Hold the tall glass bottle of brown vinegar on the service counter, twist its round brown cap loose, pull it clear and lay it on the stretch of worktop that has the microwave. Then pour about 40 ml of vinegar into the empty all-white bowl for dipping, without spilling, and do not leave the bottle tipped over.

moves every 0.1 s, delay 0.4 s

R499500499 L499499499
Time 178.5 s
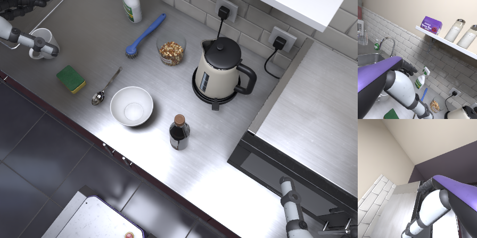C570 R575678261534543584584527452168t526482716i537682718m507683719r478684713l451681680e569700129 L406691391584551519523499403168t526519716i537318718m507317719r478316713l451319680e259715383

hold
Li502500500m501500500r500518502l500504502
R499498498 Li503500500m502500500r501572489l503539511
Li504500500m503500500r503603448l510593492
Lm503500500r504588407l513606444
Lr504540419l509568421
Ll502519438
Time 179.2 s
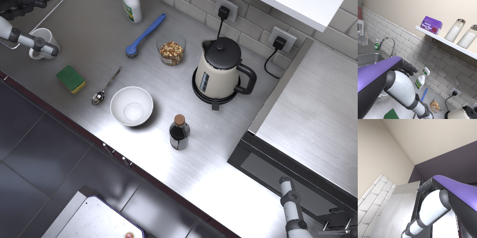C570 R575679261534543584584527452168t526482716i537682718m507683719r478684713l451681680e569700129 L406691391584551519523499403168t526518716i538318718m507317719r478327714l451323682e258715383

Ll500499476
Lr500500497l500497492
R499496499e505509516 L499496498r500500498l501498495e510513501
R499488498e506509523 L499488498e523522502
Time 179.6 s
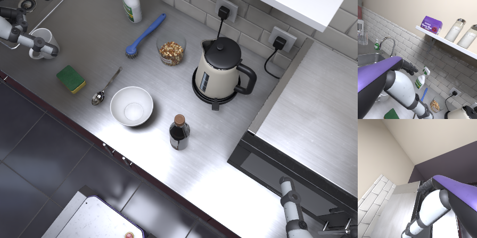C570 R575678261534543584584527453168t526482716i537682718m507683719r478684713l451681680e569700129 L406691391584551519523498403168t526519716i541318718m511317719r482430622l463435622e258715383

R499480498e505499522 L499480498l501500497e533524501
R499475498e504489518 L500475499e538520500
R499474498e503485516 L500474499e539518498
R499477499e502485513 L500477499e539518496
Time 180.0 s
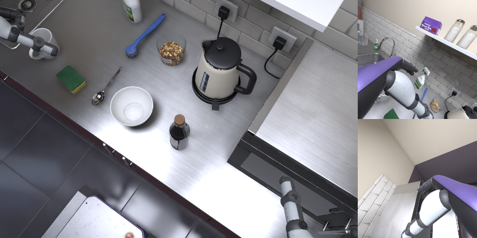C570 R574677261533543584584527453168t526482716i537682718m507683719r478684713l451681680e569700130 L406690391584551519523499403168t526519716i541318718m511317719r482430616l462431606e260716383

R500483500e501485507 L501483499e535520492
R500490499e501493506 L501491499e535526491
L500498499e527525493
R499500498 Le514517496
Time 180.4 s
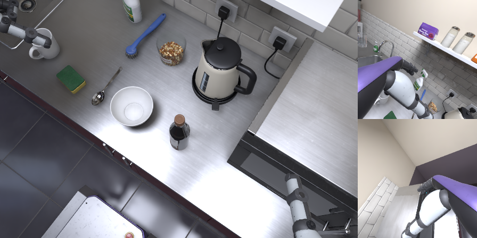C570 R574667261534543584584527453168t526482716i537682718m507683719r478684713l451681680e569695133 L405679391584552518522498402168t526519716i541318718m511317719r483430616l463431604e273722383

hold
hold
R498498499t500501500i500499500m500499500r500499500 L499497498501500500500t500499500i500502501m500501500
R495499506501497500500t500502501r500497500l500498501 L504497499502504501500t500498501i500503501r500499499e486496499
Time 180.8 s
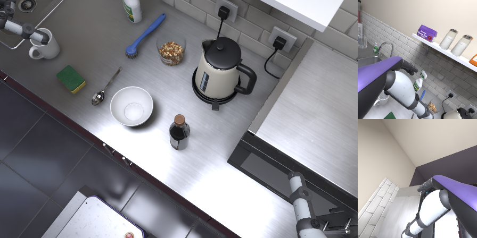C570 R575664261534543584584527452168t526482716i537682718m507683719r478684713l451681680e569689132 L406676391584552518522498403168t526519716i541318718m511317719r483430616l463432604e287730380

R492500513501494501500t500512503i500493502m500494500r500493500l500495503 L509497499503508503500t500491503i500508502m500505501r500499497l500500498e475489500
R488500518502492501500t500505501i500495501m500495500r500495500l500497502 L511495498504512504500t500495501i500504500m500505500r500499500l501500500e477493499
R485500521503491501500t500505501i500493501m500495500r500495500l500496502 L512493497505515504500t500494501i500504500r500500501
R483501524503491502500m500495500r500495500 L513494496506516504500t500497500i500502499m500504499l501500501
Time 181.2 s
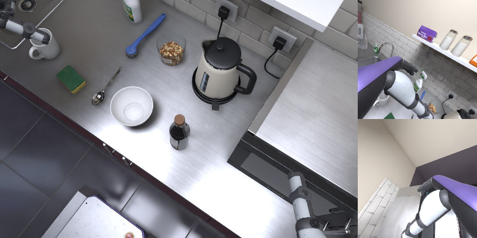C570 R574664262533543584584527453168t526482716i537681719m507683719r478683713l451681680e569689133 L406676391584551518522500402168t526519716i541319719m511317719r483430616l463432604e287730380

R483501526503490502500t500505500i500497500m500491500r500495500l500495502 L514495496506516504500t500494500i500504500m500505500
R483501526503489501500t500508500i500497500m500495500r500495500l500497501 L514495495507516503500t500494500i500504500m500505500
R483501524503489501500i500497500m500495500r500495500l499498501e501511513 L514495493507516502500t500493500i500505500m500509500
R483501524503489501500i500497499m500495500r500495500e501512512 L514496492507515502500i500504500m500505500
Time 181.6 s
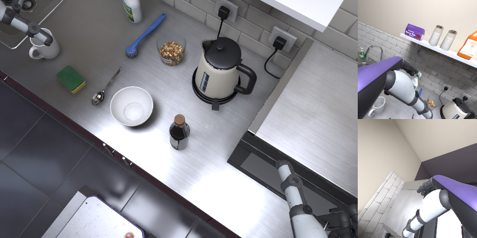C570 R568664271522541588588530464161t526489718i537674720m507677719r478676713l452673684e569691135 L412675390581558506503507400161t526512718i541325720m511323719r483430616l463432604e279725381

R482501525504489501500t500487498i500497500r500495500e501515512 L514497493507515502500t500512498i501507500m500508500
R483502525504490502500i500496500r500497500e501516516 L514497492508515502500i501504500
R483503524503490502500t500506500i500498500 L514497491508515501500t500509499i500508500m500509500
R480503522502491501500t500524502i500494501m500497500 L513496490507515501500i500504500m500505500
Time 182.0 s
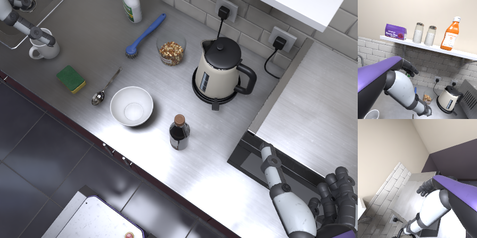C570 R560665283507538592592533479146t526498719i537670720m507669719r478670713l452664688e570695140 L419674387576565492477516404145t527503719i541332720m511331719r483430616l463431604e277724381

R476504519501494501500t500507500i500498500m500499500r500499500l500502499 L513497490507515502500i500508500m500508500
R472505516500497500500t500500499m500499500 L514497490508515502500i500504500
R470506514499498500500t500496499i500500499m500499500l500501500 L515497490508515501500i500508500m500508500
R469506513498499500500t500500499r500499500 L514496489507515501500i500505500
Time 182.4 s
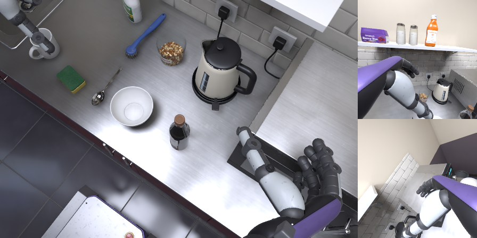C570 R552666295492535593593535495146t526494718i537666720m507666719r478666713l452665688e571699144 L425674383568571482453524415149t526514717i542339720m511339719r483430616l463431604e278722382

R470506513498498500500t500503500i500499500m500498500r500499500e499504545 L514497488507514502500i500508500m500508500
R470508514497498500500t500501500m500499500e500505540 L514497489508514502500m500505500
R471509515497498500500i500499500r500498500e498505540 L515497488508515502500i500508500m500508500
R472510515498498500500 L515497488507515502500i500505500
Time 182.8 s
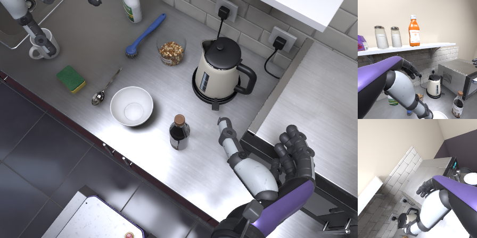C570 R538670303488537592594535498137t526501718i537663719m507663719r478665713l452665688e572702163 L432674378557578474430530436140t526515717i542348720m511349719r483430616l463431604e286719384

R473511516498497500500i500501500 L514497488507515501500i500508500m500508500
R474513516498497500500i501500500m500499500l500499501 L515498487507514502500i500505500
R476514516498497500500i500499500m499500500r500499500l499500500 L515497487508514502500i500508500m500508500
R477516517499497500500t500504500i500497500m500499500l500498501e494512521 L515498487508515502500
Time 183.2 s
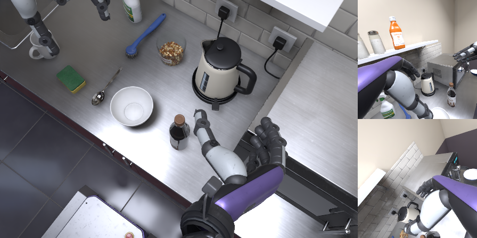C570 R527673309488540591594535498135t526502718i537662719m507663719r478664713l452666687e572702176 L437674374546584472416531455133t526515717i542355720m511356719r483430616l463431604e293716386

R479518517500497499500t500502500m500498500r500498500 L514498487507515502500i500505500m500505500
R481519517500497499500t500504500i500497500 L515498487507514503500i500505500m500504500
R483520516500497499500t499500500i500499500 L515497487508514503500t500489502m500503499r500500498l500500499
R486521514500497499500m500499500 L515497486508514502500t500495501i500503500m500502500r499500500l500501500
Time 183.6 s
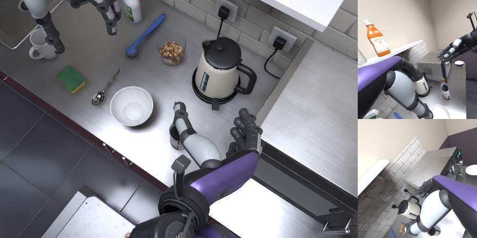C570 R517680316485542589594534500134t526502718i537662719m507662719r478663713l452664688e569704191 L443674369535589472407531481125t526515717i542363720m511364719r483430616l463431604e305711388

R489520512501497499500t500499500l500499500 L514498486508514502500t500488500r500500501l500500501
R491516509501497500500 L514499487508514503500t500492499r500500501l500500501
R494512506501498500500e498512495 L514498486508514503500t500492499
R497506502 L515498485508515503500t500490500
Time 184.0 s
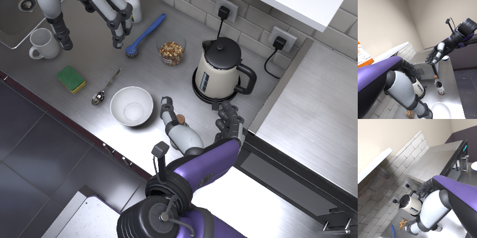C570 R508691325483543589595531503130t526504718i537659719m507660719r478661713l452664688e566710200 L450674363522595476404525511112t526507719i541369720m511369719r483430615l463432604e323702388

L514498485508515503500t500488500
L514498486508514503500t500487500
L514499486508514503500t500488500
L512499486508513502500t500486500
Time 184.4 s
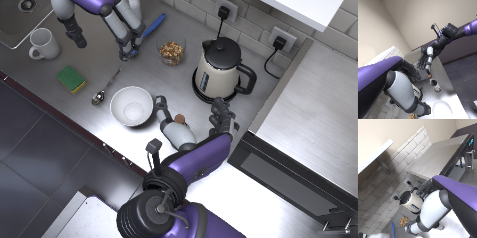C570 R505696329481542589595530506130t526504718i537659719m507660719r478661713l452663688e565714200 L456674359511598483408517537102t527498718i541370720m511370719r483430616l462432605e337694386

L511499487507512502500t500487500
L508498490506509501500t500487500e519484492
L506499492505506501500t500492499i500504499m500504499r500500499l501500499e511484495
L503498495502503500500t501481497i499510498m500510497r500500495l501499496e505493497
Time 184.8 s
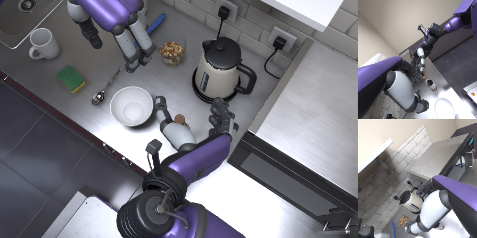C570 R505696329481542589595530506130t526504718i537659719m507660719r478661713l452663688e565714200 L461675354503600491418508556088t527483718i541370720m511370719r483430616l462432605e348687383

Lt500499500i500500499m501500500r500500499l501500500
Lt499500501i500496501m500496501r500500501
L498499500
hold
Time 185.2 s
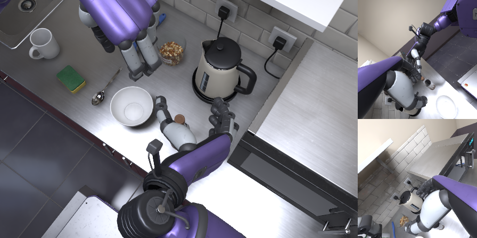C570 R505696329481542589595530506130t526504718i537659719m507660719r478661713l452663688e565714199 L465675351499600500426500567070t527469717i541372719m511372719r483430615l463432604e355679379

hold
hold
R498498498 L499498497
hold
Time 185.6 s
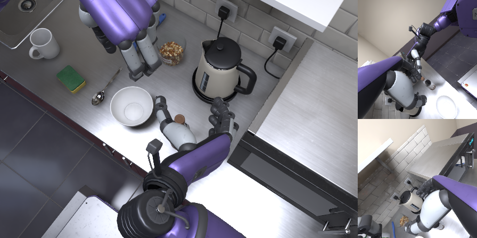C570 R505696329481542589595530506130t526504718i537659719m507660719r478661713l452663688e565714199 L464675351500600499426501567070t526466718i541370720m511370719r483430615l463432604e355679379

hold
R498498499
hold
R497503501i500499500r500497500l500499501 L501501497
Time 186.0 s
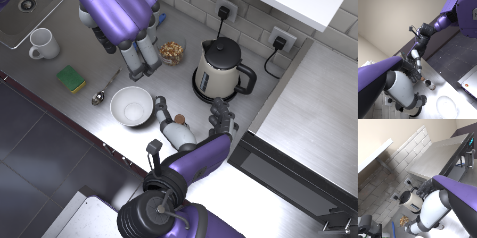C570 R505696329481542589595530506130t526504718i537659719m507660719r478661713l452663688e565714199 L464674351500600499426501567070t526466718i541370720m511370719r483430615l463432604e355679379

R495513506501498498500t500507500i500496500m500498500 L506506493e500496500
R494525511502497497500t500501500i500499500m500499500 L512512490e500494500
R494535512504497497500t500509500i500495500m500497500 L517515488e504496498
R494541511505497497500t500498500i500501500m500499500 L520517485500500499500e506499497
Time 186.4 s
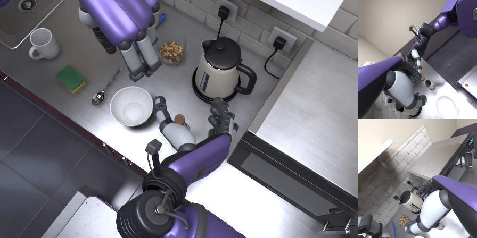C570 R505696329481542589595530506130t526504718i537659719m507660719r478661713l452663688e565714200 L465674351500600499426501567070t526466718i541370720m511370719r483430615l463432604e355679379

R495545507507496496500 L520518484e509503496
R496549502507496495500t500497500i500501500m500499500r500499500l500498501 L520520484
R497549497508496495500e493531458 L522520484
R497547492508497495500t500504500i500495500m500495500r500495500l500496501e493526458 L522520484
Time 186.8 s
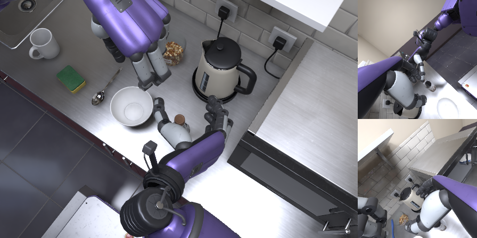C570 R503708334479540589596525512121t526510718i537655719m507658719r478658713l452662689e564720197 L471680347499600499426500567070t526466718i541370720m511370719r483430615l463432604e355676380

R496542488507498495500i500495500m500495500r500495500l500496501e492524461 L520519483
R496537487506498496500t500504500i500495500m500495500r500495500l500495500e490523466 L520520484
R496531488505498497500t500504500i500495500m500495500r500495500l499500499e487525470 L521520484
R496527488504499498500t500509500i500495500m500495500r500495500l499503498e483529474 L521520485
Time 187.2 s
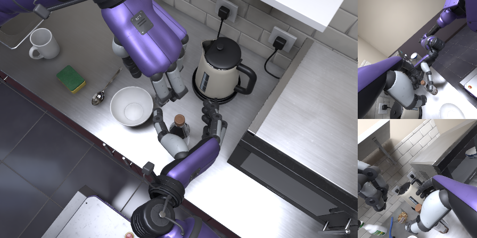C570 R501729336476533591597515521124t526507718i537656719m507657719r478658713l452659690e562734181 L480689340499600499426500568070t526466718i541370720m511370719r483430615l463432604e359677377

R496523488504499498500t500504500i500495500m500495500r500495500l498505498e481529475 L519518485
R495521488504500498500t500504500i500495500m500495500r500495500l498500498e480528477 L516515486
R496518490504500498500t500503500i500495500m500495500r500495500e479527481 L513511490
R497513493503500499500t500504500i500497500l499510497e482523487 L509508493
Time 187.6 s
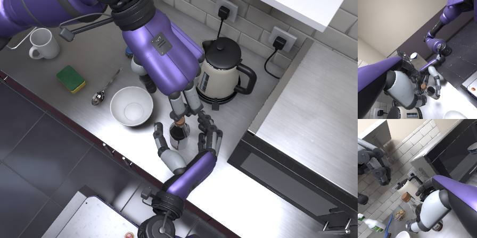C570 R500743332474526593597505526112t526512718i537649719m507650719r478651713l454647694e557744164 L490698334499600499426500568070t526466718i541370720m511370719r483430615l463432604e366681374

R498507496t500499500i500499500m500499500l500510498
R498500498501501500500t500504500i500497500m500498500l500502499
R498498499t500501500i500499500m500499500l500498500 L498498499
Rt500505500i500495500m500495500r500495500l500495500
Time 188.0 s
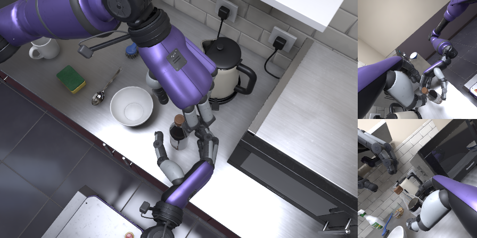C570 R498752328473522594596500528099t526518718i537643719m507644719r479644713l452646692e549755152 L497705329499600499426500568070t526466718i541370720m511370719r483430615l463432604e371684371

Rt500504500i500495500m500495500l500495500
Rt500504500m500495500r500495500
Rt500504500i500495500m500495500r500495500l500495500
Rt500504500i500495500m500495500r500495500l500495500
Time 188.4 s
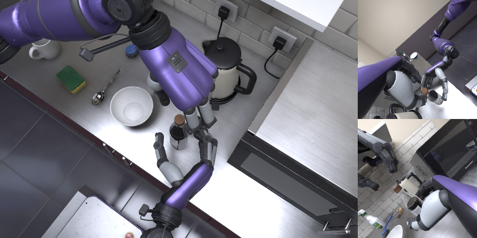C570 R498752327473520594596500527095t526521718i537641719m507642719r479643713l452653691e547759149 L497705328500600499426501567070t526466718i541370720m511370719r483430615l463432604e371685370

Rt500504500i500495500m500495500r500495500l500495500
Rt500504500i500495500m500495500r500495500l500495500
Rt500504500i500495500m500495500r500495500l500495500
Rt500504500i500495500m500495500r500495500l500495500
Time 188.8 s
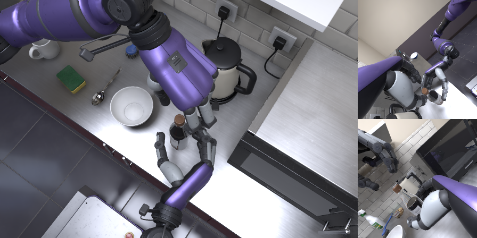C570 R498752327473520594596500527084t527525718i537635719m507635719r479636713l452645691e547759149 L497706329500600499426501567070t526466718i541370720m511370719r483430615l463432604e371685371

Rt500505500i500499500m500495500r500495500l500495500
Rt499505500m500500499r499495500l500495500
Rt499505500i500501500m500501500r499495500l500495500
Rt500505500r499500500l500495500
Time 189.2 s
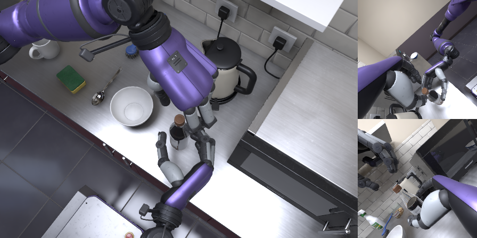C570 R498752327473520594596500527073t527530718i537629719m507629719r479630713l452639691e547759149 L497706329500600499426501567070t526466718i541370720m511370719r483430615l463432604e371685371

Rt500505500l500495500
Rt500505500r501500500l500495500
Rt500505500l500495500
Rt500505500l500495500
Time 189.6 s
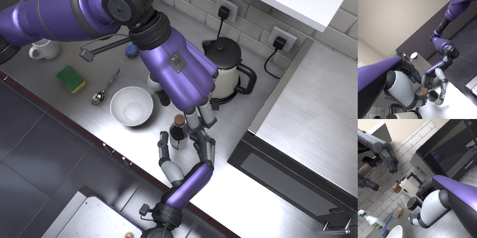C570 R498752327473521594596500527067t526536718i537629720m507629719r478626713l452632691e547759149 L497706329500600499426501567070t526466718i541370720m511370719r483430615l463432604e371685371

Rt500504499i500497499m500498499l500499500
Rt501517496i500490498m500494498r500497499l500501500
Rt502529492i500483497m500491497r500495499
Rt503535490i499481496m500490497r500495499
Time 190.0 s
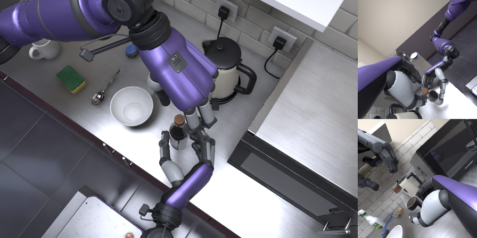C570 R498752327473521594596500527062t526541718i537629720m507629720r478627713l452626691e547759149 L497706329500600499426501567070t526466718i541370720m511370719r483430615l463432604e371685371

Rm500489498r500495499
hold
hold
Rt502533491
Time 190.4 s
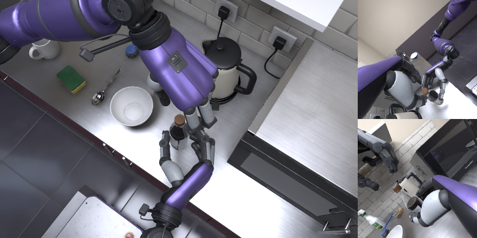C570 R498752327473521594596500527058t527544717i537627719m507628719r478626713l452626691e547759149 L497706329500600499426501567070t526466718i541370720m511370719r483430615l463432604e371685371

Lt500499500i500502500m500502500
L500504499
L500512500t500496500i500503500
L501519500i500501500
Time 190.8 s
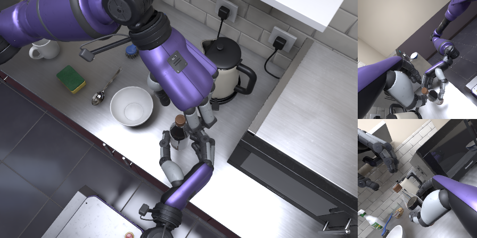C570 R498752327474521594596499527058t527544717i536627719m507628719r478626713l452626691e547759149 L497706329500600499426501567070t526466718i541370720m511370719r483430615l463432604e371685371

L501522501t501491498i500504499m500503499r500499497l500499497
L501520500t500497500i500503500m500504500r500500501l501500500
L501518500501500500500t500492498i500505499m500503499r500500498l500500498
L501515499t499502501i500500501m500500501r500500502l500501502
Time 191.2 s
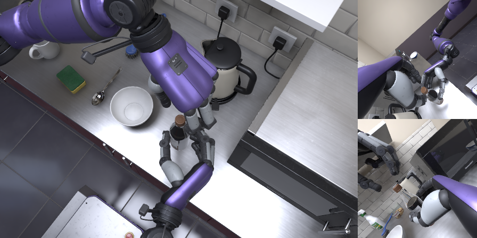C570 R498752327473521594596499527058t527544717i536627719m507628719r478626713l452626691e547759149 L498709329500600499426501567065t526464718i541373720m511372719r483430615l463432604e371687371

L500511499t500497500i500502500m500501500r499500500l500500501
L499506499t501489498i499506499m500506499r500499497l501499497
Lt500501500i500501500m501500500r500500501l501500500
Lm500501501r500500501
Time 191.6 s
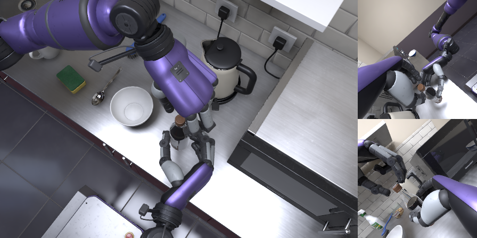C570 R498752327473521594596499527058t527544717i536627719m507628719r478626713l452626691e547759149 L499719330500600500426500567054t527456717i541377719m511375718r483430614l463431603e370693371

Lt499505502i501499501m500500501
Lt500498501i500504500m500504501l500500501
Li500505500m500505500
Lt500495500i500505500m500505500
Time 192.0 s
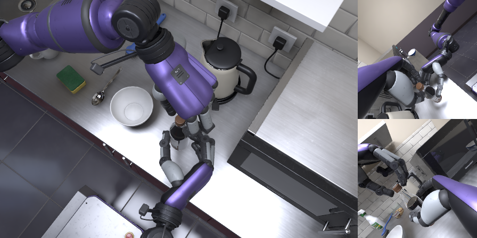C570 R498752327473521594596499527058t527544717i536627719m507628719r478626713l452626691e547759149 L499721330500600500426500567048t527453716i541379719m511378718r483430614l463431603e370695371

Lt500495500i500505500m500506500
Li500505500m500505500
Lt500496500i500505500m500505500
Lt500496500i500505500m500505500
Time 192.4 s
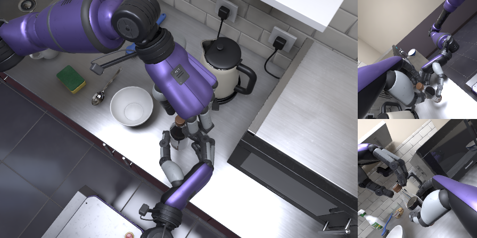C570 R498752327473521594596499527058t527544717i536627719m507628719r478626713l452626691e547759149 L499721330500600500426500567046t527454718i541382719m511381719r483430615l463432604e370695371

Lt500496500i500505500m500505500
Lt499495500i500505500m500505500
Lt499495500i500501500m500505500
Lt500495500i500499500m500505500
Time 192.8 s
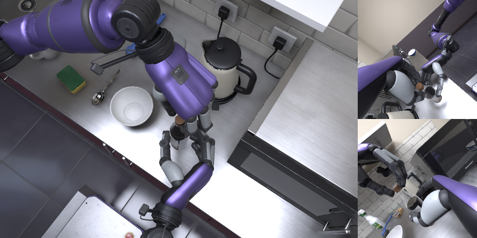C570 R498752327473521594596499527058t527544717i536627719m507628719r478626713l452626691e547759149 L499721330500600500426500567035t527449718i541388720m511388719r483430615l463432604e370695371

Lt500501500m500505500
L499500499500497500500t500501500m500505500
L499499499500493500500t501489497i499507498m500504498r500500499l501500499
L499499499500490500500t502475493i498512497m500508496r500500495l501499495e495500503
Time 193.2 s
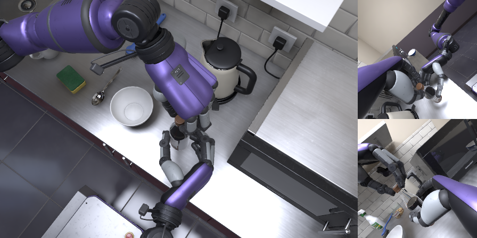C570 R498752327474521594596499527058t527544717i536627719m507628719r478626713l452626691e547759150 L499721330500600500426500567025t526444718i542391720m511394719r483430615l463432604e370695371

L499499499500489499500t504465488i498517495m499513493
Rt501533491r500495499 L499498499500489499500t505465487i497518494m499515493r500500495l501499496
L499499499500489500500t506466488i497519494m499516493r500499495l501499496
L499498499500490500500r500499495l501499496
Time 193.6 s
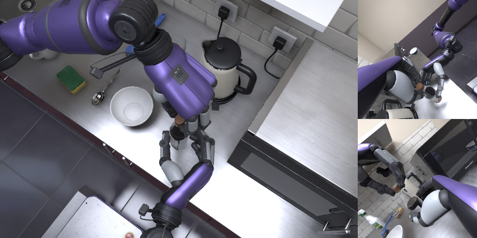C570 R498752327473521594596499527058t527544717i536627719m507628719r478626713l452626691e547759149 L499721330500600500421500562022t526442718i541392719m511397719r483430615l463432604e369695371

L499498499500491499500r500499495l501499496
L499498500500495499500t509466488r500499495l500499496
Lt510467489m499515493r500499495l500499496
Lt510468489i496516495r499499495l500499496
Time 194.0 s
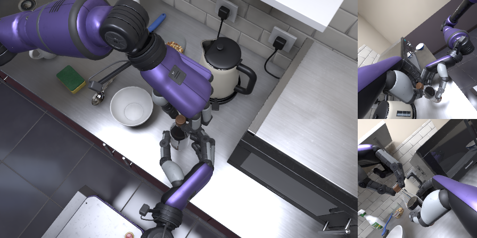C570 R498752327473521594596500527058t527544717i536627719m507628719r478626713l452626691e547758149 L499721330500600500412500547018t523439717i542393719m511398719r483429608l463430597e365694374

Lt510466488i496517494m499516492r499499496l500499496
Lt511466488i496518494r499498497l500499497
L499499498501497500500l500499498
L499498497501494500500r500497499
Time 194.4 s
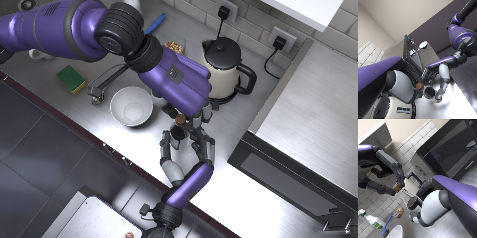C570 R498752327473521594596500528058t527544717i536628719m507628719r478626713l452626691e547758149 L499721330501600500409501542018t522439717i542393719m511398719r483428602l462429592e363694375

L499498497500492500500
L499498498500491500500
L499498498500491500500t514466488r499499499
L499498498500490500500
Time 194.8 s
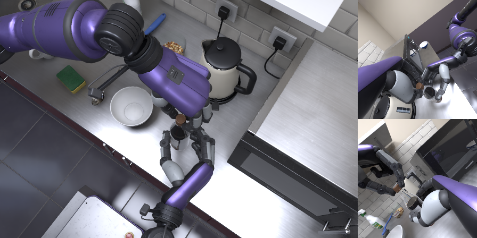C570 R498752327473521594596500528058t527544717i536628719m507628719r478626713l452626691e547758149 L499721330500600500408500540018t522439717i542394719m511398719r482427598l461427589e363694375

L499498498501490500500
L499498499501489500500t517466488m499517492
R499500499 L499498499500487500500
Rt500532491i500480496r501494499 L499498499500486500500t519466488
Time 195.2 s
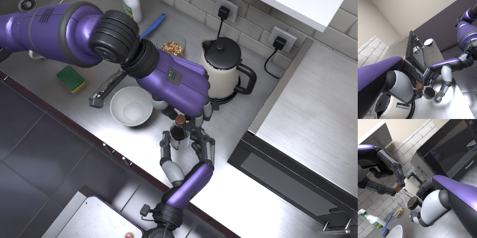C570 R498752327472521594596500528058t526544717i536628719m507628719r478626713l452626691e547758149 L499721329500600499404500528017t520439717i542395719m511397719r482425598l461427589e362693376

L499498498501485500500e503493499
L500498497501483501500t520466487i495518493m499513494
L500498497501480501500
L500498497501477501500t522466488i495519493m500511495
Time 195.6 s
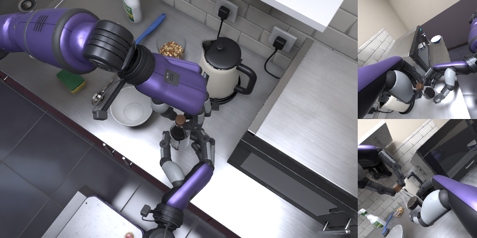C570 R498752327472520594596500529058t526544717i536628719m507628719r478627713l452626691e547758148 L498721329501600499401501511016t518439716i543395719m510398718r482425598l461427588e361692376

L499498498501473501500
L500498497501468501500
L501498496502463501500i495522492m500509496
L501499496502460502500t511466487i496526491m500502499e541483473
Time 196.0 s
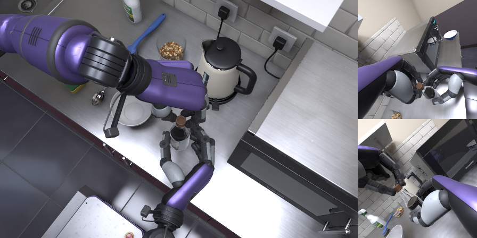C570 R498752327472520594596500529057t526545717i537628719m507628720r478627713l452626691e547758148 L498721329501600499401500484014t519437716i543393719m510402717r482425598l461427588e362689376

L501499496502459503500t509466487m500498501e546483467
L501499496502459504500e544473465
Rt497530492m501488496r500493498e499503507 L502500496502459504500e541454462
L502500497502459504500e537444459
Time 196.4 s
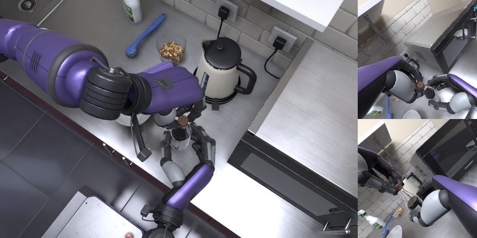C570 R499752327473520594596500527057t528545717i537629719m507628720r478626713l452626691e547758148 L498721329503600498423501436013t531438717i542389720m510410713r482425598l461427588e369684372

L501499498502462504500e532445457
L501499499501467504500t509467487m500498501e526451458
L501499500500475503500e520465465
L500499500500484502500e515479474
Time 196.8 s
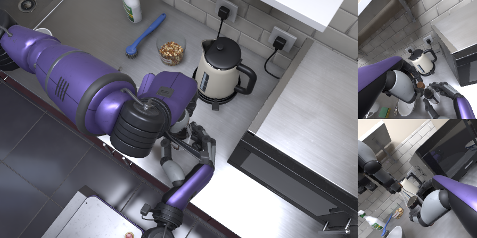C570 R499752327473520594596500527057t528546717i536629719m507628720r478626713l452626691e547758149 L499721329503600498477499403013t529438717i543390720m510408714r482425598l461427588e386672359

L500499500500492501500
L500499500500498501500i494527491m500499502
Rt495530492i500478496r501495499
hold
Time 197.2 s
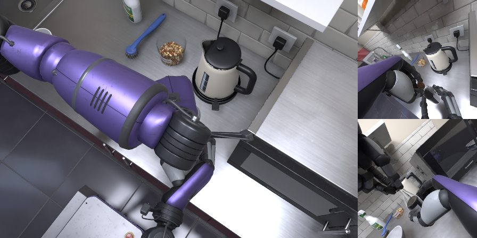C570 R498752328473520594596500527057t529545717i536629719m507628719r478625712l452626691e547758149 L499721328501600500524500403013t528437717i543390720m510407715r482425598l461427588e396650343

Lt509471490i496525492
Lt504487496i498512497m500499500
Lt500501500i501500500l500500501
Lt500502500i500498500m500498500l500500501
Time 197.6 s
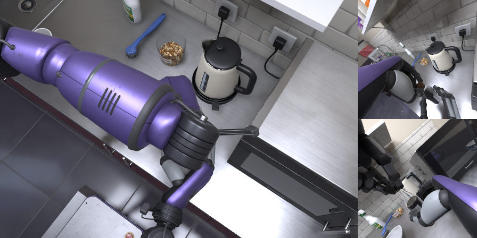C570 R498752328473521594596500527057t529545717i537629720m507628719r478625712l452626691e547758150 L499720329500600500528500404013t528437717i541389720m510407716r482425598l461427588e398647339

Lt501502500i500497500m500496501l501500500
Rt494530492 Lt501502500i499496500m500494501l501500500
Lt500509500i500492499m501483502r500501503l501501503
Lt500518500i500488499m501479502r500504511l501503508
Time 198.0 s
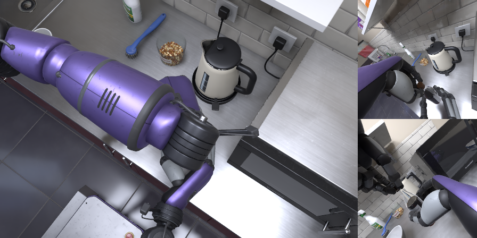C570 R498752328473521594596501527057t528545717i537629720m507628719r478625712l452626691e547758150 L499720329500600500528501404015t527440717i542389721m510408715r482425598l461427589e398647339

Lt499517500i500493499m501474503r500501509l501502506
Rt496533490i500482496m501490497r500495499 Lt499509501i500499500m501480503r500501505l502503509
Lt499501500m500492502r501503506l501500505e501502499
L499500498500507500500t500498500m500501501r501503506l500499505e495491502
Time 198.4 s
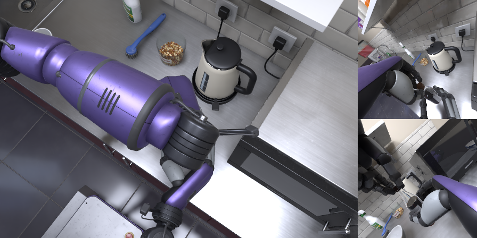C570 R498752327473521594596501527058t527544717i537628720m507628719r478625712l452626691e547759150 L499720329500600500528500404030t527446717i541382720m510397716r482426599l461428590e398647339

L498499498500517500500i500501500r500502506l501500503e485485511
Rt498534491m500491498 L498498499500530500500l501502504
L498497500499541500500r499499503
L498498500499547500500r500499502
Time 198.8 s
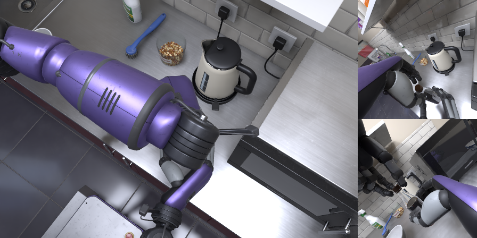C570 R498752327473520594596500527058t525543717i537626719m508627719r478625712l452626691e546759149 L499721329500600500527500404055t526458718i542378720m511376719r483430610l462430600e398647339

L497498500498548499500
L497498499497545498500
L498498499497541498500e455526542
L498498500497538498500
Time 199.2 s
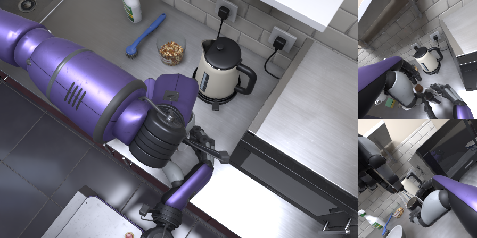C570 R498752327473521594596500527058t525543717i537626719m507627719r478625712l452626691e546759149 L499721329498600501475501403052t526457717i542379720m511379719r482430615l463432604e387640348

L498497499497535497500
L499498500497532497500e472532525
Rt499534491 L499499501497530498500
L500498500497529498500
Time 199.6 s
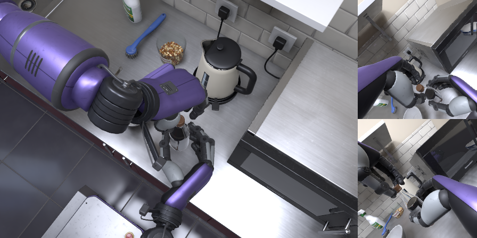C570 R498752327473521594596500527058t525543717i537626719m507627719r478625712l452626691e547758149 L498720329497600502419499441052t526457717i542379720m511379719r483430616l463432605e367644366

L499499501498528498500
L499499501498527498500
L499499500498527498500
Re501501506 L500499500498528499500e509527500
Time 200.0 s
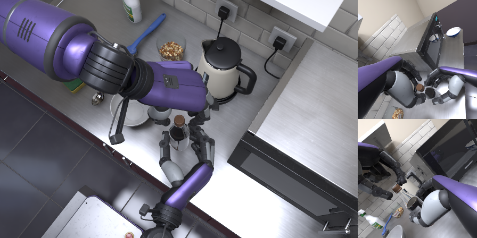C570 R498752327473521594596500527058t525543717i537626719m507627719r478625712l452626691e546758149 L498720329498600502401498489052t526457717i542379720m511379719r483430616l463432605e356653375

L500500500498528499500e517523495
L500499500498525500500
Rt500534491 L500499499499522500500
L500500499499514500500
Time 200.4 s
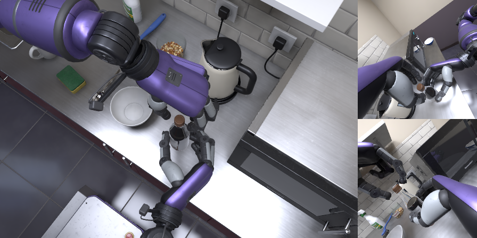C570 R498752327473521594596500527058t525543717i537626719m507627719r478625712l452626691e546758149 L498720329500600502406499533052t526457717i542379720m511379719r483430616l463432605e355664378

hold
L499500499500500501500
Lt500499500i500502500m500502500
Lt500496500i500506500m500505500
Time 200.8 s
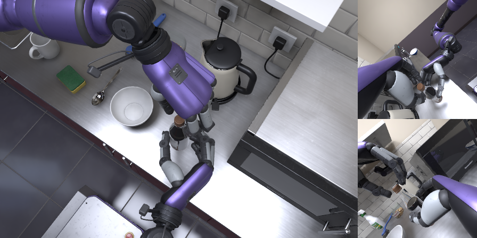C570 R498752327473521594596500527058t525543717i537626719m507627719r478625712l452626691e546758149 L499719329501600500425501566052t526457717i542379720m511379719r483430616l463432605e361671376

hold
Lt500496500i500506500m500505500
Lt500497500i500506500m500505500
Lt500497500i500506500m500505500
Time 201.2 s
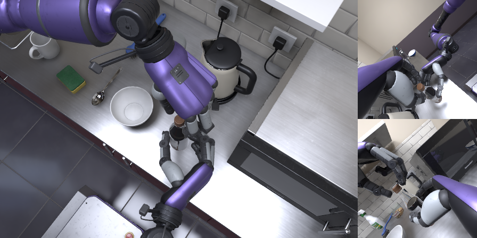C570 R498752327473521594596500527058t526543717i537626719m507627719r478625712l452626691e547758149 L499720329500600500426500568051t526457717i542380720m511380719r483430616l463432605e362673375

Rt501534491i499483497 Lt500496500i500506500m500505500
Lt500496500i500506500m500505500
Lt499496500i500506500m500505500
Lt499496500i500501499m500505500
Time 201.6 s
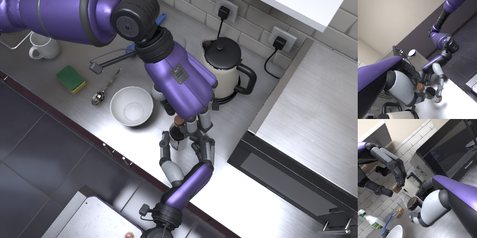C570 R498752327473521594596500527058t526543717i537626719m507627719r478625712l452626691e547758149 L499720329500600500426500567039t527452717i542388720m511387719r483430616l463432605e362673375

L499499499t500496500m500505500
Lt500496500m500505500
Lt500496500m500505500
L499499499500495500500t500501500i499500500m500505500e500500500
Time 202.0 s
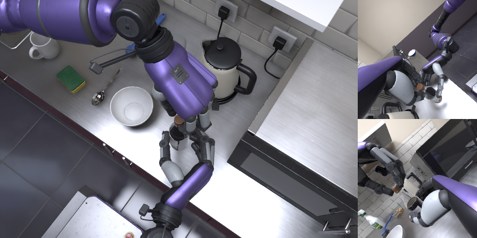C570 R498752327473521594596500527058t526543717i537626719m507627719r478625712l452626691e546758149 L499720329500600500426500567028t526448717i542394720m511393719r483430616l463432605e362673375

Re501502506 L499499499500489500500t501492498i499504499m500504498r500500499l501500499
L499499499500481500500t502478493i498510497m499509495r500500495l501499496
L498497498500475499500t504466489i498516495m499514493l501499495
L498497498500472499500t504466488i497517494m499514492r500500495l501499495
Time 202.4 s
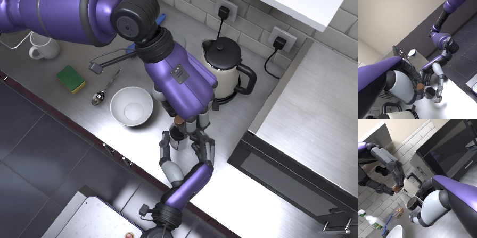C570 R498752327473521594596500527058t526543717i537626719m507627719r478625712l452626691e546758149 L499720329500600500426500567023t526445718i542392719m511398720r483430616l463432605e362673375

L499497497501472499500m500514493r500500495l501499496
L499497497501472499500i497517494m499515493r500499495l501499496
L499496497501472499500r500499495l501499496
L499497497501472499500m499514494r499499495l500499496e508490494
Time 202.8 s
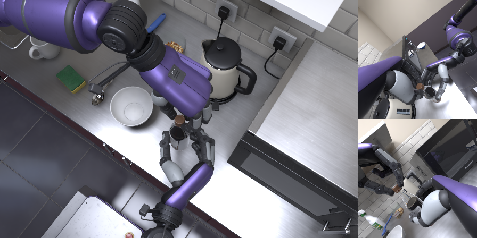C570 R498752327473520594596499527058t526543717i537626720m507627719r478625712l452626691e547759149 L498720329499600500408499540018t526441717i542393719m510400718r483430611l463431600e356666378

L500497497501472500500r499499495l500499496
Rt502534491i499482496 L501497497501470501500
L501497497502468501500r500498496l500499496
L501497496502465502500e535479474
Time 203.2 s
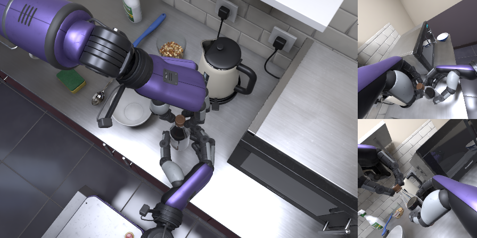C570 R498752327473520594596500527058t526543717i537626720m507627719r478626712l452626691e547759149 L498720329500600499400500495018t525441717i542394719m510400718r483429605l463429595e352655377

L501497497502462502500e542480468
L501497497502460502500r499497498l500499499
L501497497502460503500e550490460
L502497497502460503500
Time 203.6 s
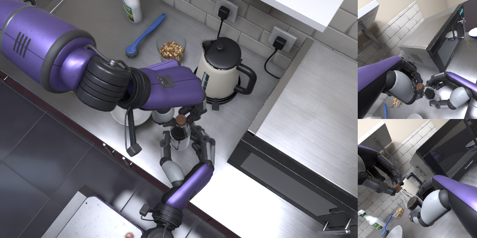C570 R498752327473520594596500527057t527544717i537627720m507627719r478625712l452626691e547759149 L498720329502600498414500448018t525441717i542394719m510400718r483428600l462428591e358647373

L502497497502460503500
L502497497502462503500e547507457
L501497498502467503500
Rt499532491i499480495 L500498498502475502500
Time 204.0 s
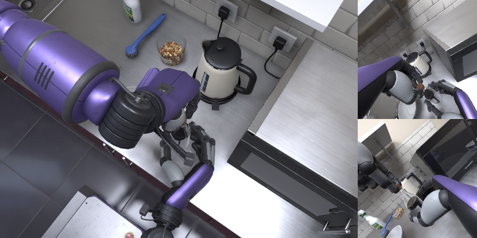C570 R498752327474520594596500527057t527544718i537627720m507627719r478625712l452626691e546758149 L498720329502600498461499408018t525441717i542394719m510400718r482425598l461427589e374639359

L500498499502483502500
L500496499502491501500
L500493499501497500500t506467489
L499491499
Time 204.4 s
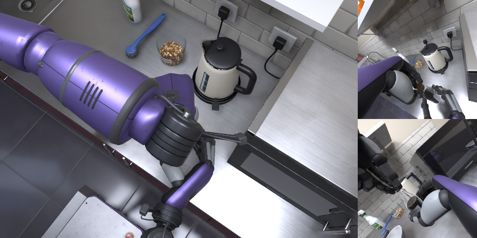C570 R498752327474521594596500527057t528544718i537627720m507627719r478625712l452626691e547759149 L499720328501600498516498401018t525441717i542394719m510400718r482425598l461427589e391639343

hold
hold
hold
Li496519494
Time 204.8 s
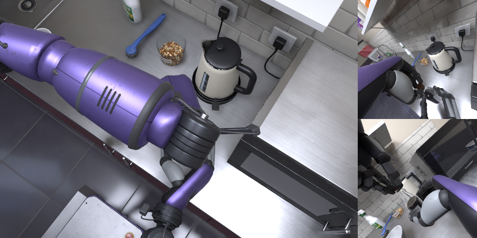C570 R498752327473521594596500527057t528544718i536627719m507627719r478625712l452626691e547759149 L499719328500600500528500404018t525441717i542393719m510400718r482425598l461427589e397641337

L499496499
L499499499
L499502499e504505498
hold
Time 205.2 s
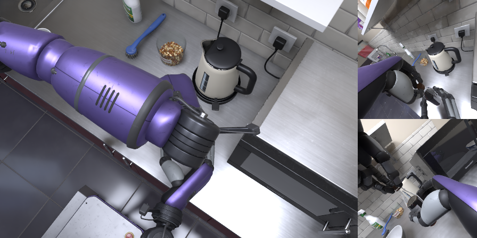C570 R498752327473521594596500527055t527545717i536625719m507626719r478625712l452626691e547759150 L499718328500600499528499404018t526440717i542393719m510400719r482425598l461427589e396641337

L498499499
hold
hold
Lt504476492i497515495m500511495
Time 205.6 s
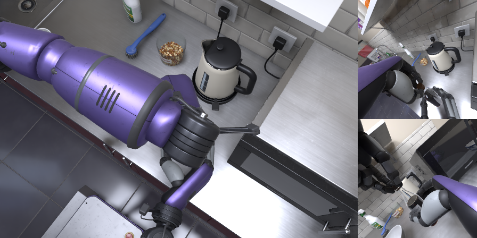C570 R498753327473521594596500527054t526545717i536625718m507625719r478626712l452626691e547759149 L499719329500600499528499404018t526440717i542392720m510400719r482425598l461427589e396641337

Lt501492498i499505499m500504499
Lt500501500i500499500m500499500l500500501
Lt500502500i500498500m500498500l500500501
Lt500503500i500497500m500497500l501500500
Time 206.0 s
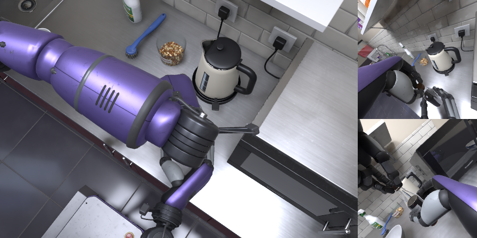C570 R498753327473521594596500527054t526545717i536625718m507625719r478626712l452626691e547759149 L499719329500600499528499404018t526440717i542392720m510400719r482425598l461427589e396640337

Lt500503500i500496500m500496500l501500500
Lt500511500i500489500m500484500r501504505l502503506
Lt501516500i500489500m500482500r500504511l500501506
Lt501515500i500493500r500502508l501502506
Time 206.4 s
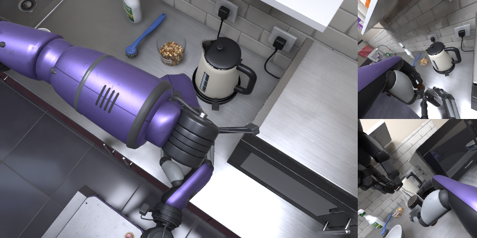C570 R498753327473521594596500527054t526545717i536625718m507625719r478626712l452626691e546759149 L499719329500600500528500404023t526444717i542390720m510398719r482425598l460427589e396640337

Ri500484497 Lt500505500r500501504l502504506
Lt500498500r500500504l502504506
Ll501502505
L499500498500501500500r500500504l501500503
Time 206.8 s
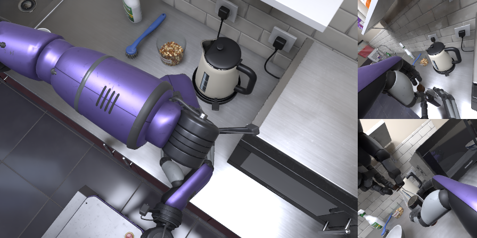C570 R498753327473521594596500527054t525545717i536624718m507625719r478626713l452626691e546759149 L499719329500600500528500404050t526457717i542379720m511382719r483429606l461429595e396640337

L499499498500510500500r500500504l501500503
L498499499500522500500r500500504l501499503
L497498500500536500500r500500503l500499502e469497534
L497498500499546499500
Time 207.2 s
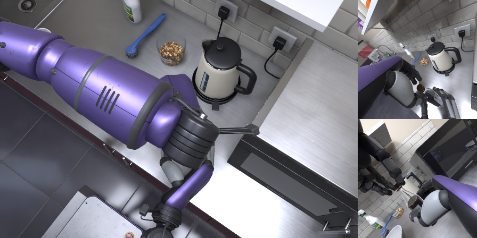C570 R498753327473520594596500527054t525545717i536624718m507625719r478626713l452626691e546759149 L499719329500600500528500404053t527458717i542379720m511379719r483429611l463432601e396640337

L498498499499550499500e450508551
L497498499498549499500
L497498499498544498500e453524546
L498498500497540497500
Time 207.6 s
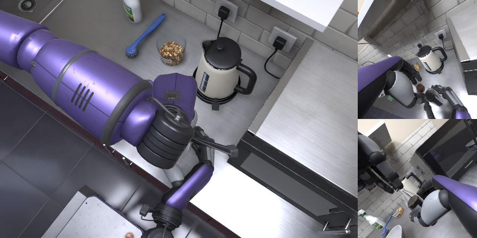C570 R498753327473520594596500527054t525545717i536624718m507625719r478626713l452626691e546759149 L499720329498600501485501401053t527457717i542379720m511379719r483429615l463432604e389638345

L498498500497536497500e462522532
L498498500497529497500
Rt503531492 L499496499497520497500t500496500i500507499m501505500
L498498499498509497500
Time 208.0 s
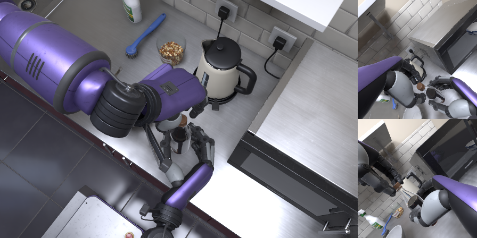C570 R498753327473520594596500527054t525545717i536624718m507625719r478626713l452626691e546759149 L499720329497600503423499437053t527457717i542379720m511379719r483429615l463432604e369640363

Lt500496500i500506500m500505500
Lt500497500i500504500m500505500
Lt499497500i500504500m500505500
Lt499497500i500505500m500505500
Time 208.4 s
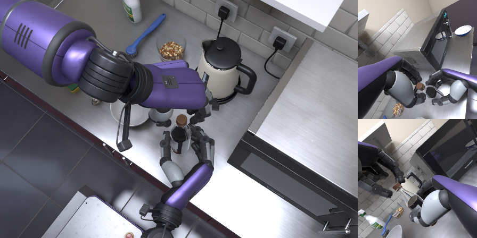C570 R498753327473520594596500527054t525545717i536624718m507625719r478626713l452626691e546759149 L498719329499600501404499473048t527456717i542382719m511381719r483429615l463432604e357646373

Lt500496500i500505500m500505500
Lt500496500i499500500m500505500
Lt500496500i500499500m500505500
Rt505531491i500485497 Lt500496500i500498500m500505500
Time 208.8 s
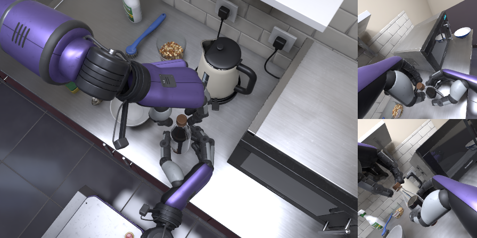C570 R498753327473520594596500527054t525545717i536624718m507625719r478626713l452626691e546759149 L498719329501600501404501472038t526452717i542388719m511388719r483429615l463432604e355647374

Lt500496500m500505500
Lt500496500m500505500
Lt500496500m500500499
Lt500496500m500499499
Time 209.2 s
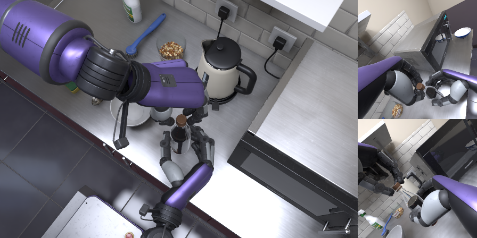C570 R498753327473520594596500527054t525545717i536624718m507625719r478626713l452626691e546759149 L499719329501600500404501472029t526447717i542389720m511394719r483429615l463432604e355647374

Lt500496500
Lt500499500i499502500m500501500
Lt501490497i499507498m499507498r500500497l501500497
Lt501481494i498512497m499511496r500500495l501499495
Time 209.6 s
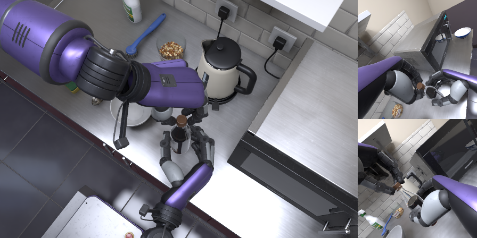C570 R498753327473520594596500527054t525545717i536624718m507625719r478626713l452626691e546759149 L499719329501600500404501472024t527442718i542388720m511396719r483429615l463432604e355647374

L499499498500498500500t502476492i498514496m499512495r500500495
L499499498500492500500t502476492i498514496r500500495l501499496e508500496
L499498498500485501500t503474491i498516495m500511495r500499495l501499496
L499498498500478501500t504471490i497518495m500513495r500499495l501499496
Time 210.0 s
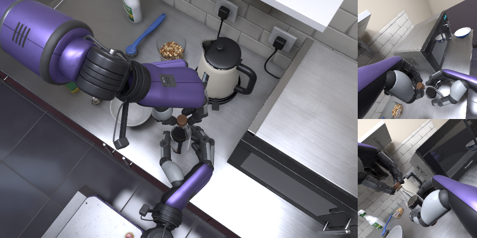C570 R498753327473520594596500527053t526545717i536624718m507625719r478626713l452626691e546759149 L499719329501600500404501472020t527440717i541389720m511397719r483429614l463432603e355647374

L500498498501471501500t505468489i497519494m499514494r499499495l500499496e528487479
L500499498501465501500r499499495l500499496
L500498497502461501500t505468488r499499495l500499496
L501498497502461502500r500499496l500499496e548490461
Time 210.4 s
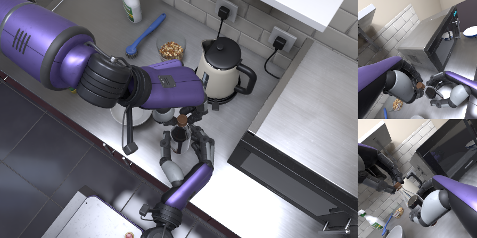C570 R498753327473520594596500527053t526546717i536624719m507625719r478626712l452626691e546759149 L498719329500600499410500456017t525438717i542390719m511399718r483429607l463430597e357644372

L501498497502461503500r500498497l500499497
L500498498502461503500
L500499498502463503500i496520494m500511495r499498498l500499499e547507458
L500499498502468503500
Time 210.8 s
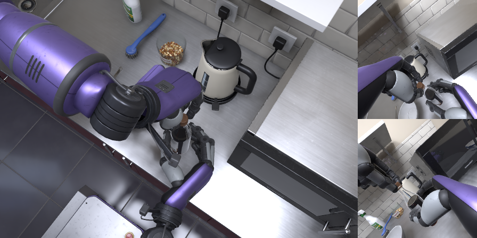C570 R498753327473520594596500527053t527546717i536625719m507625719r478626712l452626691e546759149 L499719329503600498447499415016t526437717i542390720m510401718r483428601l462428592e369637362

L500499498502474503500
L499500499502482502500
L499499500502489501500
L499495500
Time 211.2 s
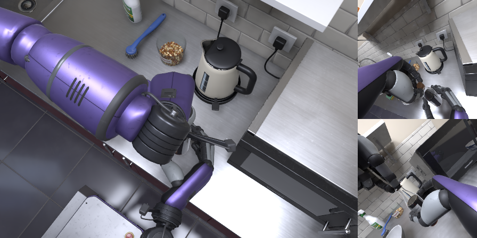C570 R498753327474521594596500527053t527546717i536625719m507625719r478626712l452626691e546759149 L499719329502600498503498400016t526437717i542390720m510401718r482426598l461427589e386635346

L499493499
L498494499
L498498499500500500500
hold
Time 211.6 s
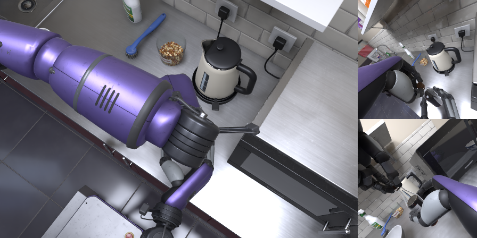C570 R498753327473521594596500527053t527546717i536625719m507625719r478626712l452626691e546759150 L499719329500600500529500404016t526437717i542389720m510401718r482426598l461427589e396638336

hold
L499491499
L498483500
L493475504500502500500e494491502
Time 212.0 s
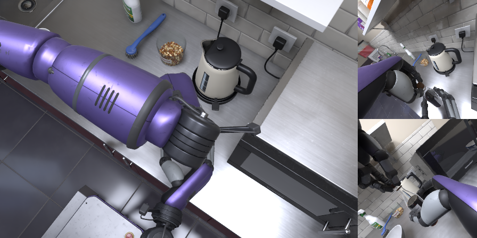C570 R498753327473521594596500527053t527546717i536625719m507625719r478626712l452626691e546759149 L499717329500600500528500404016t526437717i542389720m510401718r482426598l461427589e396637336

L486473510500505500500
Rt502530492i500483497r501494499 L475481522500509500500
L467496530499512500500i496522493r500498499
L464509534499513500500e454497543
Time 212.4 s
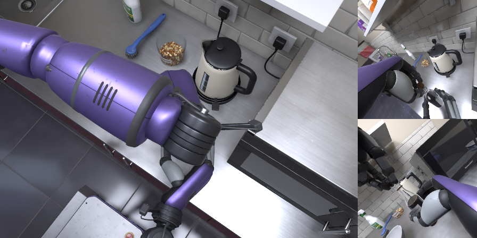C570 R498753327473521594596500527053t527546717i536625719m507625719r478626712l452626691e546759149 L499713329500600500528500404016t526437717i542389720m510401718r482426598l461427589e396636335

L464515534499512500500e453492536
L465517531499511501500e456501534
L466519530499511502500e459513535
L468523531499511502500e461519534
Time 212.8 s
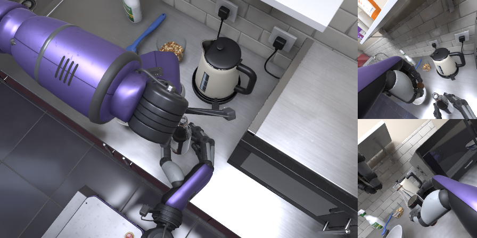C570 R498753327473520594596500527053t527546717i536625719m507625719r478626713l452626691e546759149 L488708340501600501512501401016t526437717i542389720m510401718r482425598l461427589e382629346

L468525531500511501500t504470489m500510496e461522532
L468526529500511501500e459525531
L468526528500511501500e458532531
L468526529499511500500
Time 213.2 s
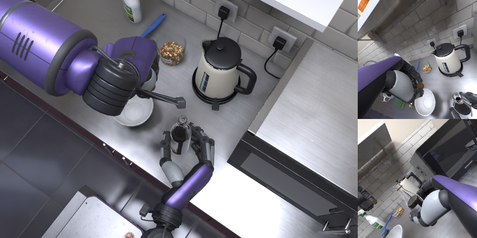C570 R498753327473520594596500527053t526546717i536625719m507625719r478626713l452626691e546759149 L473717355501600500492500400016t526437717i541389720m510401718r482425598l461427589e360627362

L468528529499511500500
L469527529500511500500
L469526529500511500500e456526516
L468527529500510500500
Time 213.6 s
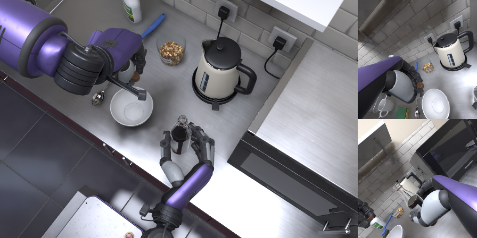C570 R498753327473520594596500527053t526546717i536625719m507625719r478626713l452626691e546759149 L459729368500600500473500404016t526437717i541389720m511401718r482425598l461427589e339635376

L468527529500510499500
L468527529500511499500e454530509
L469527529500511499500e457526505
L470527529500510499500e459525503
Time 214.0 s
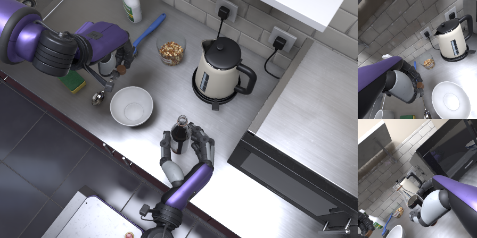C570 R498753327473520594596500527053t526546717i536625719m507625719r478626713l452626691e546759149 L446742382499600500455500411016t526437717i541389720m511401718r482425598l461427589e317645385

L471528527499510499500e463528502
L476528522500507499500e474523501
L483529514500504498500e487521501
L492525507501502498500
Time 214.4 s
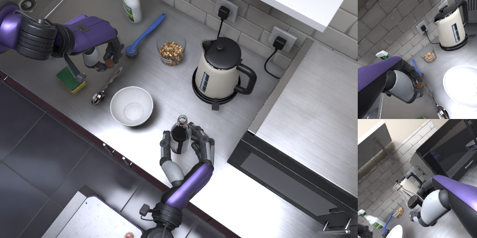C570 R498753327473520594596500527053t526546717i536625719m507625719r478626713l452626691e546759149 L433754395499600500439500420016t526437717i541389720m511401718r482425598l461427589e294655388

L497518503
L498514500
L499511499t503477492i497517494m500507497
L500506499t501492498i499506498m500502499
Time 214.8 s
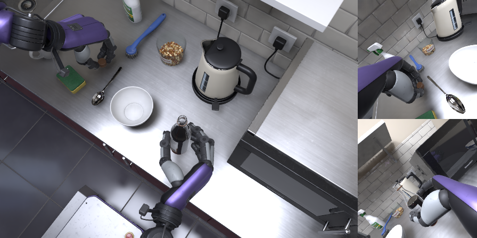C570 R498753327473520594596500527053t526546717i536625719m507625719r478626713l452626691e546759149 L424768403499600499431499428016t526437717i541389720m511401718r482425598l461427589e279664387

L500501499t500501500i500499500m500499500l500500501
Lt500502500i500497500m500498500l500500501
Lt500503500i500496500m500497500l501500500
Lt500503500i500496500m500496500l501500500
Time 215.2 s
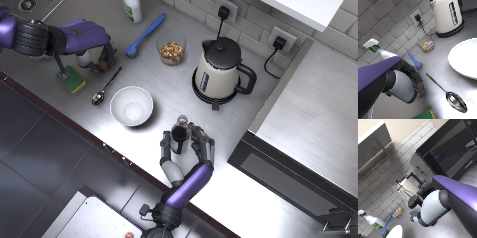C570 R498753327473520594596500527053t526546717i536625719m507625719r478626713l452626691e546759149 L424774404500600500431500428016t526438717i541389720m511401718r482425598l461427589e278668388

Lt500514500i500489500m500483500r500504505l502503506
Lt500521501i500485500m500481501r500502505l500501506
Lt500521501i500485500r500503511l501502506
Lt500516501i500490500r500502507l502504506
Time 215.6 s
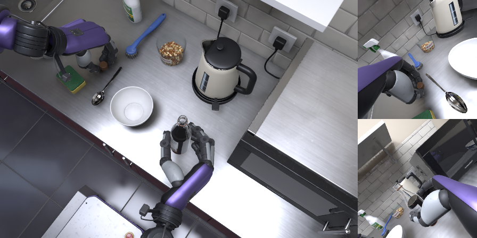C570 R498753327473520594596500527053t526546717i536625719m507625719r478626713l452626691e546759149 L424774404500600500431501428022t526440717i542386720m511398718r482424598l461427589e278669388

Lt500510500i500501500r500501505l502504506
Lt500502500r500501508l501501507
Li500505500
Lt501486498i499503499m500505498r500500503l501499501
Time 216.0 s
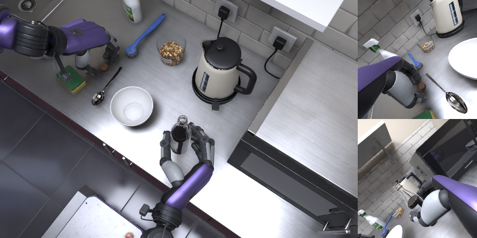C570 R498753327473520594596500527053t526546717i536625719m507625719r478626713l452626691e546759149 L424774404500600500431500428058t526459717i542370720m511379719r483428606l461429596e279669388

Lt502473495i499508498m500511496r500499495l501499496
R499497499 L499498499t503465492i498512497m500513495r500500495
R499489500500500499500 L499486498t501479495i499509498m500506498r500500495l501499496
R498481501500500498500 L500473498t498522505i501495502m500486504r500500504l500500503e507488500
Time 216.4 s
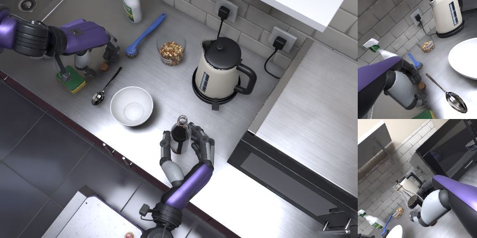C570 R498753327473520594596500527053t526546717i536625719m507625719r478626713l452626691e546759149 L424774404500600500431500428062t526464717i542373720m511379719r483430615l462432604e279668388

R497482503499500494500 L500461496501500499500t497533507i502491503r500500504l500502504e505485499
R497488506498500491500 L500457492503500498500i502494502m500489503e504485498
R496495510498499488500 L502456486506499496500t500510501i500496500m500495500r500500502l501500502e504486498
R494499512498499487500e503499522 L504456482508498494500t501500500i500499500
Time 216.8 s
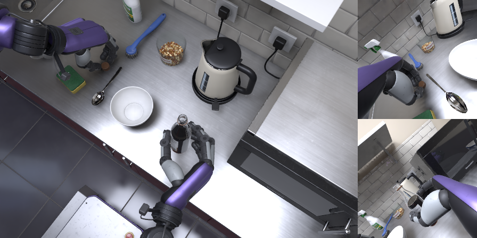C570 R498750328474520594596499527053t526546717i536625719m507625719r478626713l452626691e546759150 L424771404501600500431501428020t528433711i540382717m511391715r483429610l463430599e278668388

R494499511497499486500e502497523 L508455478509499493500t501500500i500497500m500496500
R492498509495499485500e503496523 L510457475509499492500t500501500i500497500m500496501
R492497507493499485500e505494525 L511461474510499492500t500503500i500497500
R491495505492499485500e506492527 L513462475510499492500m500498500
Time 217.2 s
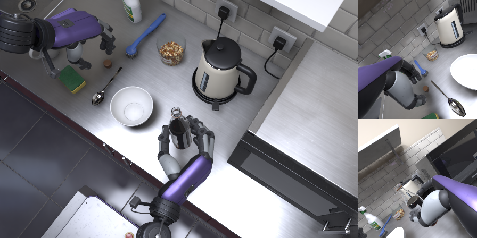C570 R497748331477527593595486528053t526546717i536625719m507625719r478626713l452626691e548758156 L425752400507599507433510427064t526465718i542374719m511375719r483429615l463432604e275661386

R489496504492499485500t502530492m500493498r500493498e505492528 L512466476509500493500
R488498504492499486500e503493528 L511470478509500494500
R488501505492499486500e501495528 L509476482507500495500
R487503506492499485500e500495529 L507482487505500496500
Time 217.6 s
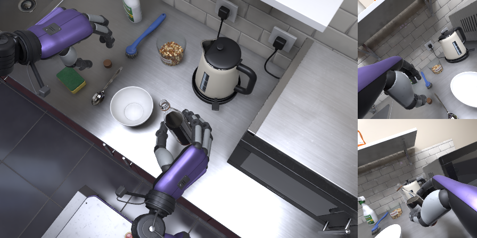C570 R495748336484539591589467530053t526546717i536624719m507625719r478626713l452626691e549757165 L430733392521595524438532428069t526465718i542371719m511371720r483429615l463431604e275656385

R486504506492499485500e499495530 L504490492
R486502506492499485500e498494530
R488503504491499485500e499493528
R491503503491499486500e500491525 L500499499
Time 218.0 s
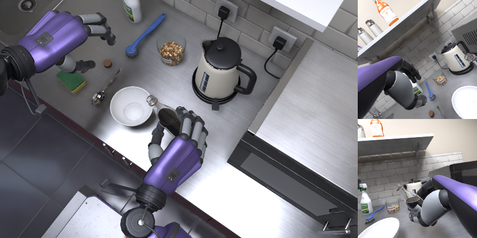C570 R491750337495553585580452535053t527545717i536624719m507625719r478625712l452626691e549756177 L435720384531588536443547433070t526466718i542370720m511370719r483429615l463431604e281653386

R493504502492498487500e502489520
R496504500492498488500e503490515
R498505499493499489500e503491511
R499504498494499490500e503491509
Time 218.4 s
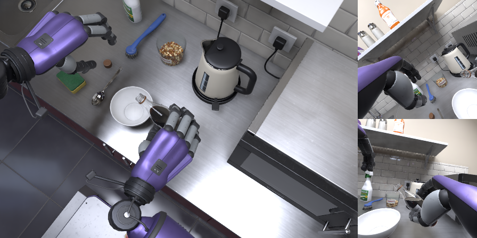C570 R487753340509563577567439542053t527545717i536624719m507624719r478625712l452626691e547755190 L436719384531588537443548433070t526466718i542370720m511370719r483429615l463431604e283652386

R499503498495499492500t500531491e503492506
R500502498496499494500
R500500499497499495500
R499500498497499496500
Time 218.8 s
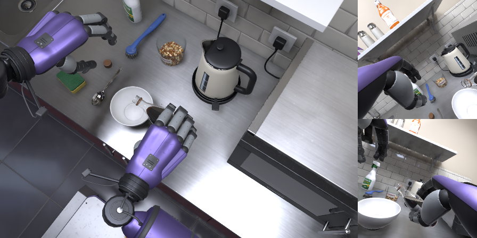C570 R487756340521568571555432549053t527545717i536624719m507624719r478624712l452626691e547753197 L436719384531588537443548433070t526466718i542370720m511370719r483429615l463431604e283652386

R498499498498500498500
R498498498
hold
Rt502535490i500482496m500491498r501497500l500498500
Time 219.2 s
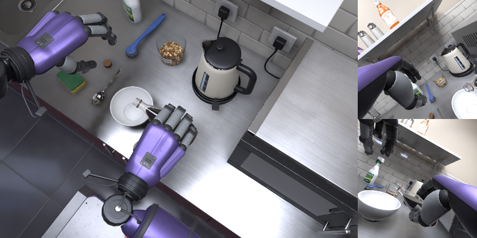C570 R487758340526569567548430553053t527545717i536624719m507624719r478624712l452626691e548751199 L436719384531588537443548433070t526466718i542370720m511370719r483429615l463431604e283652386

hold
hold
hold
hold
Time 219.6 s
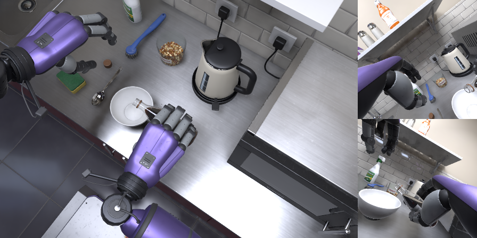C570 R487759340527570566548430554053t527545717i536624719m507624719r478624712l452626691e547751200 L436719384531588537443548433070t526466718i542370720m511370719r483429615l463431604e283652386

hold
hold
R499497498500500499500
hold
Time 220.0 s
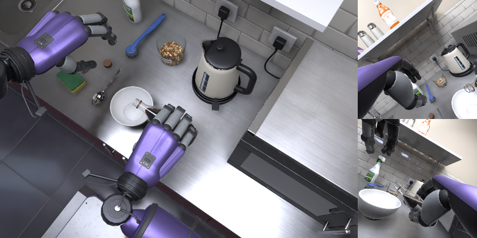C570 R487759340527570566548431554053t528545717i536624719m507624719r478624713l452624691e547751200 L436719384531588537443548433070t526466718i542370720m511370719r483429615l463431604e283652386

hold
R498498499
hold
hold
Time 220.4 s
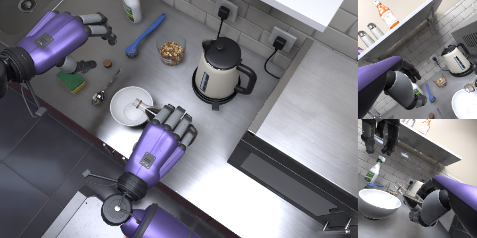C570 R487759339527570566548430554053t528545717i536624719m507624719r478624713l452624691e547751200 L436719384531588537443548433070t526466718i542370720m511370719r483429615l463431604e283652386

hold
hold
hold
hold
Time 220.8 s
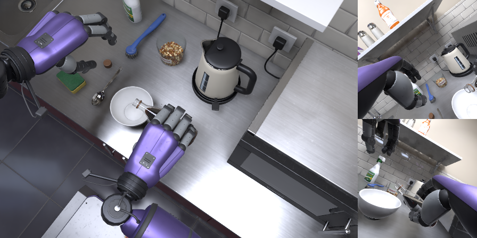C570 R487759340527570566548430553053t528545717i536624719m507624719r478624713l452624691e547751200 L436719384531588537443548433070t526466718i542370720m511370719r483429615l463431604e283652386

hold
hold
hold
hold
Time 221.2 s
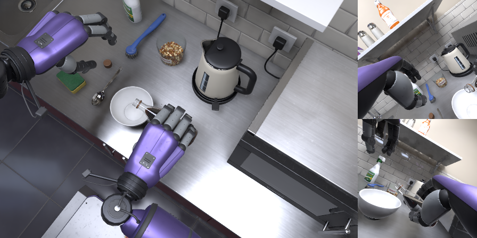C570 R487759340527570566548430554053t528545717i536624719m507624719r478624713l452624691e547751200 L436719384531588537443548433070t526466718i542370720m511370719r483429615l463431604e283652386

hold
R499498498498500496500
R499498498496500492500
R498496499496500492500e502491512
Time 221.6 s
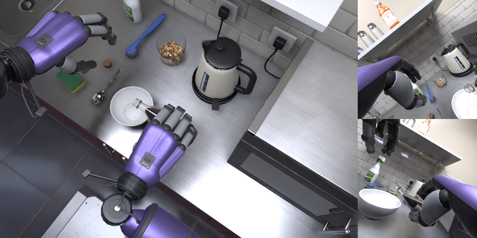C570 R487759340527570566548430554053t528545717i536624719m507624719r478624713l452624691e547751200 L436719384531588537443548433070t526466718i542370720m511370719r483429615l463431604e283652386

R499494499496500493500e503490512
R499493499496500494500e503491510
R499494498496500496500e502493507
R499494498498500497500e502494504
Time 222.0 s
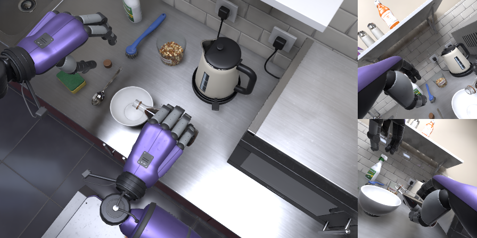C570 R488759339532570564543429556053t528545717i536624719m507624719r478624713l452624691e547751202 L436719384531588537443548433070t526466718i542370720m511370719r483429615l463431604e283652386

R498496499499500498500e502496503
R498497499
hold
R499497498
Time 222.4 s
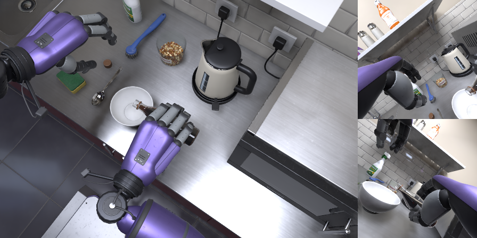C570 R488757339537570561538429559053t528545717i536624719m507624719r478624713l452624691e547748206 L436719384531588537443548433070t526466718i542370720m511370719r483429615l463431604e283652386

hold
hold
hold
hold
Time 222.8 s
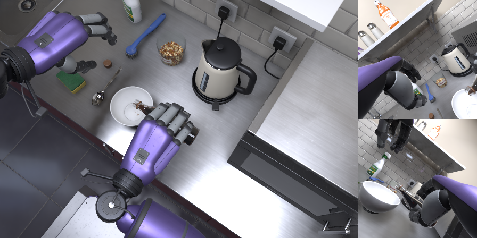C570 R488757339538570560537429559053t528545717i536624719m507624719r478624713l452624691e547747207 L436719384531588537443548433070t526466718i542370720m511370719r483429615l463431604e283652386

R498496498499500498500
R498496498499500497500
R498496499499500498500
R499497499
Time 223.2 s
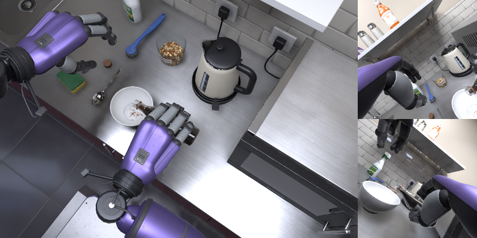C570 R488757339538570560537429559053t528545717i536624719m507624719r478624713l452624691e547747207 L436719384531588537443548433070t526466718i542370720m511370719r483429615l463431604e283652386

hold
hold
hold
hold
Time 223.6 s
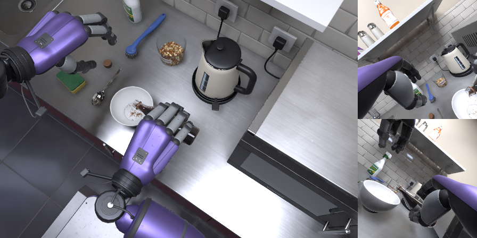C570 R488757339540570560535428560053t528545717i536624719m507624719r478624713l452624691e547747208 L436719384531588537443548433070t526466718i542370720m511370719r483429615l463431604e283652386

R498497498499500499500
R498496498499500498500
hold
hold
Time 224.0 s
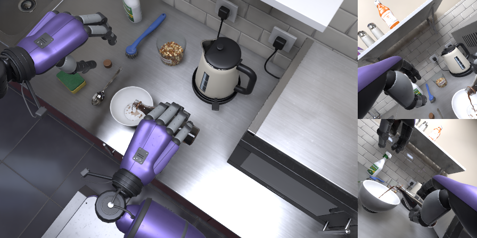C570 R488757339540570560535428560053t528545717i536624719m507624719r478624713l452624691e547747207 L436719384531588537443548433070t526466718i542370720m511370719r483429615l463431604e283652386

hold
hold
R499497499
hold
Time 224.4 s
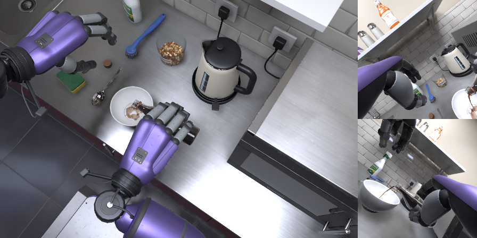C570 R488756339541570559535428561053t528545717i536624719m507624719r478624713l452624691e547747208 L436719384531588537443548433070t526466718i542370720m511370719r483429615l463431604e283652386

hold
hold
hold
R498497498499500499500
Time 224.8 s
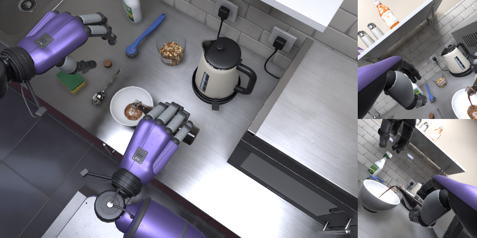C570 R488756339540570559535428561053t528545717i536624719m507624719r478624713l452624691e547747208 L436719384531588537443548433070t526466718i542370720m511370719r483429615l463431604e283652386

hold
R499497499500500499500
R499497499
hold
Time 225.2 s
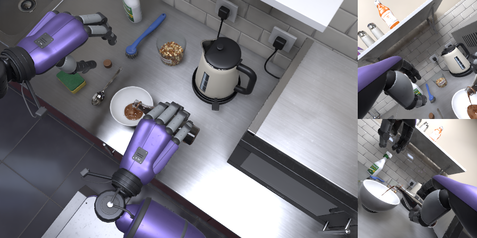C570 R488756339541570559535429561053t528545717i536624719m507624719r478624713l452624691e547747208 L436719384531588537443548433070t526466718i542370720m511370719r483429615l463431604e283652386

hold
hold
hold
hold
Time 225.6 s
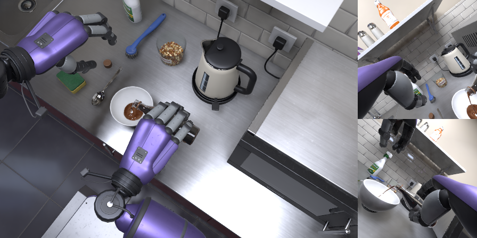C570 R488756339541570559534428561053t528545717i536624719m507624719r478624713l452624691e547746208 L436719384531588537443548433070t526466718i542370720m511370719r483429615l463431604e283652386

hold
hold
hold
hold
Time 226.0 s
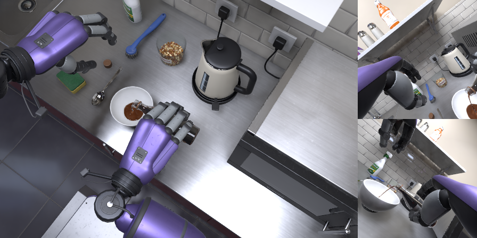C570 R488756339541570559534428561053t528545717i536624719m507624719r478624713l452624691e547747208 L436719384531588537443548433070t526466718i542370720m511370719r483429615l463431604e283652386

hold
hold
hold
hold
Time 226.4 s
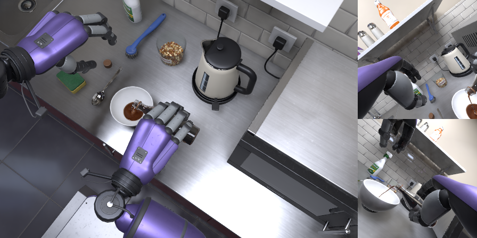C570 R488756339541570559534428561053t528545717i536624719m507624719r478624713l452624691e547747208 L436719384531588537443548433070t526466718i542370720m511370719r483429615l463431604e283652386

hold
hold
hold
hold
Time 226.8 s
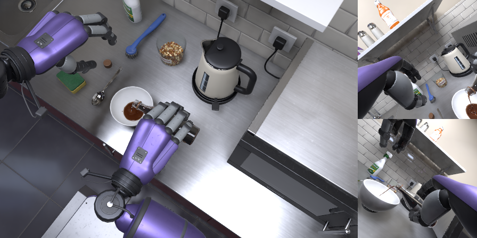C570 R488756339541570559534428561053t528545717i536624719m507624719r478624713l452624691e547747208 L436719384531588537443548433070t526466718i542370720m511370719r483429615l463431604e283652386

hold
hold
hold
hold
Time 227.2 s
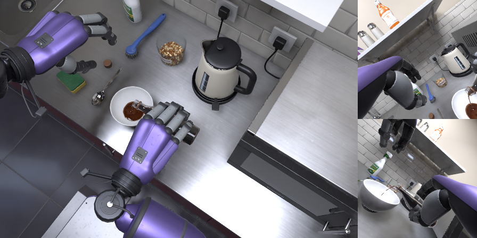C570 R488756339541570559534428561053t528545717i536624719m507624719r478624713l452624691e547747208 L436719384531588537443548433070t526466718i542370720m511370719r483429615l463431604e283652386

hold
hold
hold
hold
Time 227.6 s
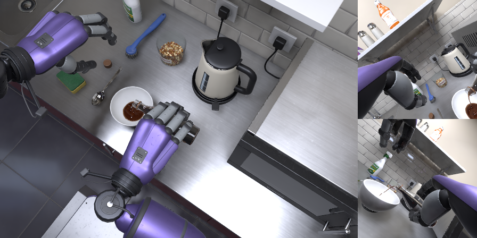C570 R488756339541570559534428561053t528545717i536624719m507624719r478624713l452624691e547746208 L436719384531588537443548433070t526466718i542370720m511370719r483429615l463431604e283652386

R498497498499500499500
hold
R499496499500500499500
hold
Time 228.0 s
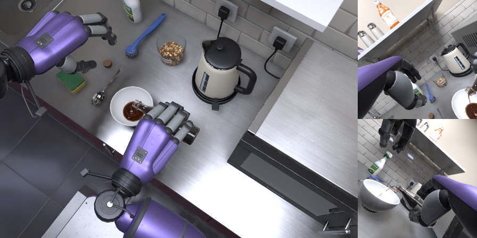C570 R488756339541570559534428561053t528545717i536624719m507624719r478624713l452624691e547746208 L436719384531588537443548433070t526466718i542370720m511370719r483429615l463431604e283652386

R499497498
R498498498
R498501498502500503500
R499504498504500506500e503504488
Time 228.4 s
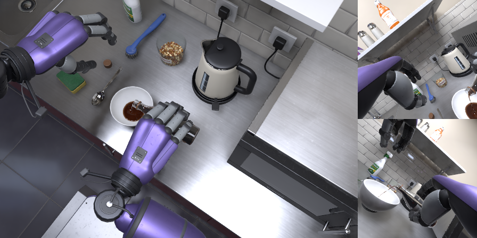C570 R488756339541570559534428561053t528545717i536624719m507624719r478624713l452624691e547746209 L436719384531588537443548433070t526466718i542370720m511370719r483429615l463431604e283652386

R500505498504500508500e503504487
R499504498504500507500e502505487
R498500499504500505500e501504491 Le504509503
R498497498503500504500
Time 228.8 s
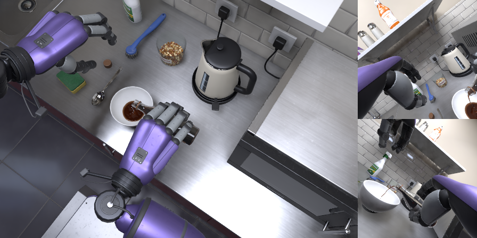C570 R488757339539570560536429560053t528545717i536624719m507624719r478624713l452624691e547747208 L436719384531588536443548433070t526466718i542370720m511370719r483429615l463431604e283652386

hold
hold
hold
hold
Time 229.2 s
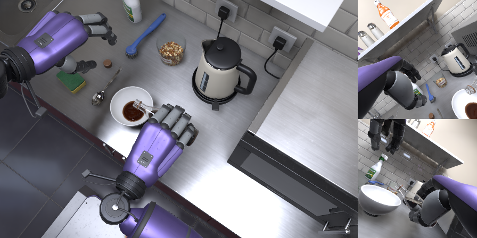C570 R488759339531570565544429555053t528545717i536624719m507624719r478624713l452624691e547750202 L436719383531588536443548433070t526466718i542370720m511370719r483429615l463431604e283652386

hold
hold
hold
hold
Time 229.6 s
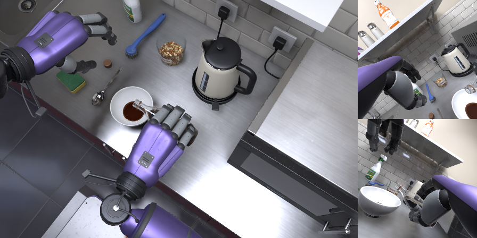C570 R487759339530570565545430555053t528545717i536624719m507624719r478624713l452624691e548750201 L436719384531588537443548433070t526466718i542370720m511370719r483429615l463431604e283653386

hold
hold
hold
hold
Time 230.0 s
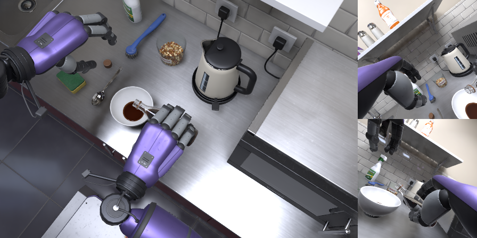C570 R487759339530570565545430555053t528545717i536624719m507624719r478624713l452624691e547750202 L436719384531588537443548433070t526466718i542370720m511370719r483429615l463431604e283653386

hold
hold
hold
hold
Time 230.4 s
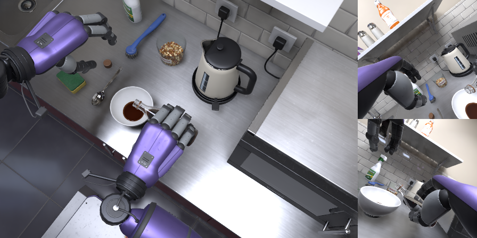C570 R487759339530570565545430555053t528545717i536624719m507624719r478624713l452624691e547750202 L436719384531588537443548433070t526466718i542370720m511370719r483429615l463431604e283653386

hold
R498495499501500502500
R498493499503500505500
R498490499505500508500
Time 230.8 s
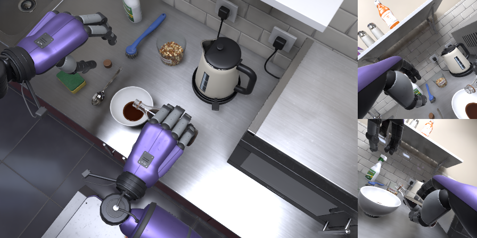C570 R487759339530570565545430555053t528545717i536624719m507624719r478624713l452624691e547750202 L436719384531588537443548433070t526466718i542370720m511370719r483429615l463431604e283653386

R498490498506500511500e502502490
R498489498507500512500e503503488
R501488497509500513500e503504484
R504490495509500514500e503504479
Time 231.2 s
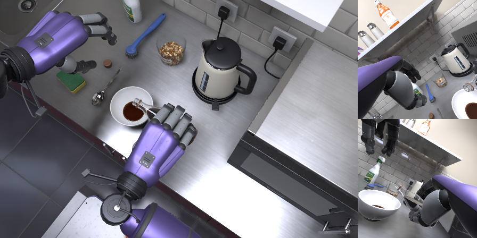C570 R487757340526570567549431553053t528545717i536624719m507624719r478624713l452624691e547751201 L436719384531588536443548433070t526466718i542370720m511370719r483429615l463431604e283653386

R507492494509501515500e503504476
R510491492509501514500e505502473
R512492491509501514500e506501471
R513492490509501514500e504501472
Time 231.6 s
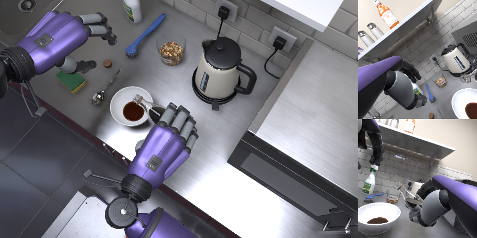C570 R486753340511566575563437546053t528545717i536624719m507624719r478624713l452624691e548753195 L436719384531588536443548433070t526466718i542370720m511370719r483429615l463431604e283653386

R512492491509501514500e502502474
R510494492509501514500e500503477
R509498493509501515500e498505479
R509501493509502515500e496507481
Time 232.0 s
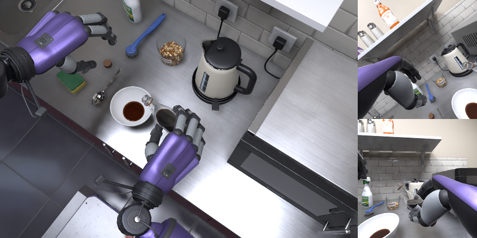C570 R490750338496556583577449538053t528545717i536624719m507624719r478624713l452624691e550754182 L436719384531588536443548433070t526466718i542370720m511370719r483429615l463431604e283653386

R508502492508502514500e494508482
R506500490508502513500e493509482
R503500488508501513500e493509484
R501500488507501512500e493509487
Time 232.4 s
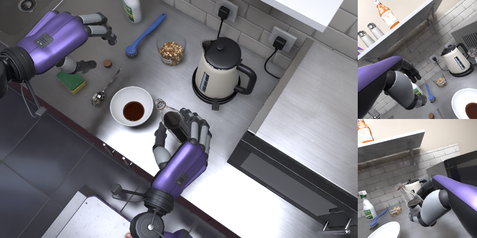C570 R494748336483541589588464533053t527545717i536624719m507624719r478625713l452624691e551755168 L436719384531588536443548433070t526466718i542370720m511370719r483429615l463431604e283653386

R501501489505502511500e493508491
R500505492504502508500e493507494
R499511494503501504500t504535490m501490497r500495499l500499500e493508496
R499512497501500502500e492510498
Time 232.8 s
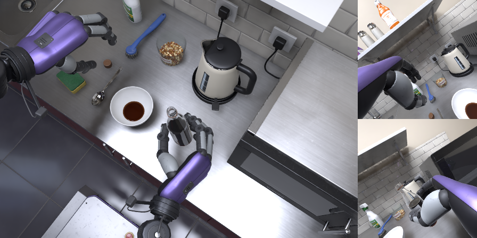C570 R496748332476525594594481529053t527545717i536624719m507624719r478625713l452624691e548758157 L436719383531588536443548433070t526466718i542370720m511370719r483429615l463431604e283653386

R499509499e492510500
R499503499e495506504
Re499503506
hold
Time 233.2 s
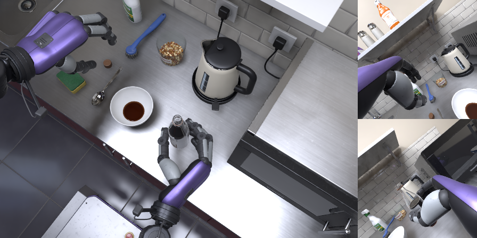C570 R497751329475517595596489527053t527545717i536624719m507624719r478625713l452624691e545761151 L436719383531588536443548433070t526466718i542370720m511370719r483429615l463431604e283653386

hold
hold
hold
R499499498501501500500t502518496i500491498m500495498r500498500
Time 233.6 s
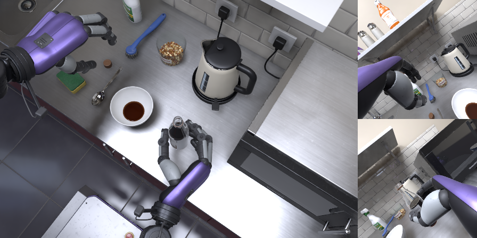C570 R497753329474517595596490527053t527545717i536624719m507624719r478625713l452624691e542764149 L436719383531588536443548433070t526466718i542370720m511370719r483429615l463431604e283653386

Rt500501500i500499500m500499500r500499500
R499499499500500500500t500499500i500501500m500501500r500502500l500502500
Rt500497500i500503500m500503500r500503500l500503500
Rt500497500i500504500m500504500r500505500l500505500
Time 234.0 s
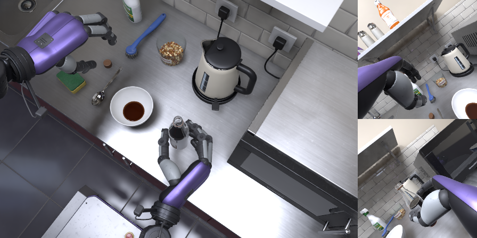C570 R497753329475517595596490527053t527545717i536624719m507624719r478625713l452624691e542764149 L436719384531588537443548433070t526466718i542370720m511370719r483429615l463431604e283653386

Rt500490500i500508500m500508500r500508500l500511500
Rt499490500i500509500m500507500r500505500l500511500
Ri500506500m500503500r500503500
Ri501500500l500502500
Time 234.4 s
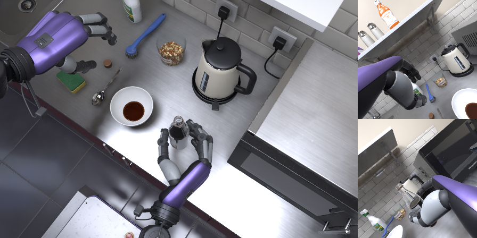C570 R497753329475517595596490527059t527542717i536627719m507627720r478627713l452626691e542764149 L436719384531588537443548433070t526466718i542370720m511370719r483429615l463431604e283653386

R499500499i500496500
Rt500491500i500505500m500508499r500509500l500508500
Rt500483500i500515500m500516500r500517500l501512500
Rt500476500i500523500m500523500r500522500l501518500
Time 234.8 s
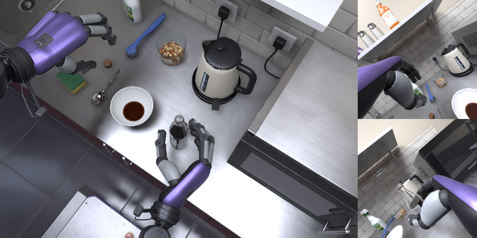C570 R497753329475517595596490527077t526532717i536636719m507634720r478633713l452637691e542764149 L436719383531588537443548433070t526466718i542370720m511370719r483429615l463431604e283653386

Rm500517500r500517500l501513499
hold
Rl499505498
hold
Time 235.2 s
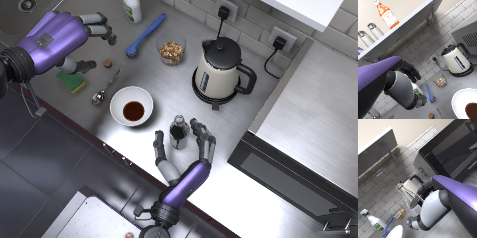C570 R497753329475517595596490527098t526520718i537645719m507644719r478646713l452647691e542765149 L436719383531588537443548433070t526466718i542370720m511370719r483429615l463431604e283653386

hold
R500494501499500500500e506494511
R500485504496500499500
R501474508493499499500
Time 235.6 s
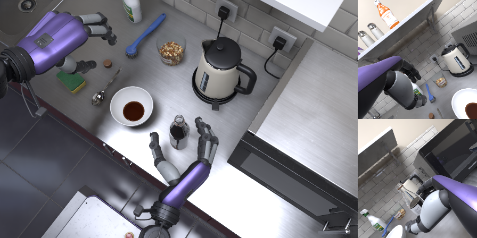C570 R497753329475517595596490527125t526506717i537657719m507658719r478658713l453655691e542765149 L436719383531588537443548433070t526466718i542370720m511370719r483429615l463431604e283653386

R501466512490498499500e522477538
R501460513489498498500e521476544
R500457512488498497500e518476548
R499456510488498497500e517472550
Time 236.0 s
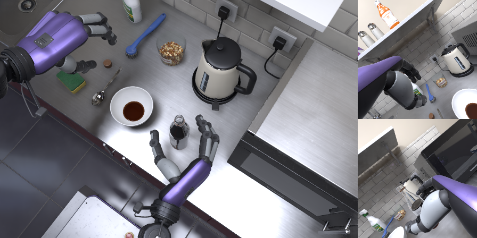C570 R497750331475520595596491527125t526506717i537657719m507658719r478658713l452657691e544763152 L436719383531588537443548433070t526466718i542370720m511370719r483429615l463431604e283653386

R498454507489498497500e517467550
R498453505489499497500e516464550
R499452499489499496500e514461546
R499449494490499496500e512457541
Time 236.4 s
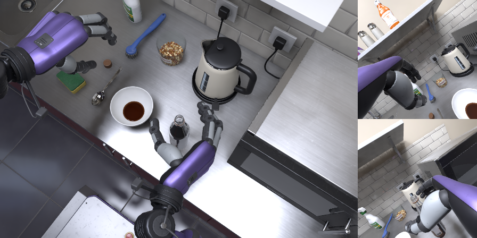C570 R498734336474536590595495530125t526506717i537657719m507658719r478659713l452657691e551754168 L436719383531588537443548433070t526466718i542370720m511370719r483429615l463431604e283653386

R502450487490498496500e512456531
R506451482490498496500e512457521
R512456479491498497500e513461506
R517460476493497498500e512466492
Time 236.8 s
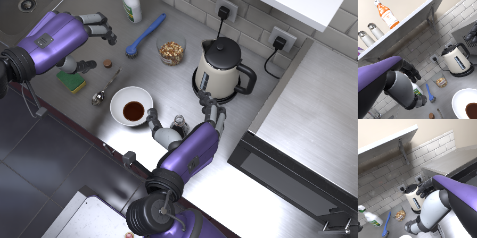C570 R498715336475552582595497531125t526506717i537657719m507658719r478659713l452657691e558738190 L436719384531588537443548433070t526466718i542370720m511370719r483429615l463431604e283653386

R520467475494497498500e512474483 L499499498
R522473476495498498500e510481480
R520480481496498499500e507488480
R517485486497499500500
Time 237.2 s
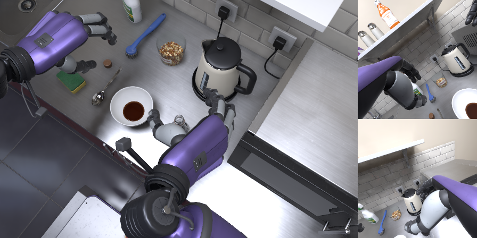C570 R501696327475564573594498533125t526506717i537657719m507658719r478659713l452657691e563719200 L436719384531588537443548433070t526466718i542370720m511370719r483429615l463431604e283653386

R511492491
R504496496500500500500
hold
hold
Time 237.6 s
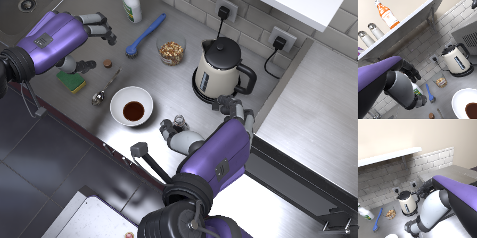C570 R510686318474570566593500537125t526506717i537657719m507658719r478659713l452657691e568707193 L436719383531588537443548433070t526466718i542370720m511370719r483429615l463431604e283653386

hold
R499499499
hold
R499499500
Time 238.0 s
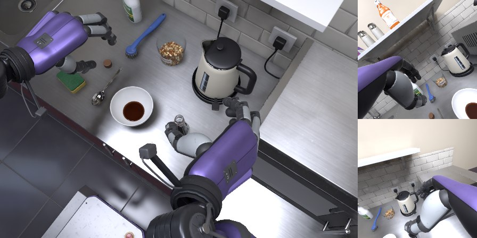C570 R512685316473570566593501537125t526506717i537657719m507658719r478659713l452657691e569706190 L436719383531588537443548433070t526466718i542370720m511370719r483429615l463431604e283653386

hold
hold
hold
hold
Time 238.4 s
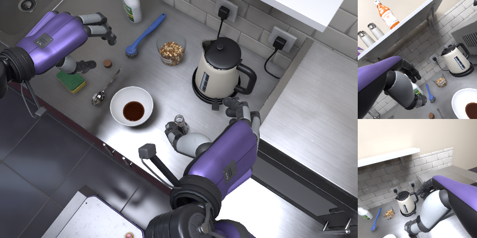C570 R512685316473570566593500537125t526506717i537657719m507658719r478659713l452657691e569706190 L436719383531588537443548433070t526466718i542370720m511370719r483429615l463431604e283653386

hold
hold
hold
hold
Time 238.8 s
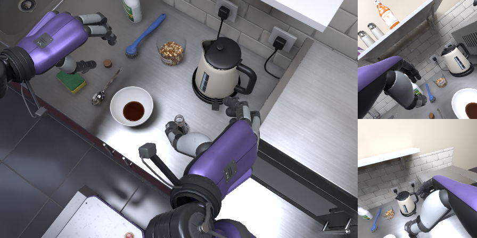C570 R512685317473570566593500537125t526506717i537657719m507658719r478659713l452657691e569706190 L436719383531588537443548433070t526466718i542370720m511370719r483429615l463431604e283653386

hold
hold
hold
hold
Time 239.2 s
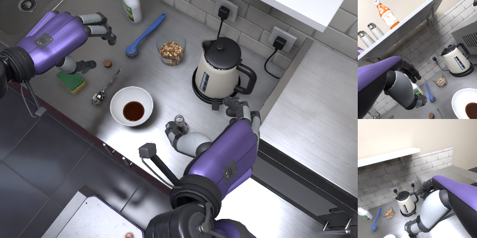C570 R512685317473570566593500537125t526506717i537657719m507658719r478659713l452657691e569706190 L436719383531588537443548433070t526466718i542370720m511370719r483429615l463431604e283653386

hold
hold
hold
hold
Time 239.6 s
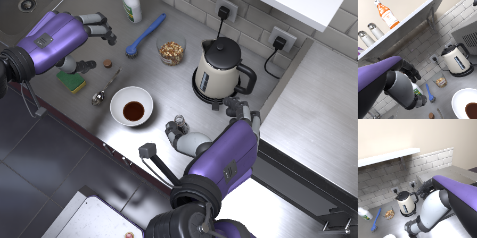C570 R512685317473570566593500537125t526506717i537657719m507658719r478659713l452657691e569706190 L436719383531588537443548433070t526466718i542370720m511370719r483429615l463431604e283653386

hold
hold
hold
hold
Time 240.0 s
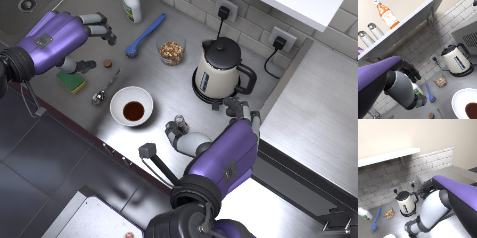C570 R512685317473570566593500537125t526506717i537657719m507658719r478659713l452657691e569706190 L436719383531588537443548433070t526466718i542370720m511370719r483429615l463431604e283653386

done
